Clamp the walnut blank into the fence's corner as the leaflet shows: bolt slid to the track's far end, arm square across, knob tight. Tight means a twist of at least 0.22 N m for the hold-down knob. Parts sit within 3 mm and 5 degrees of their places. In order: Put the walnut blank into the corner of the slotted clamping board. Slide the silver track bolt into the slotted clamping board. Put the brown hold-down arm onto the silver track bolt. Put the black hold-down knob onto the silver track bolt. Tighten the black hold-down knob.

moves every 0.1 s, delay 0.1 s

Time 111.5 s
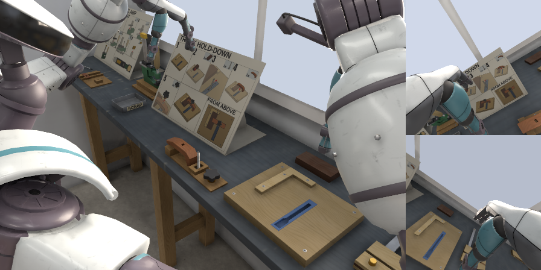C532 R565575377500600500577500563119t521487652i530630654m506630655e557594273 L478578497500600500423500437119t521513652i530370654m506370654e382601520

hold
B500498501
B499495504
B499489507
B499483511
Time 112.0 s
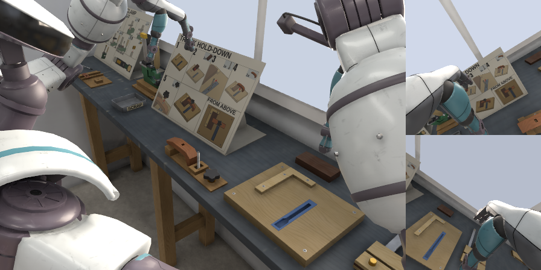C532 R566575378500600500577500564119t521487652i530630654m506630655e559594273 L477578497500600500423500436119t521513652i530370654m506370654e382601518

B498478514
B498474517
B498470519
B497468521
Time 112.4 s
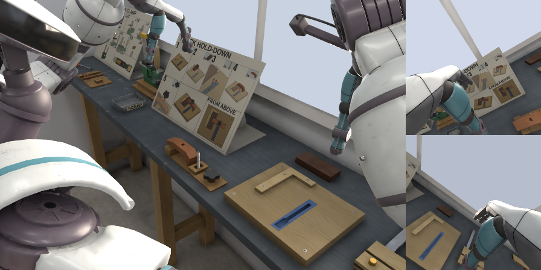C532 R570575377500600500573500568119t521487652i530630654m506630655e569594273 L476578491500600500427500432119t521514652i530370654m506370654e379601508

B497466522
B497464523
B497463524
B497464524
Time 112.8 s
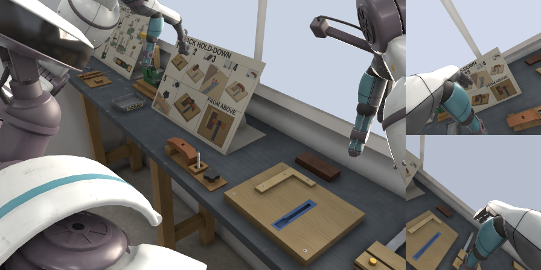C532 R577575376500600500568500573119t521487652i530630654m506630655e582594272 L475578484500600500432500427119t521514652i530370654m506370654e377601494

B498465523
B498468521
B498471519
B498474517
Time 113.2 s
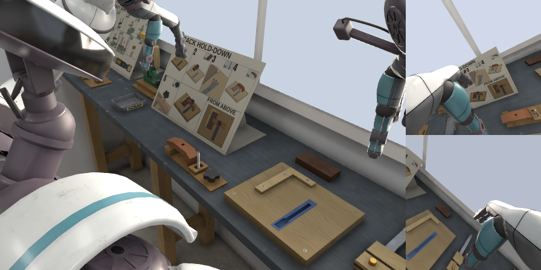C532 R583576376500600500564500577119t521487652i530630654m506630655e595594273 L474578477500600500436500423119t521514652i530370654m506370654e376601481

B498478514
B498484511
B499489507
B499495504
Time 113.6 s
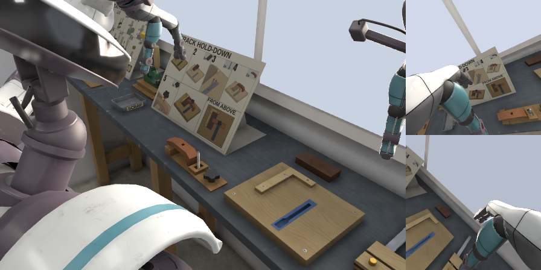C532 R586576376500600500561500579119t521487652i530630654m506630655e602594274 L474578473500600500439500421119t521514652i530370654m506370654e376601474

hold
hold
hold
hold
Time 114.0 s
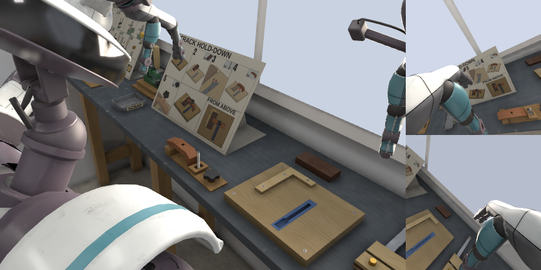C532 R585575377500600500561500579119t521487652i530630654m506630655e602594274 L473578474500600500439500421119t521514652i530370654m506370654e375601473

L502501499
L508504498t500497501i500503501m500504500e499495501
L517509495500501500500t500493501i500507501m500507500e499489502
L531515492500503500500t500490501i500510501m500510500e503483503
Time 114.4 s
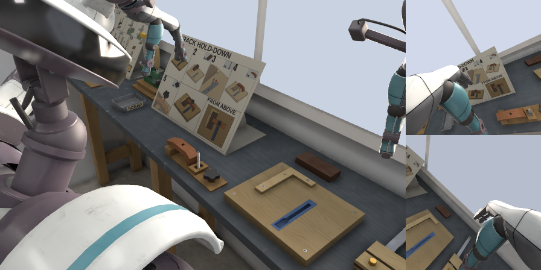C532 R586575377500600500561500579119t521487652i530630654m506630655e602595274 L477580472500600500439500421116t522510653i530374655m506374654e375598474

L544521490500503500500t500489500i500510500m500511500e509479505
L550523489500503499500t500490500i500510500m500511500e517479506
L551524488500504499500t500490500i500510500m500511500e528492506
L551523487500504499500t500490500i500510500m500511500e538504504
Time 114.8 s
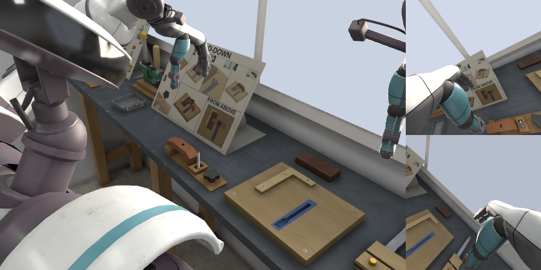C532 R586576377500600500561500579119t521487652i530630654m506630655e602595274 L497590468499600500435499424089t522497653i530388655m506387654e384591476

L550522486500504499500t500489500i500510500m500511500
L549522485500503499500t500499500i500499500m500501500
L549524485500503499500t500493500i500503500m500502500
L550524488500504499500t499500500i500501500m500502500
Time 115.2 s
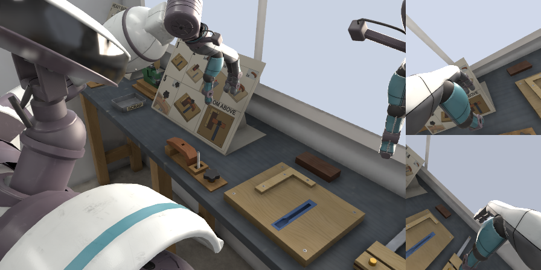C532 R586575377500600500561500579119t521487652i530630654m506630655e602594274 L521601461499600499431499428072t522488653i530395655m506395654e403596477

L549525490501504499500t500496500m500505500e538511497
L549526488501504499500t500496500i500504500m500505500e538510495
L551525485500504499500t500496500e541511492
L551525486500503499500i500504500e540511490
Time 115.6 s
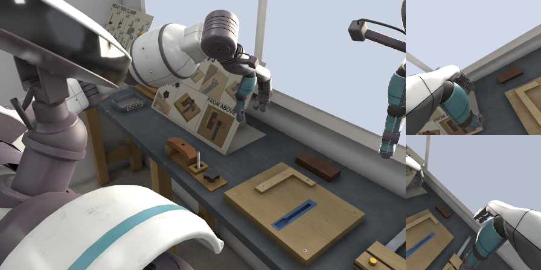C532 R586575377500600500561500579119t521487652i530630654m506630655e602594274 L540610456498600499427498432064t521484653i530399655m506400655e421600474

L549526489501503499500t500492499i500505499m500503499e538512490
L549525489501504498500t501500500i500501500m499500500e537511489
L549523488500504498500t500501500m500499500e537510487
L548521486500503499500e538508485
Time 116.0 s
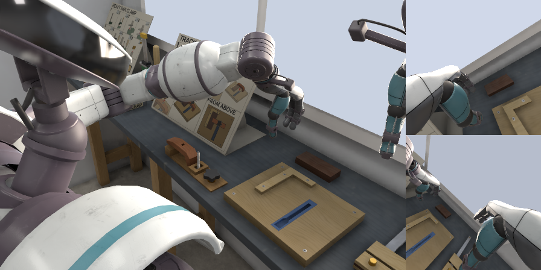C532 R586575377500600500561500579119t521487652i530630654m506630655e602595274 L561621451499600499424499435060t522482653i530401655m505401654e438604469

L547523485500503499500e539515481
L542525487501503499500e533519481
L534526490501503499500e524516484
L520522494e512512490
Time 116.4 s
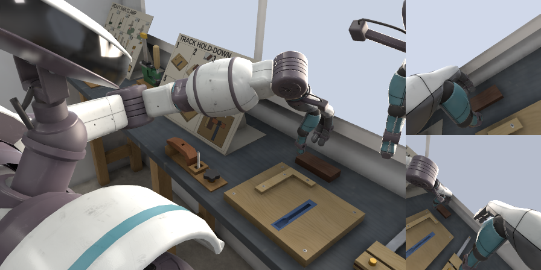C532 R586576377500600500561500579119t521487652i530630654m506630655e602594274 L579631446498600500421498439062t521483653i530400655m506400654e452610462

L508516497e503509496
L502509499
hold
hold
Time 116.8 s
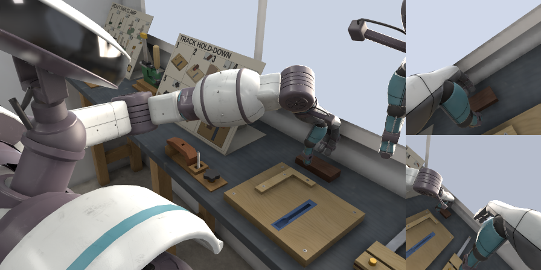C532 R586575377500600500561500579119t521487652i530630654m506630655e602595274 L581636445499600500421500439061t521483653i530400655m506401654e453612461

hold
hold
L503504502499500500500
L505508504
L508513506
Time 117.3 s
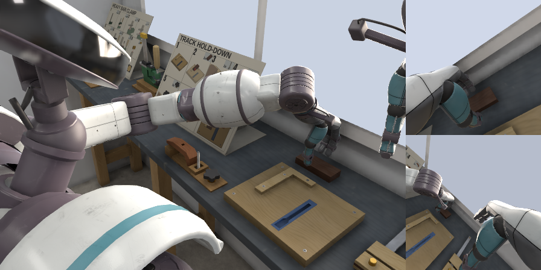C532 R585575376500600500561500579119t521487652i530630654m506630655e602595274 L582637445500600500421500439061t521483653i530400655m506403654e453613460

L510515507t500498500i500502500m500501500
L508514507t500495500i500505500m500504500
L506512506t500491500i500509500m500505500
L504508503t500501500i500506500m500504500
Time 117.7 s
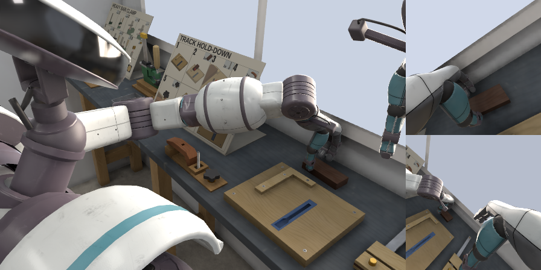C532 R586575377500600500561500579119t521487652i530630654m506630655e602595274 L584643447501600500421501439051t522479653i530405655m506409654e454616459

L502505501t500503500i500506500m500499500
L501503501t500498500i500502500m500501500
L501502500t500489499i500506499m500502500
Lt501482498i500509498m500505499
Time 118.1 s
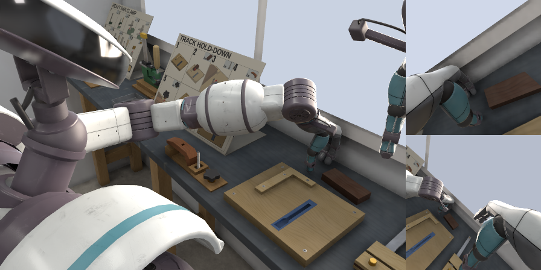C532 R586575377500600500561500579119t521487652i530630654m506630655e602595274 L585644447500600500421500439046t522477653i530411655m506411654e454616459

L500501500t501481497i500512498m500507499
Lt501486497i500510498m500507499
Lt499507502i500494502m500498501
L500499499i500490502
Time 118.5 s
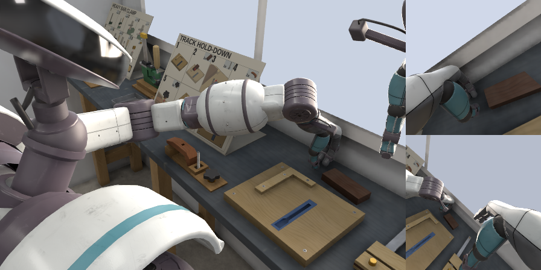C532 R586575377500600500561500579119t521487652i530630654m506630655e602595274 L585645447500600499421499439021t522461651i530421653m506417653e454616459

L499495498t499515502i500488501m500492501
L499491495t500511500i500490500m500491500
L500486488500501500500t500511500i500489500m500490500e504491501
L504482480500503500500t500511500i500489500m500489500
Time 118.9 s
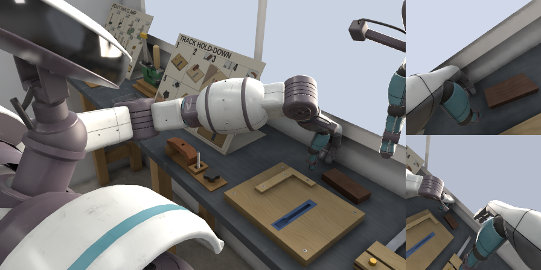C532 R586575377500600500561500579119t521487652i530630654m506630655e602595274 L585641445500600499420499440051t521478653i530406655m506406654e455615459

L513485471500504500500t500510500i500491500m500491500
L522491466500506500500t500506500m500492500
L527495464500507501500m500492500
L528497466500507501500m500492500e528493483
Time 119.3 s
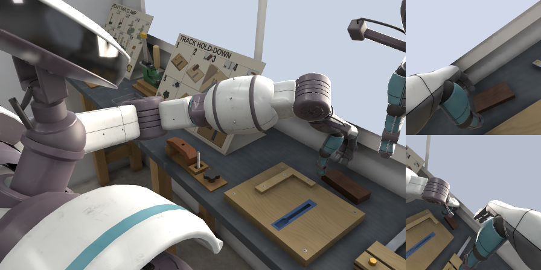C532 R586575377500600500561500579119t521487652i530630654m506630655e602595274 L592637431499600499416499445067t521487653i530397655m505401655e464613454

L522497474500506500500m501491500e521492487
L515496484m501490499
L508496494m501490499
Lm501489499
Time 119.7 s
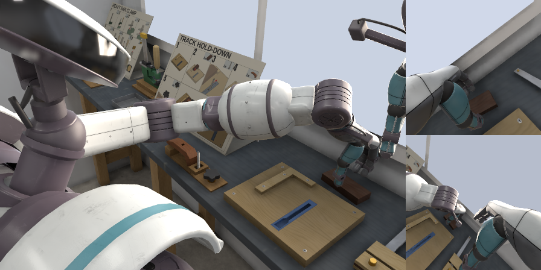C532 R585575377500600500561500579119t521487652i530630654m506630655e602594274 L597637423499600499414499449068t521487653i530397655m505400654e470612450

L504497501501502500500
Lm501489499
Lm502488499
hold
L504497501t500498500i500502500m501495500
L504501502t500496500m501500500
L504507502501503501500t501492500i500504500m500502500
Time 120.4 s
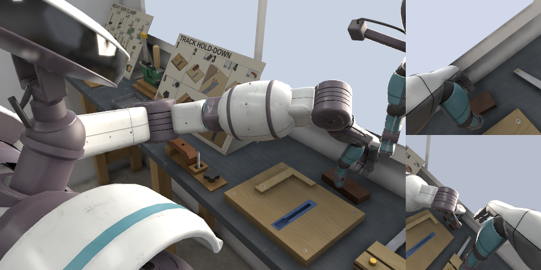C532 R586575377500600500561500579119t521487652i530630654m506630655e602594274 L598637423500600499414499449066t521486653i530398655m506400654e470612450

L503512502501503501500t501487499i500508499m500504499
L501515501t501482498i500512499m500507499
L499511500t501484498i500511499m500508499
L499506500500501500500t500487498i500510499m500508499
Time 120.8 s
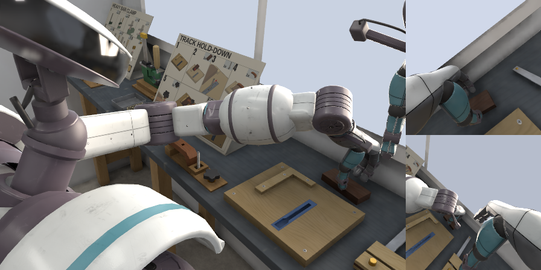C532 R586576377500600500561500579119t521487652i530630654m506630655e602594274 L598642423499600500413499451045t522472652i530408654m506405653e470614449

L499505501t500490499i500507500m500507500
L500506501t500495500i500505500
Lt499501501i500502500m500502501
Lt500503501i500501500
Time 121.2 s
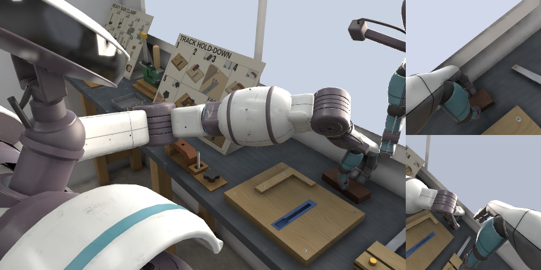C532 R586575377500600500561500579119t521487652i530630654m506630655e602594274 L598642423499600500412499452036t522468652i530411654m506411654e470614449

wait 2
L499503502500499500500t499503501i500500499m500499500
L499500502500497500500t499508501i500496500m500495500
L500500502t499513501i500492500m500491500
Lt499513501i500491501m500491501
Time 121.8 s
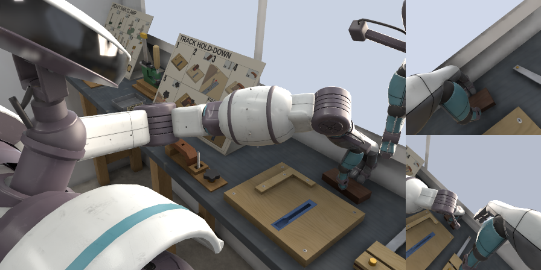C532 R586576377500600500561500579119t521487652i530630654m506630655e602594274 L598642424499600500414499449047t521475653i530407654m506406654e470614449

L500501500t500509500m500494500
L499502500
L500504500
L500506501
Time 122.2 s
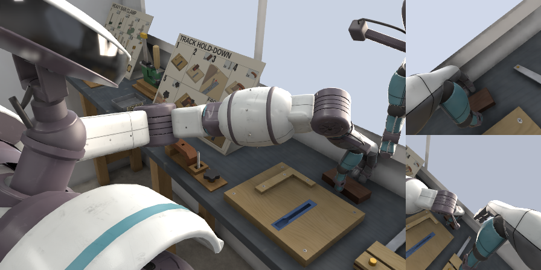C532 R586575377500600500561500579119t521487652i530630654m506630655e602594274 L598643424499600500414499449062t521483653i530401655m506401654e469615449

L500506501
L499505501
hold
hold
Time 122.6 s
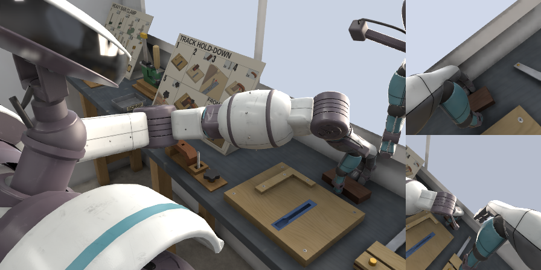C532 R586575377500600500561500579119t521487652i530630654m506630655e602594274 L598645424499600500414499449062t521483653i530401655m506401654e469616449

Lt500497500i500502500m500501500
Lt500494500i500505500m500505500
Lt500491500i500509500m500508500
Lt500490500i500505500m500510500
Lt500497500i500506500m500505500
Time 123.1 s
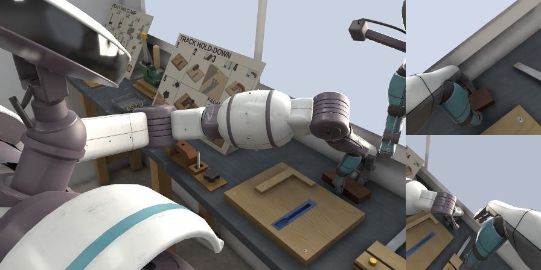C532 R586575377500600500561500579119t521487652i530630654m506630655e602594274 L598645424499600500414499449049t521477653i530408655m506407654e469616449

Lt500501500i500502500m500499500
Lt500495499i500506499m500501499
Lt501487498i500508498m500503499
Lt501482497i500511498m500505499
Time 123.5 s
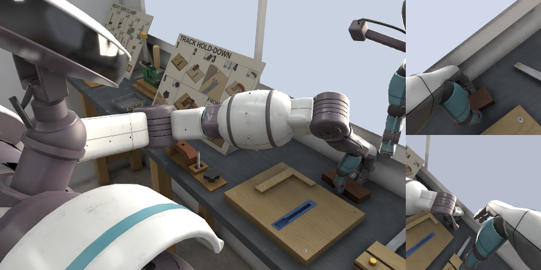C532 R586575377500600500561500579119t521487652i530630654m506630655e602594274 L598645424499600500414499449045t521475653i530410655m506409654e469616449

hold
Lt502482497i500512498m500506499
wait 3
L499496498e500495503
L496491496500501500500
L493485496500503500500
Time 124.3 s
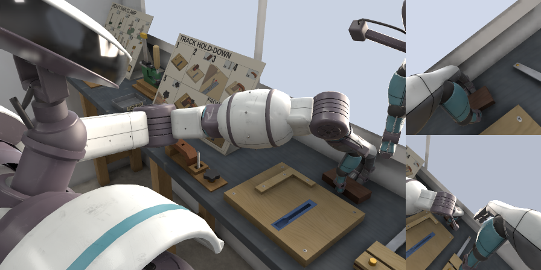C532 R586576377500600500561500579119t521487652i530630654m506630655e602595274 L597643423499600500413499450045t521475653i530410655m506409654e469615450

L490481496500506500500
L486480494500510500500
L484480494500514500500
L483480495499517500500
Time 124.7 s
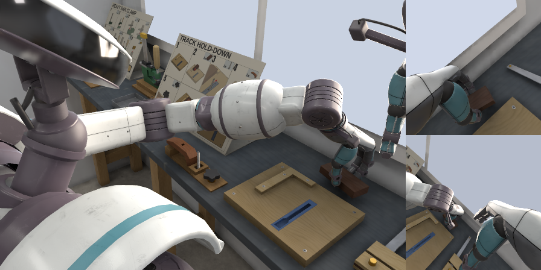C532 R586575377500600500561500579119t521487652i530630654m506630655e602595274 L591635421500600501407500463045t522475653i530410655m506409654e464612454

L482481497499519500500
L482482498500520501500e483492513
L483482498499520501500e485491511
L482483497499520500500e485494510
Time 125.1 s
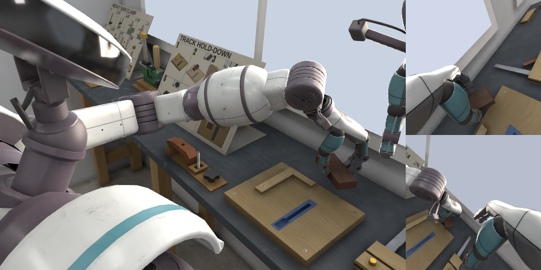C532 R586575377500600500561500579119t521487652i530630654m506630655e602595274 L584627420499600501400500491045t522475653i530410655m506409654e458609459

L482485496499520500500
L480489497499519500500
L479492497499519501500
L478498496499520501500
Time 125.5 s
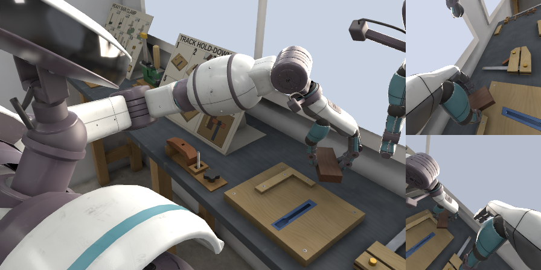C532 R586575377500600500561500579119t521487652i530630654m506630655e602595274 L575622418500600501402500520045t522475653i530410655m506409654e451609463

L478502495499520500500
L478507496499520500500
L478508496499520501500
L478510495499520501500
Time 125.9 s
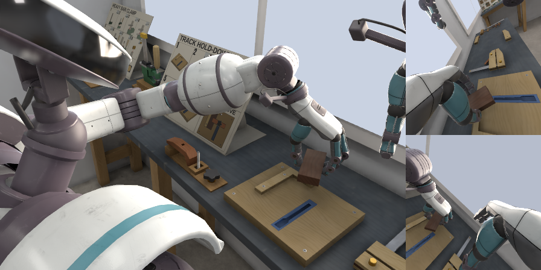C532 R586575377500600500561500579119t521487652i530630654m506630655e602595274 L565624416500600500412500548045t522475653i530410655m506409654e445613464

L478512495500519501500
L478512496500519501500e489507502
L479512497499519501500e490506501
L482511498499516501500
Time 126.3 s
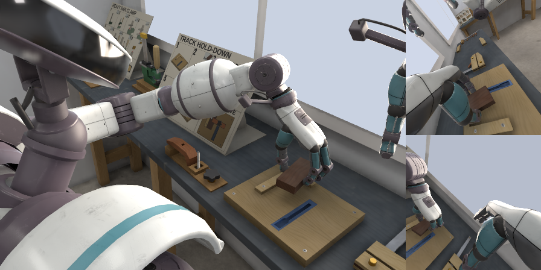C532 R586575377500600500561500579119t521487652i530630654m506630655e602594274 L556629414501600500430500571045t522475653i530410655m506409654e440616465

L486511498499513501500
L491509499500508501500
L496506500500504500500
L498503500
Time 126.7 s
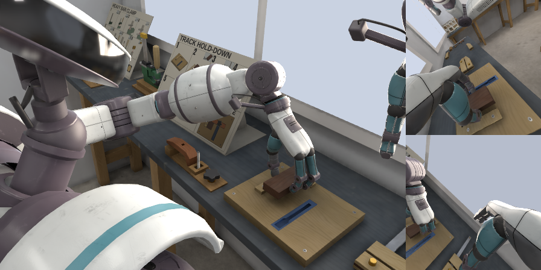C532 R586576377500600500561500579119t521487652i530630654m506630655e602594274 L552633414501600500440500580045t522475653i530410655m506409654e438619465

hold
L500500500500500501500
hold
hold
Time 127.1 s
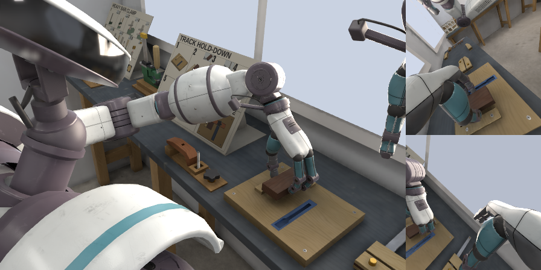C532 R586575377500600500561500579119t521487652i530630654m506630655e602594274 L551633414500600500440500580045t522475653i530410655m506409654e439619464

L499504502498500498500
L498509504497500497500
L498512505498499497500
L500510504
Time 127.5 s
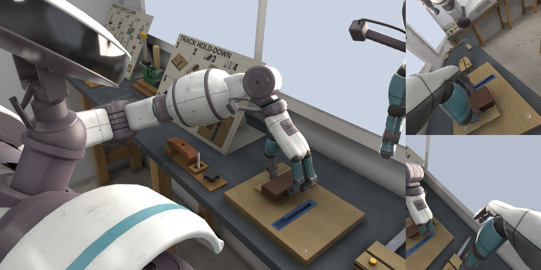C532 R586575377500600500561500579119t521487652i530630654m506630655e602594274 L551637415504600497439505579045t522475653i530410655m506409654e435622464

L501507502499500499500
L502505502
hold
hold
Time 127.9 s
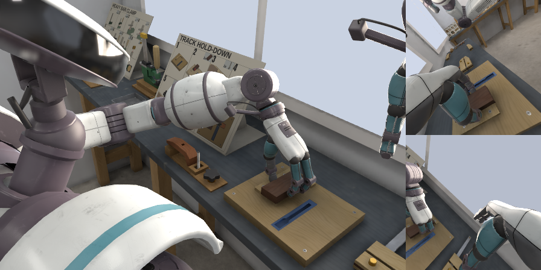C532 R585575376500600500561500579119t521487652i530630654m506630655e602594274 L551637415504600497440505580045t523475653i530410655m506409654e435623464

L501505502500500500500t500487498i499510498m500505499
Lt500496500i500503500m500502500
Lt500501500i500499500m500499500
L500505504
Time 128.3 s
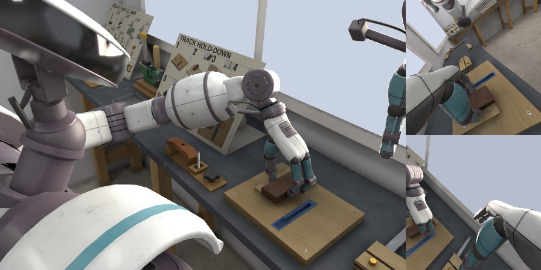C532 R586575376500600500561500579119t521487652i530630654m506630655e602594274 L552637415503600497440504580046t523475653i530408655m506408655e435623464

L499504504t499502500
L499504504t499502500
Lt499505500i500500499m500500499
L500504501t498510500i500496499m500496499
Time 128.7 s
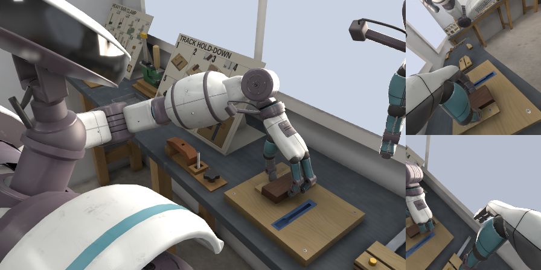C532 R586575376500600500561500579119t521487652i530630654m506630655e602594274 L551637416504600497440505580048t524474653i530406655m506406655e435623464

L500502501t497515500i500492499m500491499
L499499501t497519500i499489500m500489500
L499490501t497516500i499494500m500494500
L499480501t499505500
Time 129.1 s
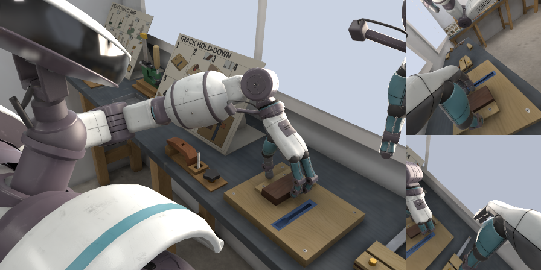C532 R586576377500600500561500579119t521487652i530630654m506630655e602594274 L551636416504600497440505580076t521492653i530396654m506396654e435622464

L499478501t501497500m500501500
L499483501t501494500
L499491501
hold
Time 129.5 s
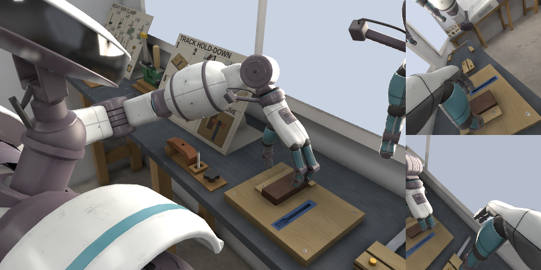C532 R586575377500600500561500579119t521487652i530630654m506630655e602594274 L551628417504600497440505580072t521489653i530396654m506396654e436619465

L500500500
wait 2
Lt500502501i499497501m500506499
Lt500510502i497489502m501525487
Lt500518501i494480500m501541466
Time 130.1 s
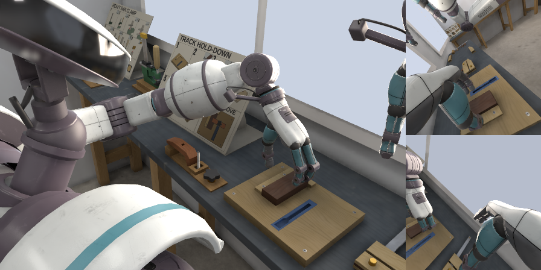C532 R586575377500600500561500579119t521487652i530630654m506630655e602594274 L551628417504600497440505580072t521489653i529394655m506400653e436619465

Lt501517500i494481498m502540449
Lt500515497i497490498m499521459
Li497492498m501508474
Li498496498
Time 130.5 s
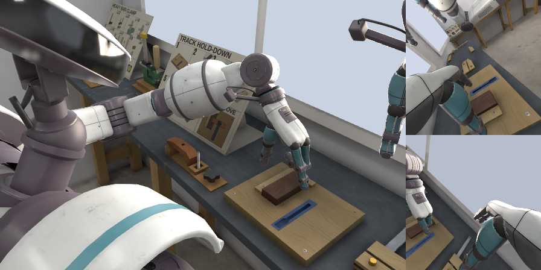C532 R586575377500600500561500579119t521487652i530630654m506630655e602594274 L551628417504600497440505580081t521510653i524374654m507444601e436619465

Lm501501495
hold
L498500501t500492501i499502500
L493498503t500489501i499504500e493497504
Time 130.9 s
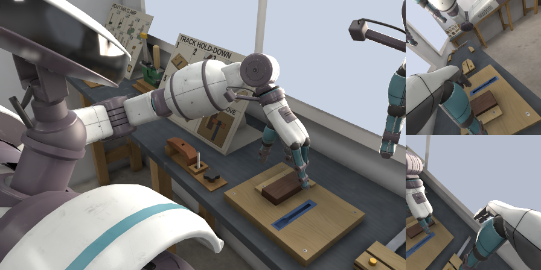C532 R586575377500600500561500579119t521487652i530630654m506630655e602594274 L551628417504600497440505580082t521513652i522375654m508445594e436619465

L485496507t500487501i499506500e486496507
L476495513500500501500t500489500i500506499e478497508
L465495520501500501500t500489500i500504498e468498509
L455496524t500489500e457498510
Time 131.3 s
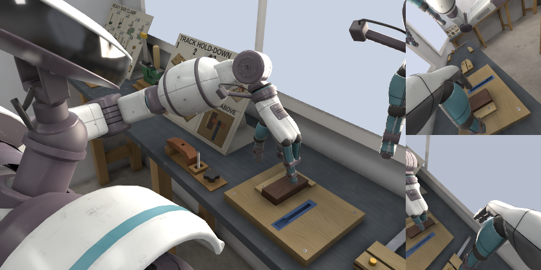C532 R586575377500600500561500579119t521487652i530630654m506630655e602595274 L543627421503600497440504580061t521497653i521387657m508445593e426618469

L450498527500500501500t500489500i500503499e451499509
L450498528500500502500t500488500i500507500e451498506
L452499529501500502500t500489500i500510500e453497504
L453500528501500502500t500490500i500511500e452495503
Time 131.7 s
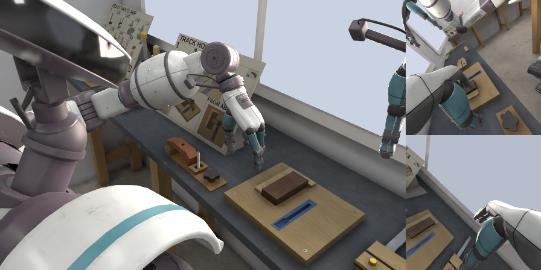C532 R586575377500600500561500579119t521487652i530630654m506630655e602594274 L521625433503600498440503580044t521483653i522393655m508445593e404617472

L454503526t500491500i500511500
L458503522500500502500t500492500i500510500
L466504517t500492500i501511500
L477504511501501502500t500492500i501511500
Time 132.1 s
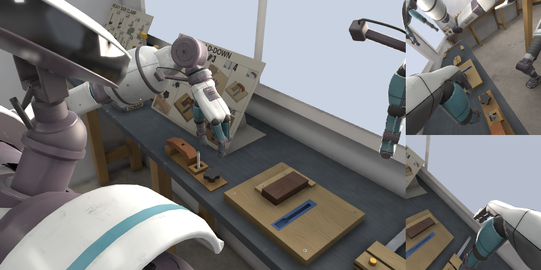C532 R586575377500600500561500579119t521487652i530630654m506630655e602594274 L502626443501600499439501580026t521473653i522406655m508446593e386616471

L488503507t500492500i501511500
L496502503500500501500t501500500i500503500
Lt501491498i501510498m500500497
L500500500t500499500i500502500m500500499
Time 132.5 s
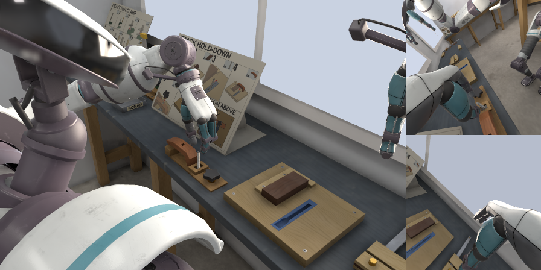C532 R586575377500600500561500579119t521487652i530630654m506630655e602594274 L498627445500600500440500580015t522466653i523416655m508446593e383616471

hold
Lt500492498i501509498m500500499
Lt500500501i500501500m500500501
Lt501494499i501506499m500500499
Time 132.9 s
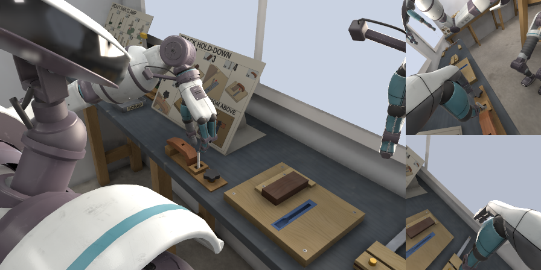C532 R586575377500600500561500579119t521487652i530630654m506630655e602594274 L498627445500600500440500580004t522460652i524424654m508446591e383616471

Lt499504501i499495501m500500502
L500502500t500501500i500499501m500500501
L501507500t500499500i500499500m500500501
L501513499t500500501i500499501
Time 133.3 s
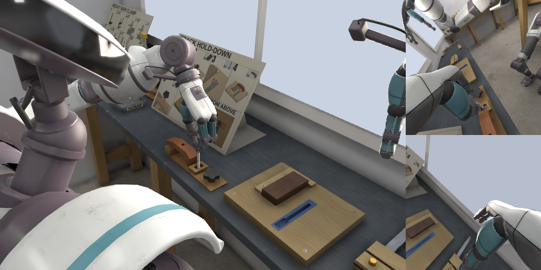C532 R586575377500600500561500579119t521487652i530630654m506630655e602594274 L498628445500600500440500580007t521461653i524422655m509446593e383616471

L501517497500499500500t500500501i500501500
L501516497t500497499i500504499m500500498
L501511498t500501500i500501500m500500501
L501506499t500501500m500500501
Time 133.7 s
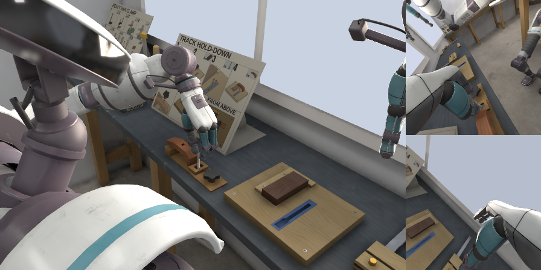C532 R586575377500600500561500579119t521487652i530630654m506630655e602594274 L498635444500600500439500579003t522459653i524425654m509446592e382619469

Lm500500501
hold
Lt500499500i500501500
Lt500495500i501505500
hold
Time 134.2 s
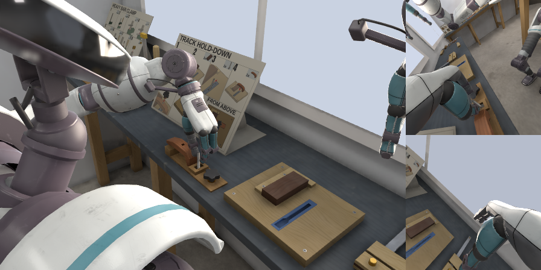C532 R586575377500600500561500579119t521487652i530630654m506630655e602594274 L498635444500600500439500579004t522459653i524424655m509446593e382620469

Lt500495500i501505500
Lt500498499i500502499
Lt500496499i500505499m500500496
Lt500499500i500501500m499500500
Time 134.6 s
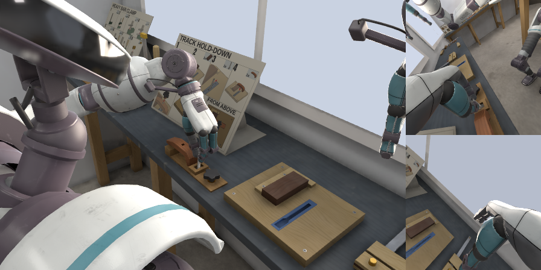C532 R586575377500600500561500579119t521487652i530630654m506630655e602594274 L498635444500600500439500579000t522455653i524429654m509446592e382620469

Lt500498500i500502500m500500499
Lt500496499i500503499m500500498
Lt500495499i500505499m501500496
Li501504499m500500496
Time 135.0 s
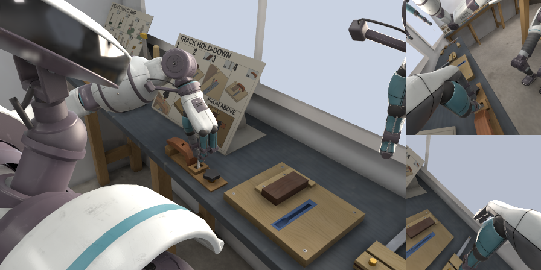C532 R586575377500600500561500579119t521487652i530630654m506630655e602594274 L498635444500600500439500579000t521454653i524430655m508446589e382620469

Li501504499m500500496
Lm500500496
hold
L501496500e500495502
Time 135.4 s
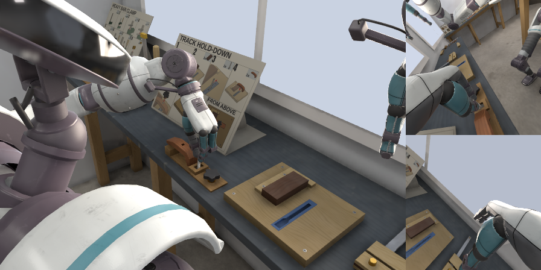C532 R586575377500600500561500579119t521487652i530630654m506630655e602594274 L498635444500600500439500579000t521454653i525430655m509446584e382620469

L503491499
L508485493m500500499
L514481486501500501500
L522478477
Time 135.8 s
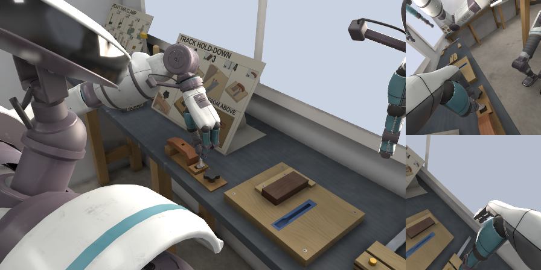C532 R586575377500600500561500579119t521487652i530630654m506630655e602594274 L502630441499600500439499579000t521454653i525430655m509446583e387617471

L528478468500500501500
L532485462
L535494459e543499500
L536500458500500499500e542501498
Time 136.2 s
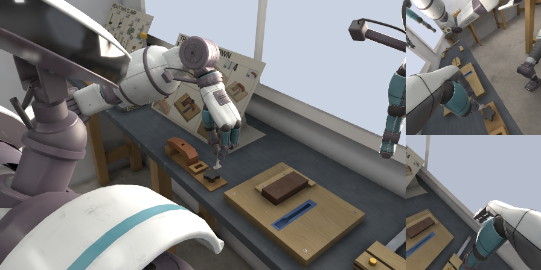C532 R586575377500600500561500579119t521487652i530630654m506630655e602594274 L515623426498600500439498579000t521454653i525430655m509446583e405616472

L535501458500499498500e542503495
L535504458e542505493
L536506458500500498500e542506491
L536506457e543506489
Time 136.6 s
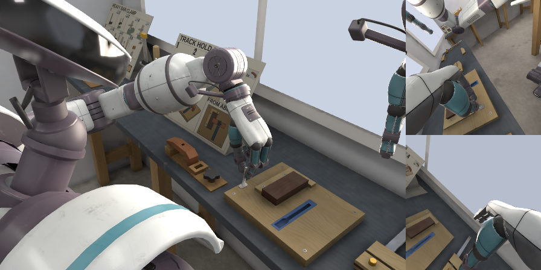C532 R586575377500600500561500579119t521487652i530630654m506630655e602594274 L531625407499600501439499579000t521454653i525430655m509446583e424617469

L536506458499500498500e544504487
L533506463
L527505469500501499500
L518505478
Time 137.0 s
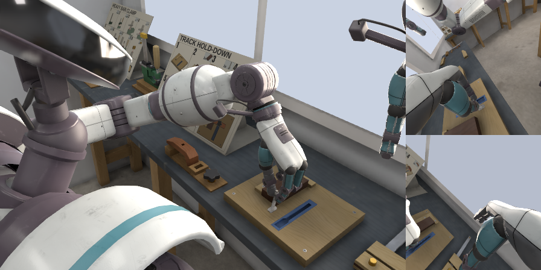C532 R586576377500600500561500579119t521487652i530630654m506630655e602595274 L545627391500600501439499580000t521454653i525430655m509446583e442618464

L510505487
L504504495499500499500
hold
hold
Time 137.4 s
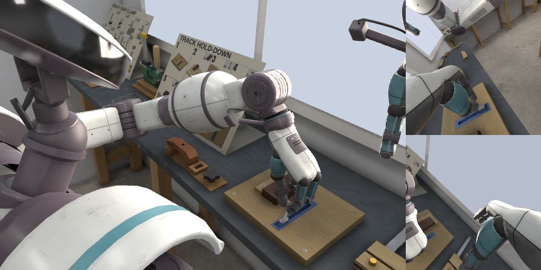C532 R586575377500600500561500579119t521487652i530630654m506630655e602595274 L547629388500600500440500580000t521454653i525430655m509446583e445619462

hold
Lt501496499
hold
hold
hold
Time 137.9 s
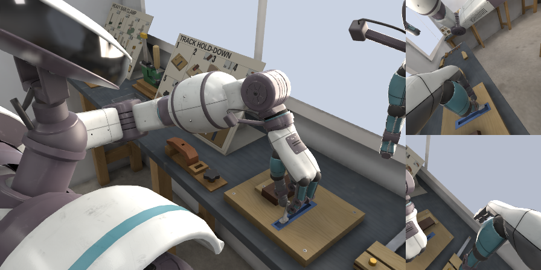C532 R586575377500600500561500579119t521487652i530630654m506630655e602595274 L547629388500600500440500580000t521454653i525430655m509446583e445619462

hold
L498501500
L496502501499500500500
L496503501
L497504501499500500500
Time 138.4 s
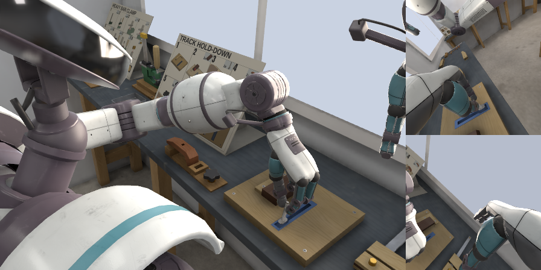C532 R586575377500600500561500579119t521487652i530630654m506630655e602595274 L546629388500600499440501580000t522454653i525430655m509446583e444620462

L499505500
L500505500
L500505500
L499505500
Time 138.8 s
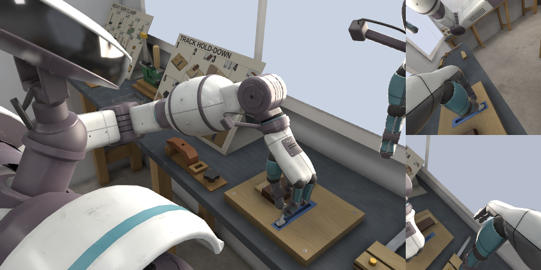C532 R586575377500600500561500579119t521487652i530630654m506630655e602595274 L546631388500600499440501580000t522454653i525430655m509446583e443622462

L499506500
L500505500
L500503500
L500499500
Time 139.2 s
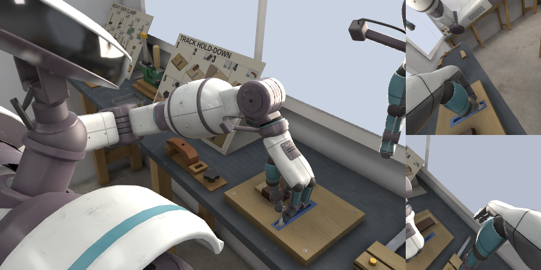C532 R586575377500600500561500579119t521487652i530630654m506630655e602595274 L545633388500600499440501580000t521454653i525430655m509446583e442623462

hold
hold
hold
hold
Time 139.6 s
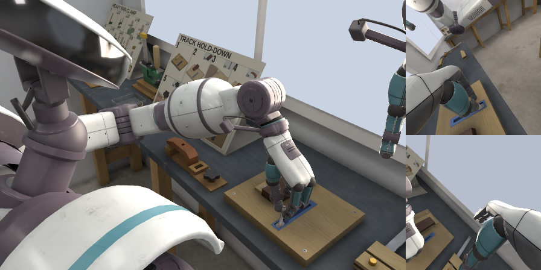C532 R586575377500600500561500579119t521487652i530630654m506630655e602595274 L545633388500600499440501580000t521454653i525430655m509446583e442622462

hold
L500499501t501498499i500502499
Lt501500500i500501500
L500499500t500501500i500499500
L500499500500497500500
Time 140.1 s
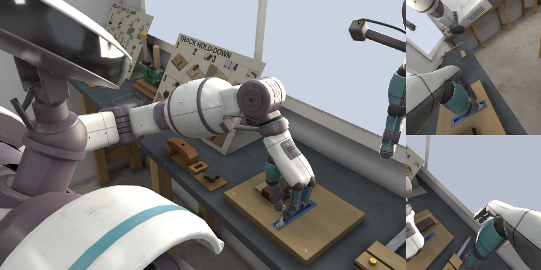C532 R586575377500600500561500579119t521487652i530630654m506630655e602595274 L545633388500600499440501580000t522455653i525430655m509446583e442622462

L500500500500481501500t500501500i500499500e493506500
L500500500500463501500t500501500i500498500e489510500
L500500500500455500500t500505500i500495500m500500501e491507501
L499499500500454500500t500505500i499494500m500501504e498503500
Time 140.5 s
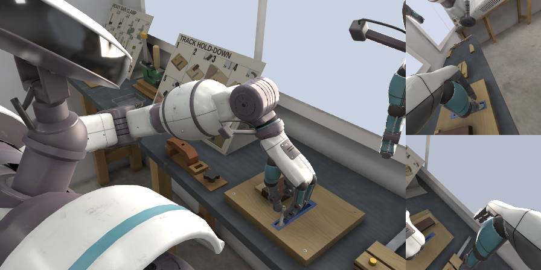C532 R586576377500600500561500579119t521487652i530630654m506630655e602595274 L546633388499600498415500553000t522456653i525428655m509446583e439625462

L500501499501458500500m500502505
L501505497501471499500m500502505
L501509496502482500500m500500503
L501512496502484500500m500500503
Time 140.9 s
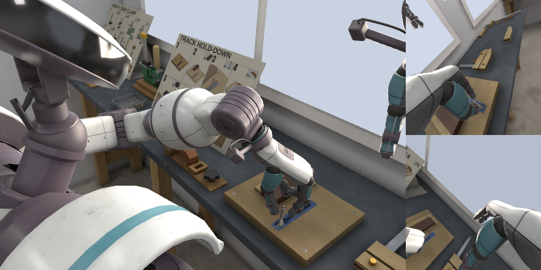C532 R586575377500600500561500579119t521487652i530630654m506630655e602595274 L546634388500600498400500503005t522461653i524423655m509448589e442627460

L504512498502482500500m500499502
L506509503501482500500m500499502
L509506508501484500500m500499502
L514503514501487500500m500499502
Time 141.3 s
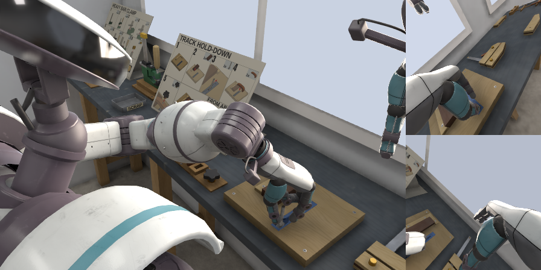C532 R586575377500600500561500579119t521487652i530630654m506630655e602595274 L548638388500600499402500478006t522461653i524422655m509447592e447629457

L520500519501489500500e510494498
L529498523500491500500e513490498
L534498524500492500500
L532500523501494500500
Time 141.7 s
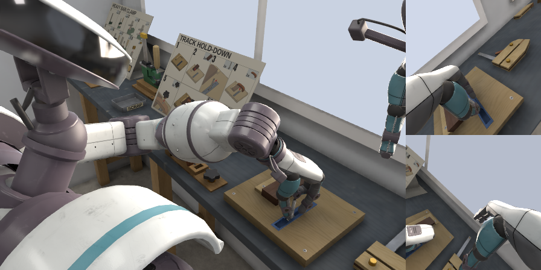C532 R586575377500600500561500579119t521487652i530630654m506630655e602595274 L558638397499600499407499463006t522461653i524422655m509446593e452626456

L526500519501495500500
L516500514
L508500508
hold
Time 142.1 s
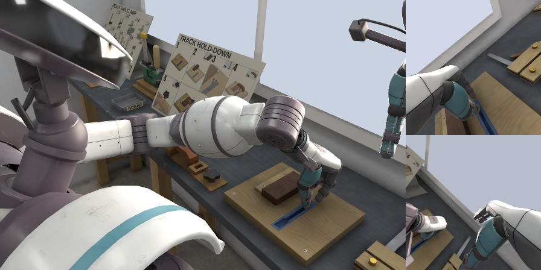C532 R586576377500600500561500579119t521487652i530630654m506630655e602595274 L567639404499600500410499457007t522461653i524422655m509446593e455625454

hold
L499497499
L497490499500498499500e500489505
L494476501500494499500e503468512
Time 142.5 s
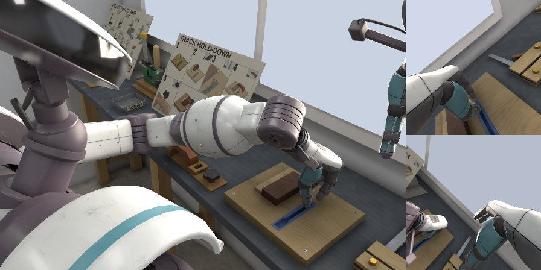C532 R586576377500600500561500579119t521487652i530630654m506630655e602595274 L567637404499600500410499457007t522462654i524422655m509446593e455623455

L493467502500491500500e505453515
L494470502500491501500e504453513
L496479502500494501500e502464509
L498490502500497500500e501482505
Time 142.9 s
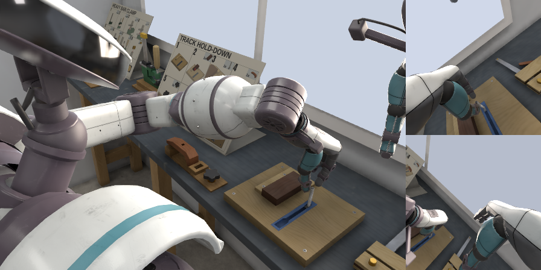C532 R586575377500600500561500579119t521487652i530630654m506630655e602595274 L565625405500600500415500447007t522462653i524422655m509446593e457605461

Le500495501
hold
hold
Li500499500
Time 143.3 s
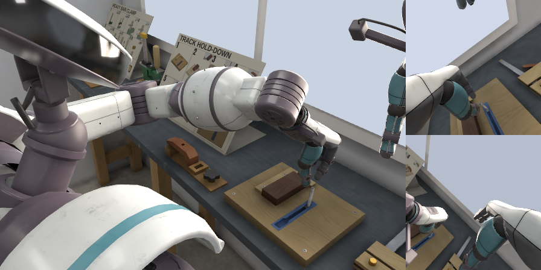C532 R586575377500600500561500579119t521487652i530630654m506630655e602594274 L565624405500600500416500445007t522462653i524422655m509446593e457604461

Lt499508501i500489502m499500507
Lt499525503i501477503m498492530
Lt500541501i504466502m497462554
Lt501542497i509463497m498434550
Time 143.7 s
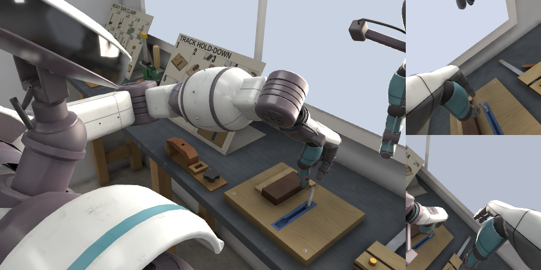C532 R586576377500600500561500579119t521487652i530630654m506630655e602594274 L565624405500600500416500445032t521477656i524405658m509443614e457604461

Lt501529495i507473496m501441528
Li506484496m504466506
Lm503482500
hold
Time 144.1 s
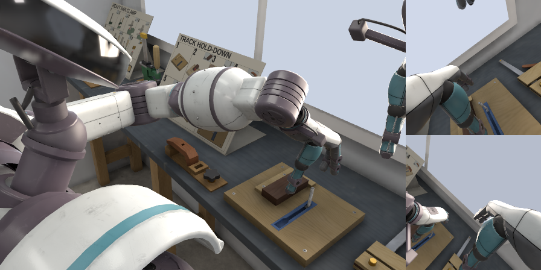C532 R586575377500600500561500579119t521487652i530630654m506630655e602594274 L565624405500600500416500445117t522513652i533373654m508379654e457604461

hold
L495500503t500493502i500498500m500502500
L488500506t500489501i500502499m500507500
L478500513t500487501i500506499m500510500
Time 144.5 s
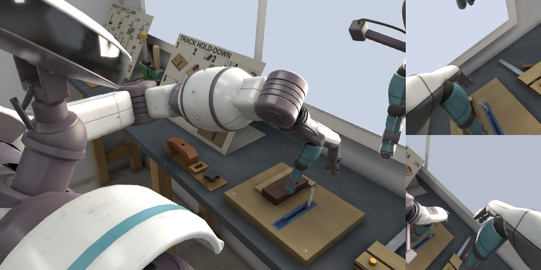C532 R586576377500600500561500579119t521487652i530630654m506630655e602594274 L563624406500600500416500445117t522510653i533374655m509372654e454604462

L470500521500499500500t499488500i500509500m500511500
L462499528t499489500i500509500m500511500e458501518
L457499531499499501500t500489500i500510500m500511500e450499519
L454499533t500489500i500510500m500511500e446500517
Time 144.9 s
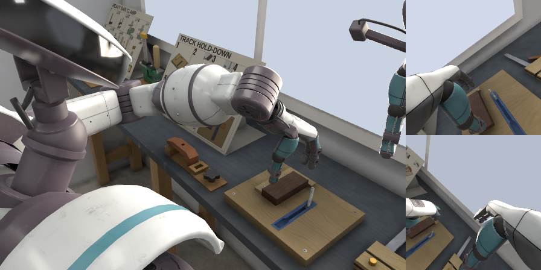C532 R586576377500600500561500580119t521487652i530630654m506630655e602595274 L549624416501600501417501445088t521495653i533385655m509386654e437605469

L454500532500499501500t500489500i500511500m500511500e444501514
L454501532t500491500i500511500m500511500e442501512
L454501532500499501500t500497500i500510500m500505500e440499509
L453502532t500498500i500504500m500505500e438499506
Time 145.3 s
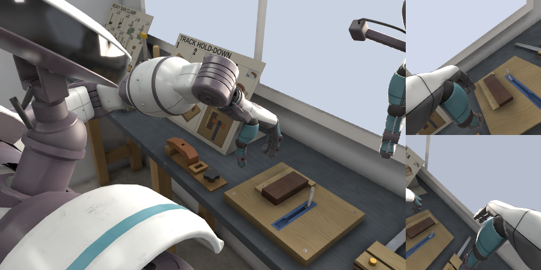C532 R586576377500600500561500579119t521487652i530630654m506630655e602595274 L529624430500600501417500444062t521482653i533399655m509400654e411606474

L454500532500499500500t500501500m500501500e437497502
L454501533t501491499i500504499m500506499e436497499
L454501533499498501500t500499500i500502500m500502500e436494495
L454503532t500495500i500503500m500503500e436493491
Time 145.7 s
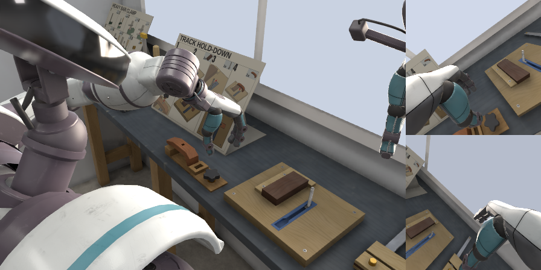C532 R586576377500600500561500580119t521487652i530630654m506630655e602595274 L509624444500600501418501442054t522478653i533404654m509404654e383604474

L456506530t499503501i500499501m500499501e438493488
L462510527500499500500e445495487
L469511523
L478510517t500501500
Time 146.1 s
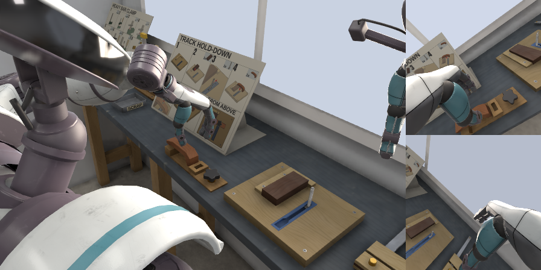C532 R586575377500600500561500579119t521487652i530630654m506630655e602595274 L491627456500600500419500441056t521480654i533404655m509404655e359602468

L486508510
L494504505
hold
hold
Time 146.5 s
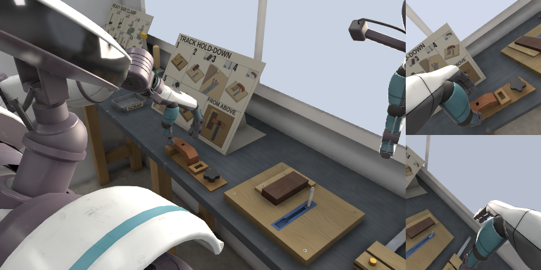C532 R586575377500600500561500579119t521487652i530630654m506630655e602595274 L486630460500600500419500441056t521480654i533404655m509404655e354602466

hold
hold
L500503500t500496500i500505500m500504500
L500507500500499500500i500502499m500502499
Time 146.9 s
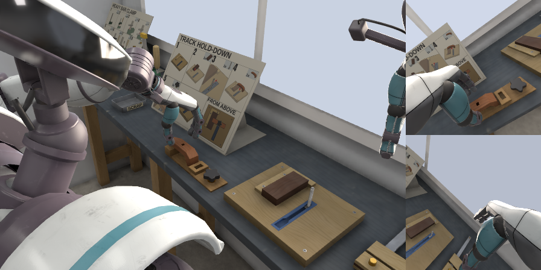C532 R586575377500600500561500579119t521487652i530630654m506630655e602595274 L486631460500600500419500441052t521479654i533406655m509406655e354602466

L500512500t501488499i500506499m500506499
L501514501t500498500i500503500m500502500
L501513501500499500500t500497499i500506500m500505500
L501511500t500497500i500508500m500507500
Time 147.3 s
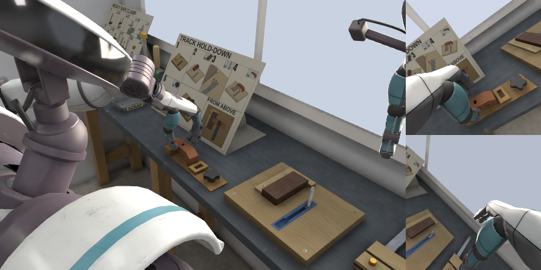C532 R586575377500600500561500579119t521487652i530630654m506630655e602595274 L486636460500600500420500440043t522474653i533410655m509409654e353604466

L501508500t500492500i500510500m500510500
L501504500t500490500i500504500m500510500
L501502500t500497500i500504500m500504500
Li500502500
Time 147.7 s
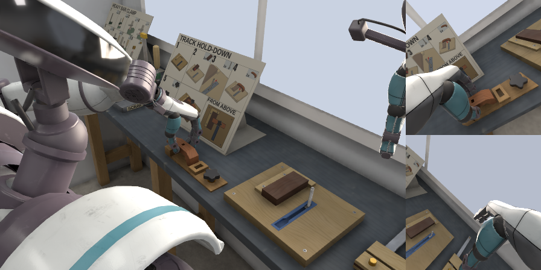C532 R586575377500600500561500579119t521487652i530630654m506630655e602595274 L487638460500600500420500439029t521468654i533418655m509418655e353605466

Lt501489497i500507498m500505498
Lt502479494i499510497m500509496
Lt502475492i499512496m500511495
Lt502476493
Lt502476493i498513497m499512496
L501494499
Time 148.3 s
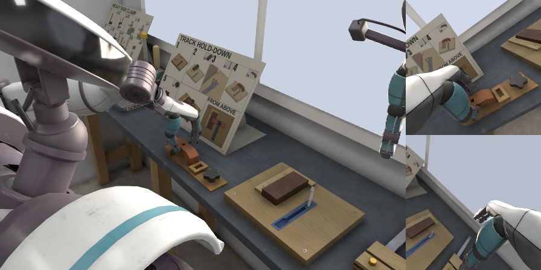C532 R586575377500600500561500579119t521487652i530630654m506630655e602595274 L487638460500600500420500439026t522466653i534420654m509419654e353605466

L503486498
L511474493e518492509
L519465487e532491514
L529463480e547493517
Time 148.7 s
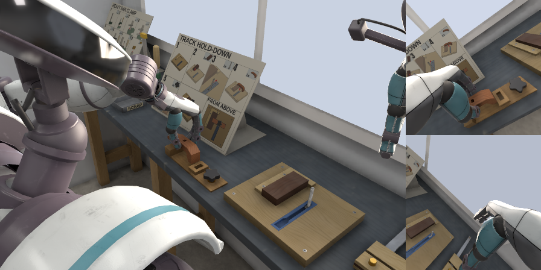C532 R586575377500600500561500579119t521487652i530630654m506630655e602595274 L490630458500600500420500439026t522466653i533420655m509420654e361603469

L536468475500501501500e557495517
L540477472e562496515
L541486470500501500500e562499511
L543494468e562501507
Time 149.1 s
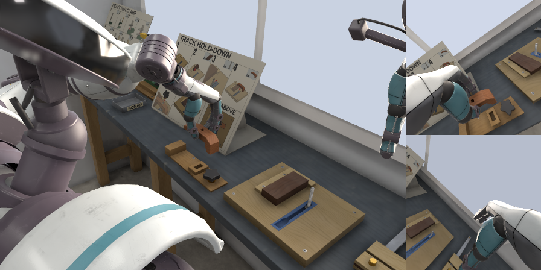C532 R586576377500600500561500579119t521487652i530630654m506630655e602595274 L505618447499600500420499440026t522466653i533420655m509420654e387601475

L544498467501501500500t502477493i499512496m500510496e563501503
L545500467501501500500e562502499
L546502467e561502496
L546501468500501499500e560500493
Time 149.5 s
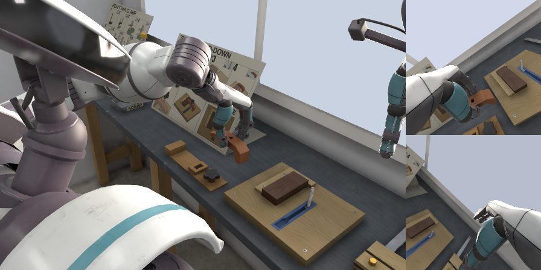C532 R586575377500600500561500579119t521487652i530630654m506630655e602594274 L524617433499600500419499441026t522466653i534420655m509420654e414602475

L546500468e558499490
L546499468500501500500e557498487
L546499468t503476493m499511496e555497484
L544501467500501499500e552497482
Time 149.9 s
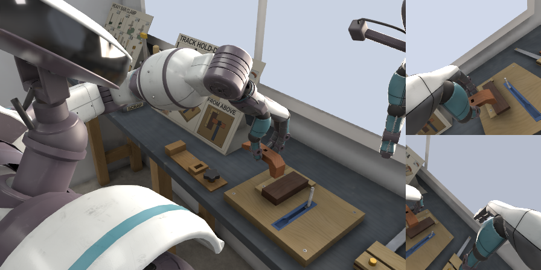C532 R586575377500600500561500579119t521487652i530630654m506630655e602595274 L547618418499600500418499442026t522466653i534420654m509420654e439600469

L543503467e548498481
L538509472e540501481
L531514478500501499500e528495486
L519517487e513489495
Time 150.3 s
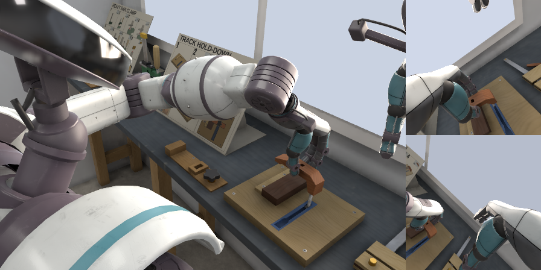C532 R586575377500600500561500579119t521487652i530630654m506630655e602594274 L562620406499600500418499443026t522466653i534420654m509420654e457599462

L508515495e502494500
L501510500500500499500
hold
hold
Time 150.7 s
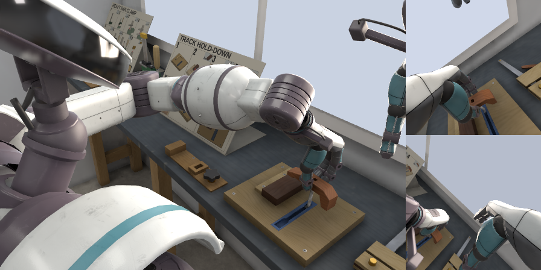C532 R586575377500600500561500579119t521487652i530630654m506630655e602595274 L566626404499600500418500443026t522466653i534420654m509420654e458598462

hold
hold
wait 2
L501500501
L501501501
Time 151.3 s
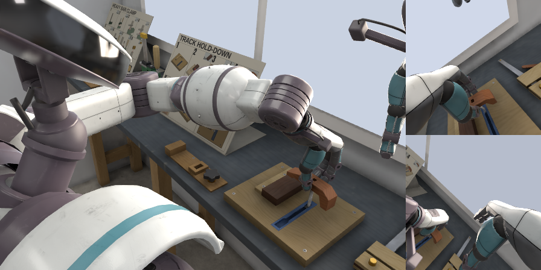C532 R586575377500600500561500579119t521487652i530630654m506630655e602595274 L566626404500600500418500443026t522466653i534420654m509420654e458598462

L501502501
L501503501
L501504501
L501505500
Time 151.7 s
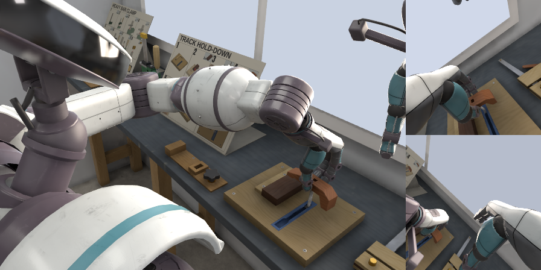C532 R586575377500600500561500579119t521487652i530630654m506630655e602595274 L566627404500600500418500443026t522466653i534420654m509420654e458598462

L501505500
L500500500
hold
hold
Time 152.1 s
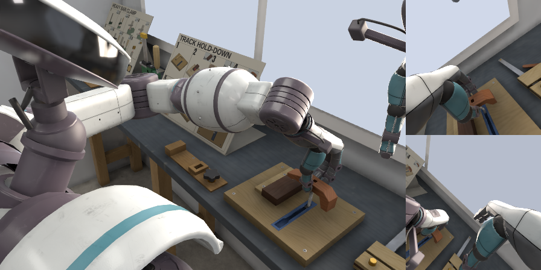C532 R586575377500600500561500579119t521487652i530630654m506630655e602595274 L566627404500600500418500443026t522466653i534420654m509420654e458599462

hold
hold
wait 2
L500500500
L499499499501500499500t504476493i498512496
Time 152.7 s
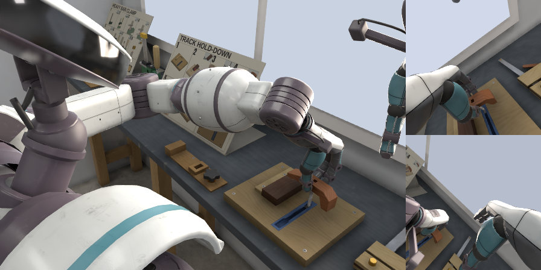C532 R586575377500600500561500579119t521487652i530630654m506630655e602595274 L566627404500600500418500443026t522466653i534420654m509420654e458599462

L499500499
L499501500
L499502500
L500503499
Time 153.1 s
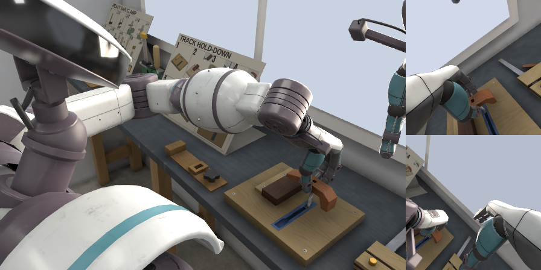C532 R586575377500600500561500579119t521487652i530630654m506630655e602595274 L566627404500600501418501443026t523466653i534420654m509420654e457599462

L500504499
L500504500
hold
hold
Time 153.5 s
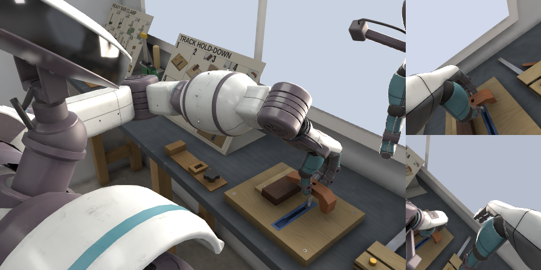C532 R586575377500600500561500579119t521487652i530630654m506630655e602595274 L566629404500600501418501443026t523466653i534420654m509420654e457600462

hold
L500503500500500499500
L499507500501501499500
L499511500501501499500
L500511500501501498500
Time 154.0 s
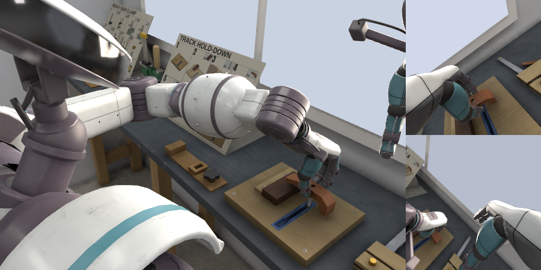C532 R586575377500600500561500579119t521487652i530630654m506630655e602595274 L566631404502600502417503444026t523466653i534420654m509420654e456602462

L500508500
L500505500501500499500t502481495i499510497m499508497
L500501500t501494499i500503499m500503499
Lt500501500i500499500m500499500
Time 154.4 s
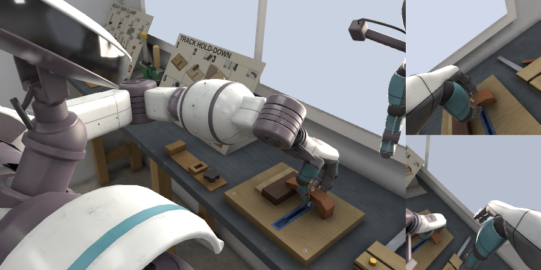C532 R586575377500600500561500579119t521487652i530630654m506630655e602595274 L566633404503600503417505444027t523467653i534420654m509420654e455603462

hold
L501500500t500501500i500499500m500499500
L501498500
L500495500t500502500i500497500m500497500
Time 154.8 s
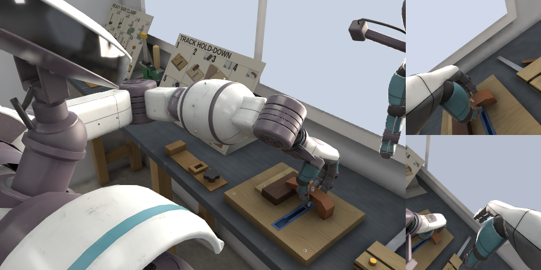C532 R586575377500600500561500579119t521487652i530630654m506630655e602595274 L566633404503600503417504444031t522469653i534418655m509418654e456603462

L500488500t500506500i500493500m500493500e501490501
L500482500t499510500i500490500m500490500
L500481500t499508500i500491500m500491500
L500485500
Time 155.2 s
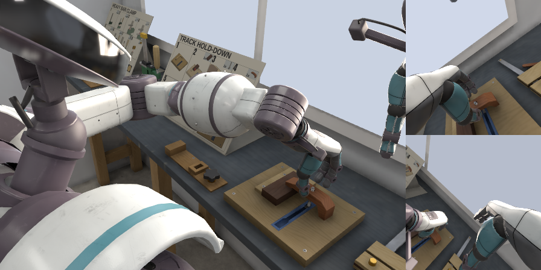C532 R586575377500600500561500579119t521487652i530630654m506630655e602594274 L566627404504600503417505444049t522477653i534408655m509408654e456599462

L501491500t500501500
hold
hold
hold
L493500503500503500500t500503500i500497500m500497500
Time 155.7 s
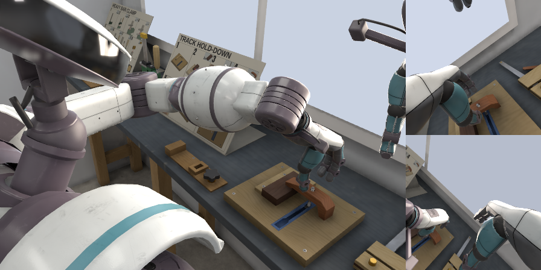C532 R586575377500600500561500579119t521487652i530630654m506630655e602594274 L566625404503600503417505444052t521478653i534406655m509406654e457598462

L486500507500506500500t500505500i500495500m500495500
L475500512500510501500m500495500e468501516
L466500515499514501500e455501520
L459500519499517501500e443503521
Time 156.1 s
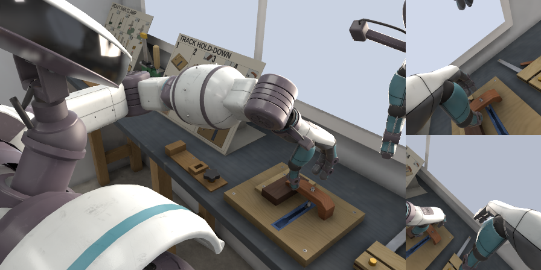C532 R586576377500600500561500579119t521487652i530630654m506630655e602595274 L559625408503600503411504454061t521483653i534401655m509401655e444599468

L455500522499518501500e436504520
L455500524499519501500e433503517
L455501525499520501500e433503512
L454503524499520502500e433502508
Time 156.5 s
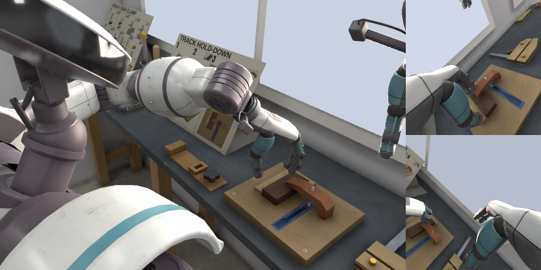C532 R586575377500600500561500579119t521487652i530630654m506630655e602595274 L540625417503600502402503481062t521483653i534401655m509401655e416600475

L453506522498519502500e434502504
L454508523498519502500e436501500
L456512523499519502500e440502497
L461515521499517501500
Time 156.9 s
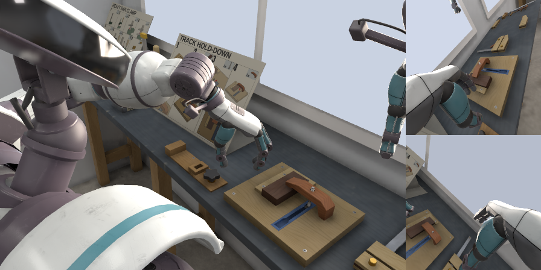C532 R586575377500600500561500579119t521487652i530630654m506630655e602595274 L520628427501600501400501510062t521483653i534401655m509401655e389601475

L467517516499515501500
L478513511499510501500
L488509506499505502500
L495505503500502501500
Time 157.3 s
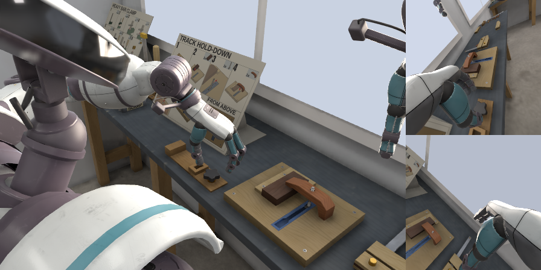C532 R586575377500600500561500579119t521487652i530630654m506630655e602595274 L507634432501600500404501528062t521483653i534401655m509401655e376602473

L499502501
hold
hold
hold
L500504500t500495500i500504500m500504500
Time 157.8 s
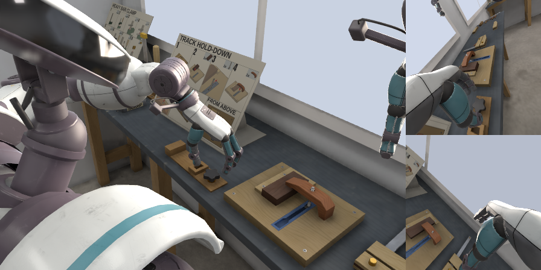C532 R586575377500600500561500579119t521487652i530630654m506630655e602595274 L507635433500600500404500529062t521483653i534401655m509401655e375603473

L499508500500500501500t500496500i500501500m500501500
L499512500t501488499i499505500m500505499
L500513500t500498500i500502500m500502500
L500513500t500497500i500505500m500505500
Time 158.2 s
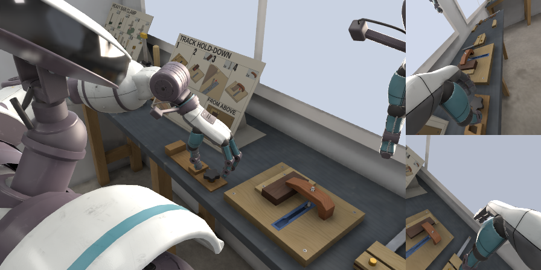C532 R586575377500600500561500579119t521487652i530630654m506630655e602595274 L507639433499600500404499529049t522475653i534405655m509405654e375605473

L500511500t499496500i500507500m500507500
L500507500t499492500i500510500m500510500
L500504500t500490500i500511500m500511500
L500502500t500490500i500511500m500511500
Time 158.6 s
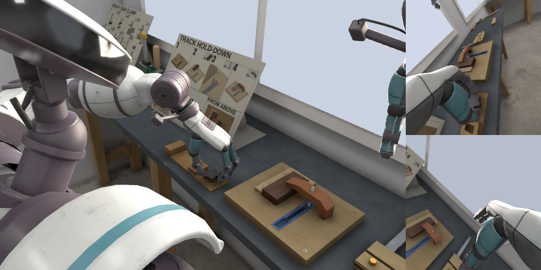C532 R586575377500600500561500579119t521487652i530630654m506630655e602595274 L507642433500600500404500529033t521469653i534415655m509415654e375606472

Lt500495500i500505500m500505500
L500501500t500496499i499503499m500502499
Lt502486496i499506498m499505497
Lt503477493i498511497m499510496
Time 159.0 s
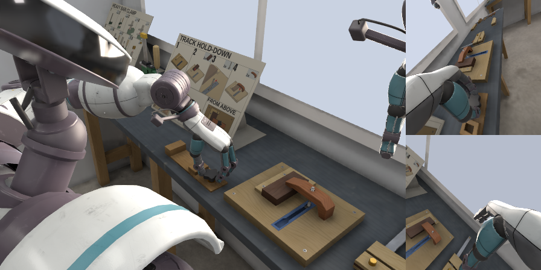C532 R586575377500600500561500579119t521487652i530630654m506630655e602595274 L507643433500600500404500529029t521467653i534418655m509418654e375606472

Lt503476493i498512497m499511496
L501499500t502475493i498514496m500512496
L502494500499499500500m500512496
L504486499499498500500e506491503
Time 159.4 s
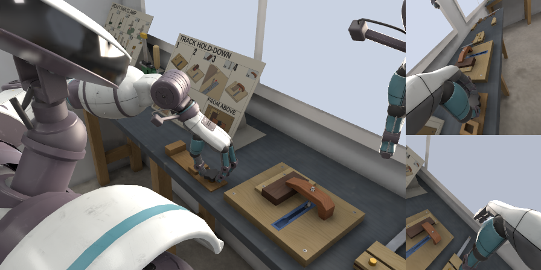C532 R586575377500600500561500579119t521487652i530630654m506630655e602595274 L507642433499600500404500529027t521466653i534419655m509419654e375606472

L512474495500495500500
L522464489500491500500
L531463485500487500500
L537468483501484500500
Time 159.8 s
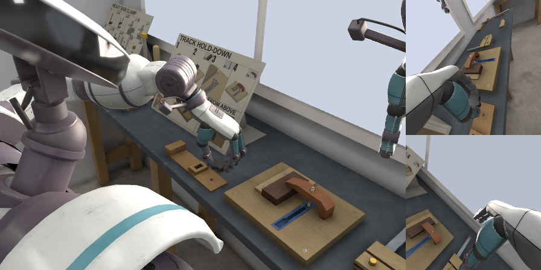C532 R586575377500600500561500579119t521487652i530630654m506630655e602595274 L515629429499600499401500516027t521466653i534419655m509419654e387601475

L542476480501484500500e558486505
L546484477500484500500e563488502
L549493475501484500500e566492497
L550498474501484500500e567496492
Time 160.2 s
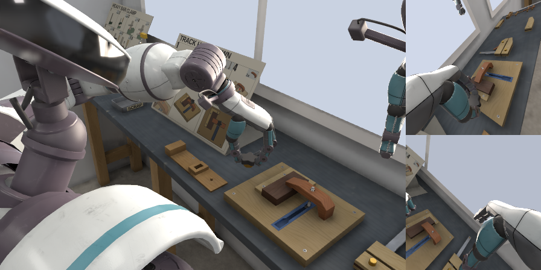C532 R586576377500600500561500579119t521487652i530630654m506630655e602595274 L535621419499600499400498492027t521466653i534419655m509419654e414596476

L550499474501483499500e567495488
L549500474501483499500e565495485
L547500476501485499500e561494482
L544501479501486499500e555495480
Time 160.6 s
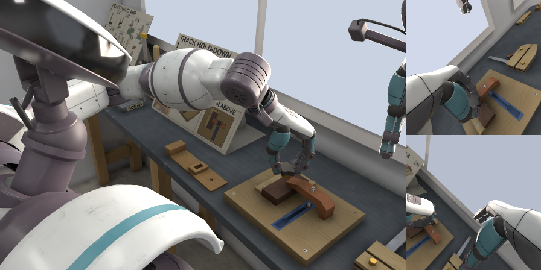C532 R586575377500600500561500579119t521487652i530630654m506630655e602594274 L556621409499600499405499468026t521466653i534419655m509419654e442594470

L532505485501490500500
L520506491501494500500
L509505497501497499500
hold
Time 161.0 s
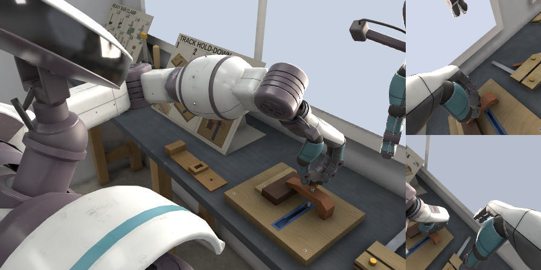C532 R586576377500600500561500579119t521487652i530630654m506630655e602595274 L566623404499600500409499458026t521466653i534419655m509419654e454594464

L500500500500500499500
hold
hold
hold
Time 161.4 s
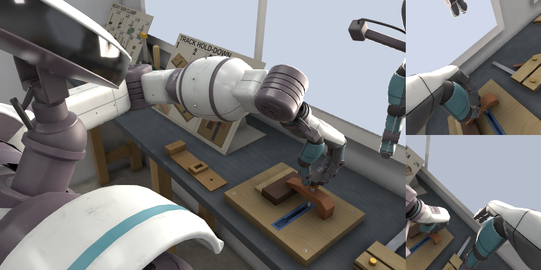C532 R586575377500600500561500579119t521487652i530630654m506630655e602595274 L566623404499600500409499458026t521466653i534419655m509419654e454594464

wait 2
L499501499
L499502499
L500503499
L500504500
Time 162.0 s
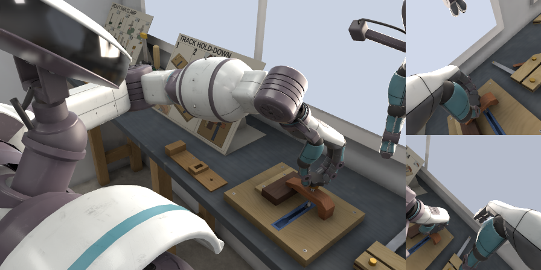C532 R586575377500600500561500579119t521487652i530630654m506630655e602595274 L566623404500600500409499458026t521466653i534419655m509419654e454594464

L500504500
L500504500
hold
hold
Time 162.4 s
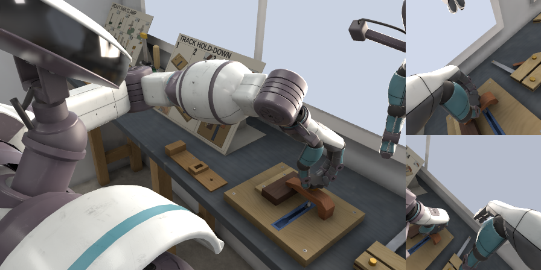C532 R586575377500600500561500579119t521487652i530630654m506630655e602595274 L566625404499600500409499458026t521466653i534419655m509419654e454595464

hold
hold
hold
L500499500
hold
L500498500
hold
L500500500
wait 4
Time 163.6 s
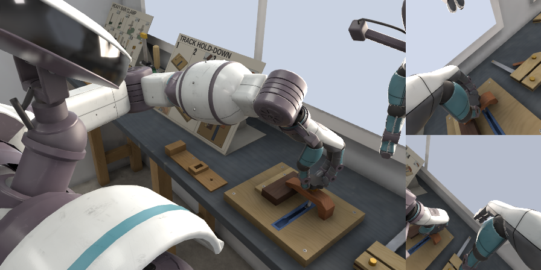C532 R586575377500600500561500579119t521487652i530630654m506630655e602595274 L566625404499600500409499458026t521466653i534419655m509419654e454595464

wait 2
L500500500500503500500
L500501500500519500500
L500501500500537500500e476498511
L499501501499544500500e476496511
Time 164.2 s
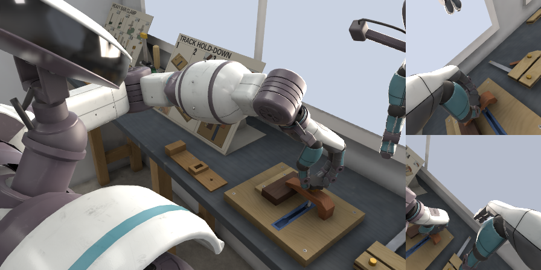C532 R586576377500600500561500579119t521487652i530630654m506630655e602594274 L566625403499600500403499476026t521466653i534419655m509419654e449595466

L499501501498543499500e483502507
L500501501498537499500t502482495i498510497m500508497
L501501501499522500500t501495499i500503499m500502499
L500500500499508500500t500501500i500499500m500499500
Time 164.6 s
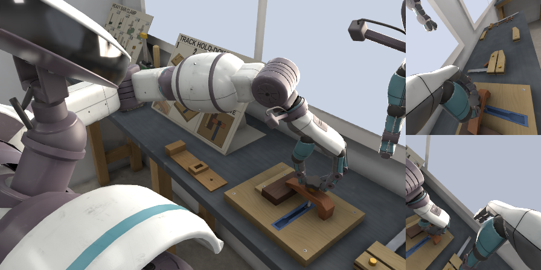C532 R586575377500600500561500579119t521487652i530630654m506630655e602595274 L566625404499600500406499534027t522467653i534419655m509419654e445596468

hold
Lt499500500i500499500m500499500
Lt499500500i500499500m500499500
Lt499503500i500497500m500496500
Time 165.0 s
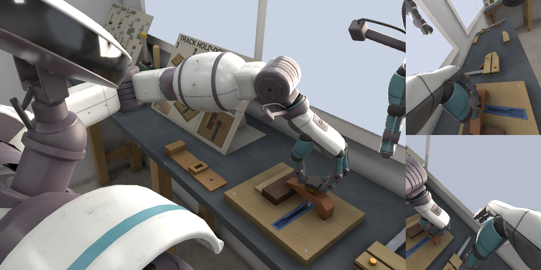C532 R586575377500600500561500579119t521487652i530630654m506630655e602595274 L565625404500600500407500536031t521468653i534417655m509417654e445596468

Lt500507500i499492500m500492500
Lt500510500i499490500m500488500
Lt500510500i500490500m500490500
Lt500506500
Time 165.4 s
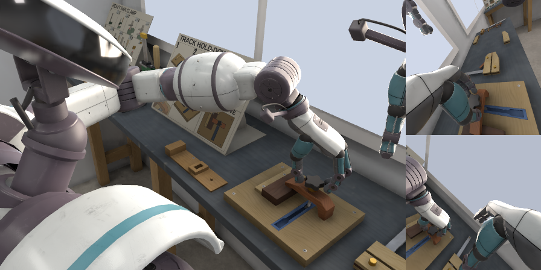C532 R586575377500600500561500579119t521487652i530630654m506630655e602595274 L565625404500600500407500536051t521478653i534406655m509406654e445596468

hold
hold
L505500499
L511500497
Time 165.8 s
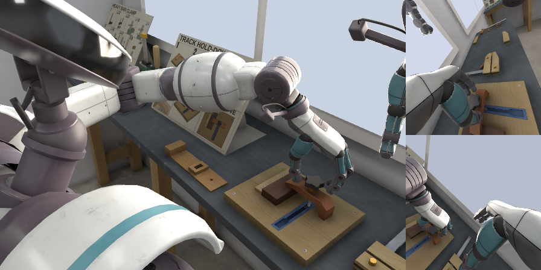C532 R586575377500600500561500579119t521487652i530630654m506630655e602595274 L566625404500600500407500536056t521480653i534404655m509404654e446596468

L518500502
L523499511500498500500
L525499509500497500500
L527501497500497499500t499497500e521495490
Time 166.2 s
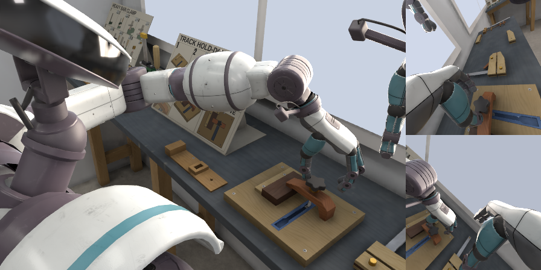C532 R586575377500600500561500579119t521487652i530630654m506630655e602595274 L575625406499600499406499533059t522483654i534404655m509404654e452596465

L521503484501497499500t500496500
L509502476
L494502475500498499500t503495500
L481502478500497499500t506497500
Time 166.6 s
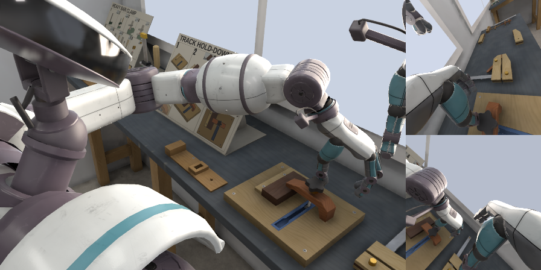C532 R586576377500600500561500579119t521487652i530630654m506630655e602594274 L580626398500600500405500531052t515476653i534404655m509404654e458595462

L474501490500496500500t508502500
L472501505500496500500t506506500
L480501520500497500500t503507500e477499512
L494502529500497500500t500508501e483498509
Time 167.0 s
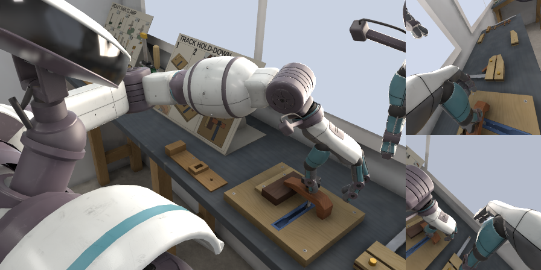C532 R586575376500600500561500579119t521487652i530630654m506630655e602595274 L570626399500600500403500526052t527477653i534404655m509404654e450596466

L509501528t496507501e495498503
L521501522500498501500
L527501508500497500500t492497500
L527501493500497500500t494494499
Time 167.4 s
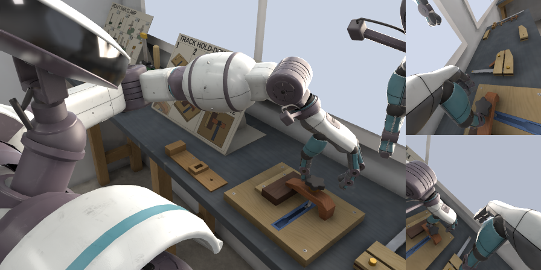C532 R586575377500600500561500579119t521487652i530630654m506630655e602595274 L577626408500600500402500522063t523487654i534404655m509404654e452595465

L517501480500497500500t496493499
L502500472t499493499
L487499474501498499500t503494500
L475499481500497499500t508498501e489498506
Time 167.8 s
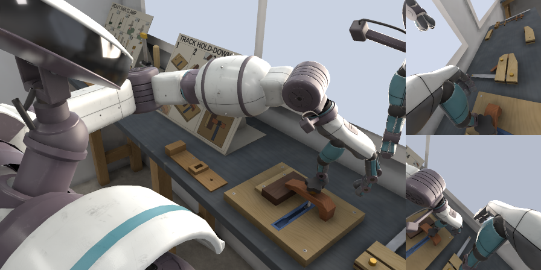C532 R586576377500600500561500579119t521487652i530630654m506630655e602595274 L580626399500600500402500519049t514473651i534404655m509404654e458595462

L471499496500496500500t509505502
L473500512500496500500t506508502
L485500524500497500500t502508501
L500501531500497500500t498508501
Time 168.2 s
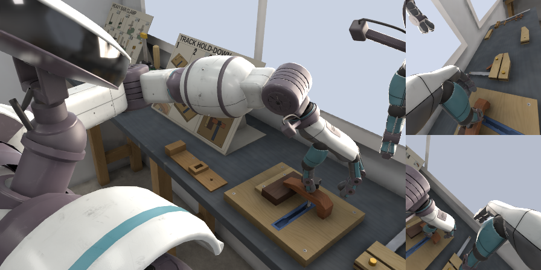C532 R585575376500600500561500579119t521487652i530630654m506630655e602595274 L570625401500600500401500514054t528478654i534404655m509404654e449595466

L515501527t494505500
L525501517500498500500t492500499e512496495
L527501501500497500500t494496499
L523500486500497500500t497494499
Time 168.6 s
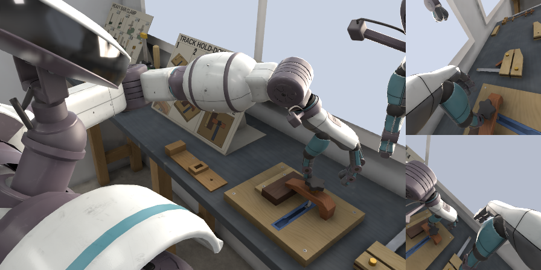C532 R586575377500600500561500579119t521487652i530630654m506630655e602595274 L578626409500600500400500510062t520486653i534404655m509404654e453594465

L511500477500497500500t500494500
L497499473t502494500
L482499477500497499500t506497501
L471500486500496499500t509502501e485499508
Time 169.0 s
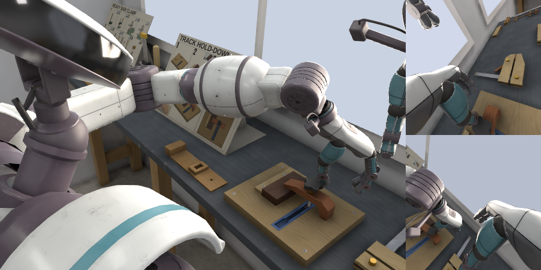C532 R586576377500600500561500579119t521487652i530630654m506630655e602595274 L577626398500600499400500505048t519472652i534404655m509404654e458594463

L471501503501497500500t507508501
L478501519500497500500t503509501
L492501527500497500500t500508501
L506502530500497500500t496507500
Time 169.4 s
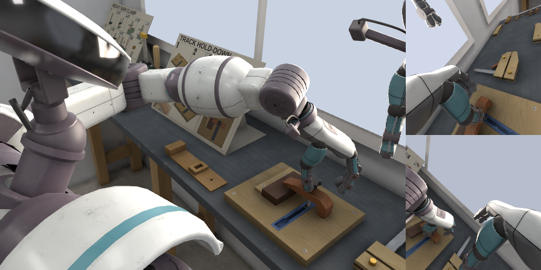C532 R585575377500600500561500579119t521487652i530630654m506630655e602595274 L570626404500600500400500501059t530483654i534404655m509404654e449594467

L519502523500497501500t493501500
L527502510500498500500t492496499
L526501494500498500500t495493500e522495490
L518500480500497500500t498492500
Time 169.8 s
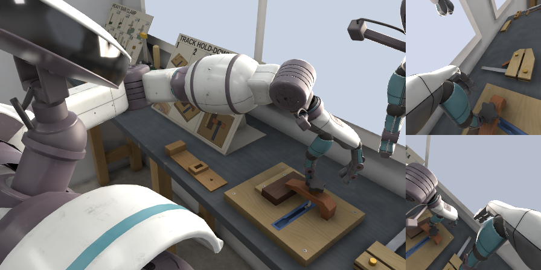C532 R586576377500600500561500579119t521487652i530630654m506630655e602595274 L579627409499600499400499498062t519486653i534404655m509404654e455593464

L504499474501497499500t501493500
L489500473501497499500t505495500
L477502481500497499500t508501500
L470503494500497500500t507507501
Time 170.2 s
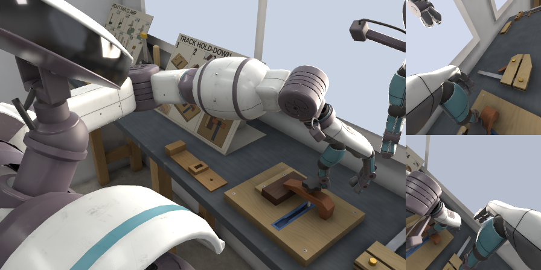C532 R586576376500600500561500579119t521487652i530630654m506630655e602595274 L577626399500600500400500494048t520472652i534404655m509404654e457593463

L472503511500497500500t504509501e476500512
L480501524500497500500t500508501
L495500530500497500500t497507501
L511500530500497501500t493504500
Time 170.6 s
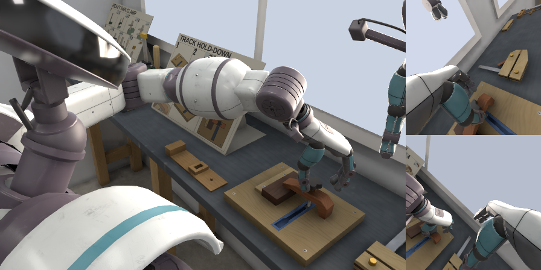C532 R585575377500600500561500579119t521487652i530630654m506630655e602595274 L569627406500600500401500489060t527484654i534404655m509404654e449594467

L523500519500497501500t493499500
L530500503500498500500t495497499
L526500486500498500500t497495499e525495488
L515499474501497499500t500493500
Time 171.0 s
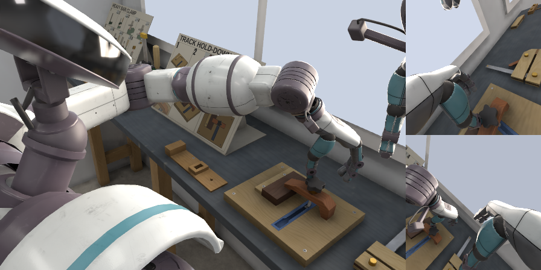C532 R586576377500600500561500579119t521487652i530630654m506630655e602595274 L580627409499600499401499485062t515486653i534404655m509404654e456593463

L499499470501497499500t505493500
L482500471500497499500t510496501
L471502482500496500500
L465505499500496500500t511514503e478503511
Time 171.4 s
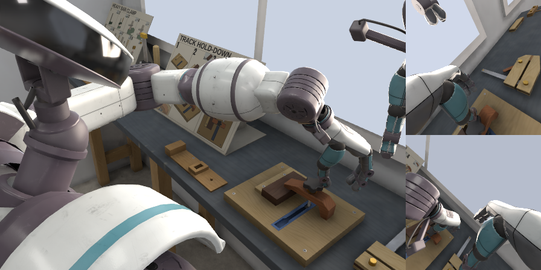C532 R586576377500600500561500579119t521487652i530630654m506630655e602595274 L576626400500600500402500482037t520461650i534404655m509404654e458593463

L467506509500496500500t507523504e474503513
L473504514t499525503e476502511
L484502511500498500500t495518501
Lt495505500
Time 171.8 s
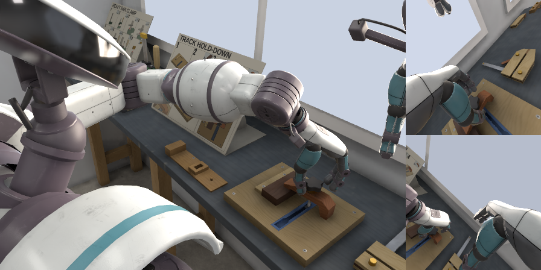C532 R585575377500600500561500580119t521487652i530630654m506630655e602594274 L565627404501600500403501477062t526486654i534404655m509404654e448593467

L499501500t496496500
L500500499500500501500t497493500
hold
hold
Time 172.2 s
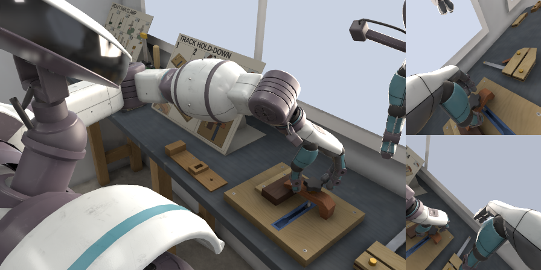C532 R586575377500600500561500579119t521487652i530630654m506630655e602594274 L565627404500600500403500477058t522482654i534404655m509404654e449593467

L498501503500498500500
L496501507500494500500
L491503512500490500500
L486504518500486500500
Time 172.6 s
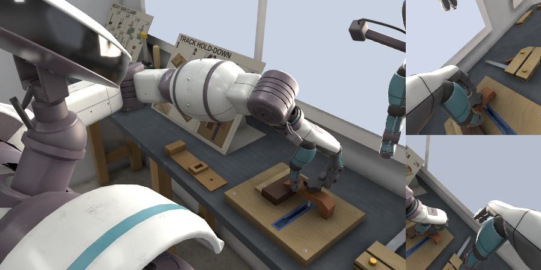C532 R586575377500600500561500579119t521487652i530630654m506630655e602594274 L563628407500600500405500469057t522481654i534404655m509404654e447594468

L487509519500486500500
L493514515500490500500
L500515509500495501500e498504501
L505510506
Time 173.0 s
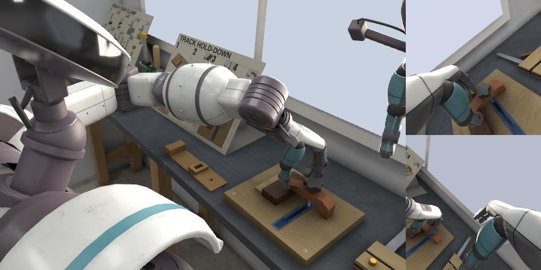C532 R586575377500600500561500579119t521487652i530630654m506630655e602595274 L560633413500600499411500455057t522481654i534404655m509404654e443597469

L505505504501499500500
L503502502
L501499500t499499499
L499498499
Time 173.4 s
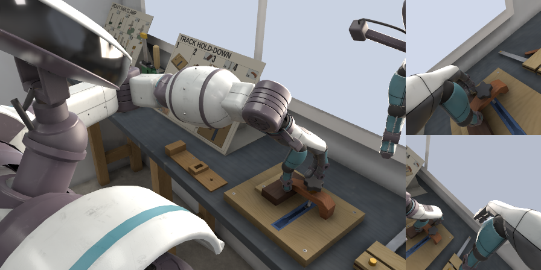C532 R586575377500600500561500579119t521487652i530630654m506630655e602595274 L561634414500600500411500454057t522481654i534404655m509404654e444597468

L498493495500502500500t499498499
L498485491500504500500t500499500
L503483486500509500500
L510487480500514500500
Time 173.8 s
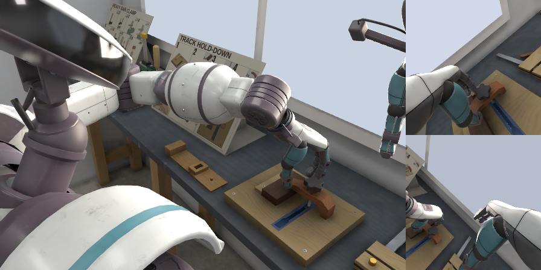C532 R586575377500600500561500579119t521487652i530630654m506630655e602595274 L561629411500600500408500460056t521480653i534404655m509404654e445594468

L513492480500515500500e511494496
L511496485499512500500
L506498491499507500500
hold
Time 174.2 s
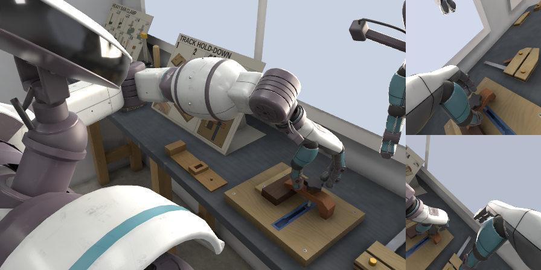C532 R586576377500600500561500579119t521487652i530630654m506630655e602595274 L566627404499600500403499477056t521480653i534404655m509404654e449593467

hold
hold
hold
L501500500500506500500t500498500i500503500m500502500
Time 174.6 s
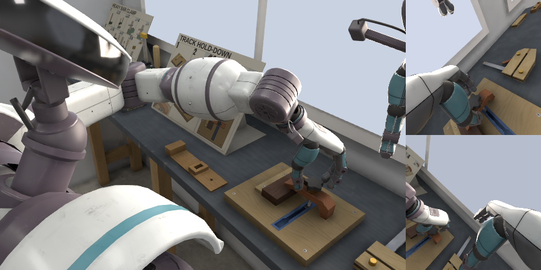C532 R586575377500600500561500579119t521487652i530630654m506630655e602595274 L566627404500600500403500477056t521480653i534404655m509404654e449593467

L502500499500511500500t500495500i500506500m500506500
L501501500500508500500t500492500i500509500m500509500
L501502501500503500500t500489500i500511500m500510500
L500502500t500490500i500511500m500511500
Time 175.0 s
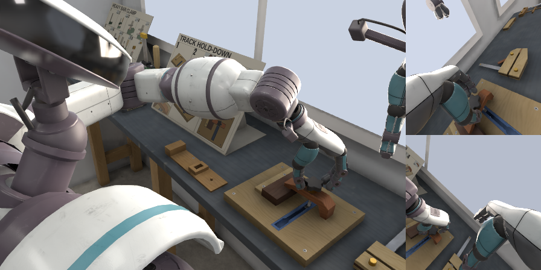C532 R586575377500600500561500579119t521487652i530630654m506630655e602595274 L566627404500600500401500488039t521472653i534413655m509412654e448594467

Lt500490500i500507500m500511500
Lt500503500i500506500m500505500
Lt501497499i499504499m500502499
Lt501485496i498508498m500506497
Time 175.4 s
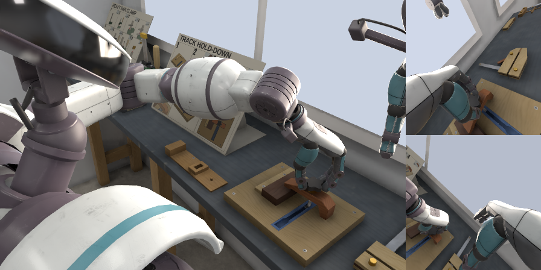C532 R586575377500600500561500579119t521487652i530630654m506630655e602595274 L566627404500600500401500488030t521471653i534420655m509419655e448594467

Lt502474493i498510497m500509496
L500500500500501500500t502480495i499508497m500507497
L501500499500508500500
L502500498500516500500
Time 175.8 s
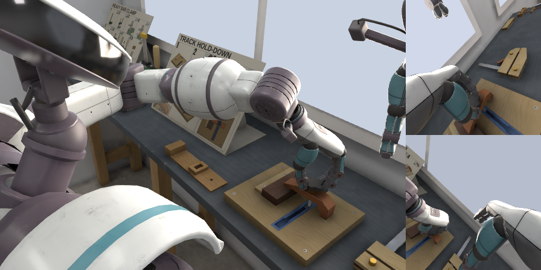C532 R586575377500600500561500579119t521487652i530630654m506630655e602595274 L566627403499600500400499493027t521468653i534421654m509420654e447594467

L502499498500526500500t502481495i499509497m499508497e493501503
L501498499499535500500t502478494i498510497m499509497e494502502
L501497500499538500500t502475493i498511497m500510496e498506500
L501497500499539499500t502474492i498512497m500510496e505508497
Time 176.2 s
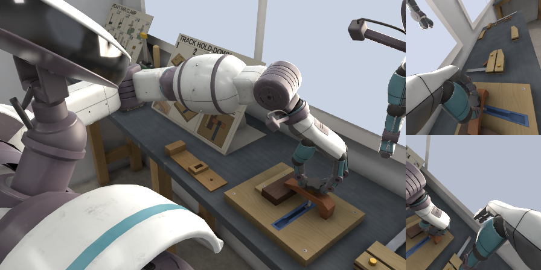C532 R586575377500600500561500579119t521487652i530630654m506630655e602595274 L566627403499600501408499538027t522468653i534421654m508421654e446595468

L501496500499539499500
L501496499499537500500
L501495499499526500500
L501495499499514500500
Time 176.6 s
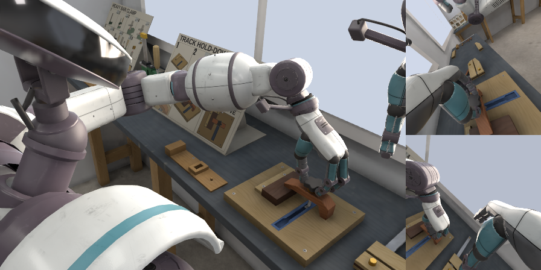C532 R586576377500600500561500579119t521487652i530630654m506630655e602595274 L566627403500600500437500578027t523468653i534421655m509421654e451599465

L501495499500508500500
L501495499500507500500
L501495499500507500500
L501495499500507500500t499474492
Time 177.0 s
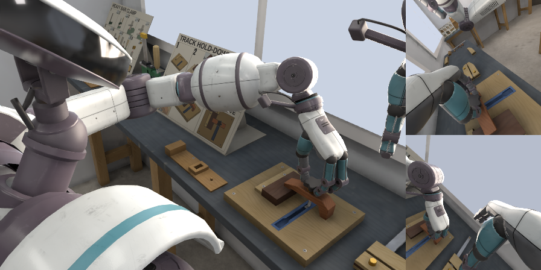C532 R586576377500600500561500579119t521487652i530630654m506630655e602595274 L566627404500600500446500584027t524468653i534421655m509421654e453600464

L501495499500506500500
L499500499500498500500t497474492
hold
L500499499
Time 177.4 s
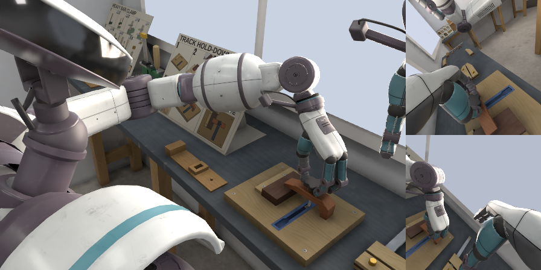C532 R586575377500600500561500579119t521487652i530630654m506630655e602595274 L566627403500600500446500584026t523468653i534420655m508421654e453601464

Lt497475492
hold
L500499500500502500500
L500498500500504500500
L500498500500505500500
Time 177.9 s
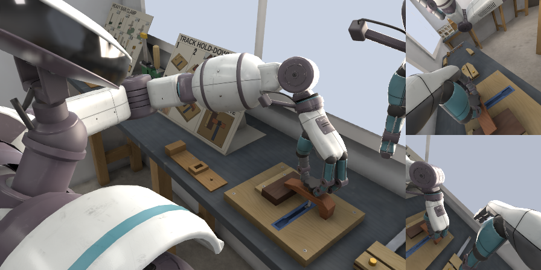C532 R586575377500600500561500579119t521487652i530630654m506630655e602595274 L566627404500600500448500585026t523467653i534420655m508421654e454601463

Lt496475492
hold
hold
L500498499500498500500t495475492
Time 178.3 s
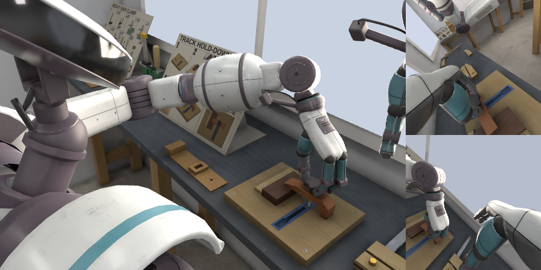C532 R586575377500600500561500579119t521487652i530630654m506630655e602595274 L566627404500600499450500587026t524467653i534420655m508421654e454601463

L500498500500495500500t496481495i499510497m500507497
Lt499493499i500503499m500502499
Lt501500500i500499500m500501500
L501499500501500500500t501501500m500499500
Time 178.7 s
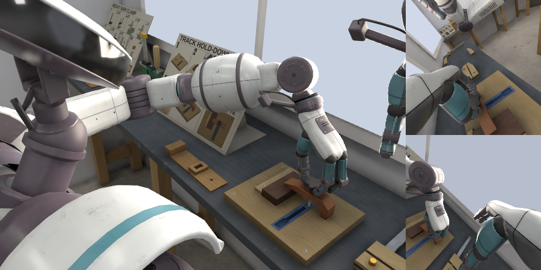C532 R586575377500600500561500579119t521487652i530630654m506630655e602595274 L566627404500600499446501584029t523469653i534419655m508420654e453601464

L500499500i499499500
Lt500500499
L499499500t500502500i500497500m500497500
L499495500t499506500i500491500m500492500
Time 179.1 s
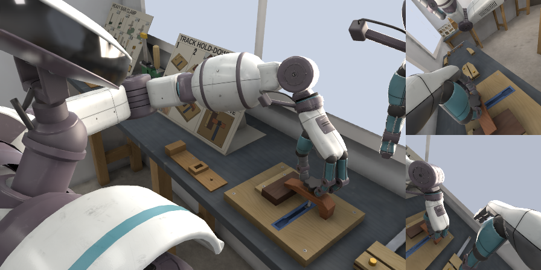C532 R586575377500600500561500579119t521487652i530630654m506630655e602595274 L566627404500600500446500584032t524470653i534417655m508418654e453601464

L499489499t498509500i500488499m500487500
L498480498t498510500i500488499m501487500e501487502
L496472496t499510500i500490500m501489500e502483502
L492467493t499507500e500482502
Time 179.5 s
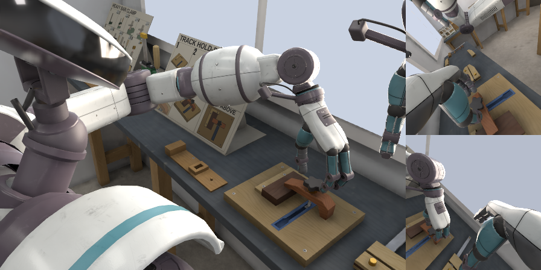C532 R586576377500600500561500579119t521487652i530630654m506630655e602595274 L565618403500600500446500584058t522481653i534403654m509403654e454596464

L490467491t499503500e499483502
L491474493e499487502
L493484496m500499500e499492502
L496493498e499496501
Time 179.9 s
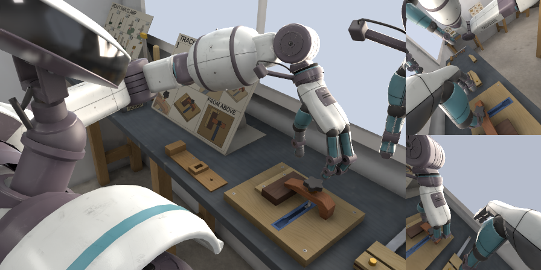C532 R586575377500600500561500579119t521487652i530630654m506630655e602595274 L561607400500600500446500584064t521484653i534400655m509400654e453590465

Le499499500
hold
hold
hold
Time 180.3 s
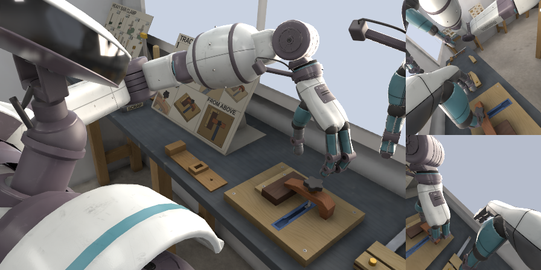C532 R586575377500600500561500579119t521487652i530630654m506630655e602594274 L561607400500600500446500584064t521484653i534400655m509400654e453590465

hold
hold
hold
hold
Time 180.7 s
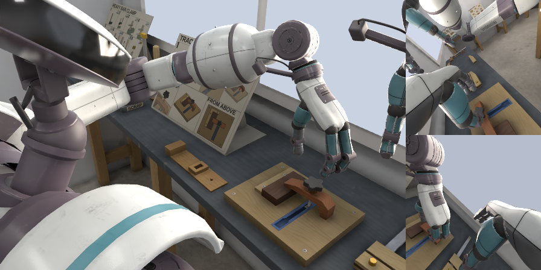C532 R586575377500600500561500579119t521487652i530630654m506630655e602594274 L561607400500600500446500584064t521484653i534400655m509400654e453590465

hold
hold
hold
hold
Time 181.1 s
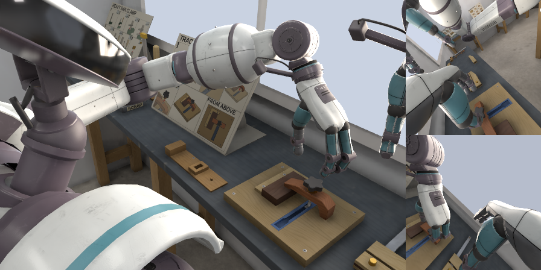C532 R586575377500600500561500579119t521487652i530630654m506630655e602594274 L561607400500600500446500584064t521484653i534400655m509400654e453590465

done
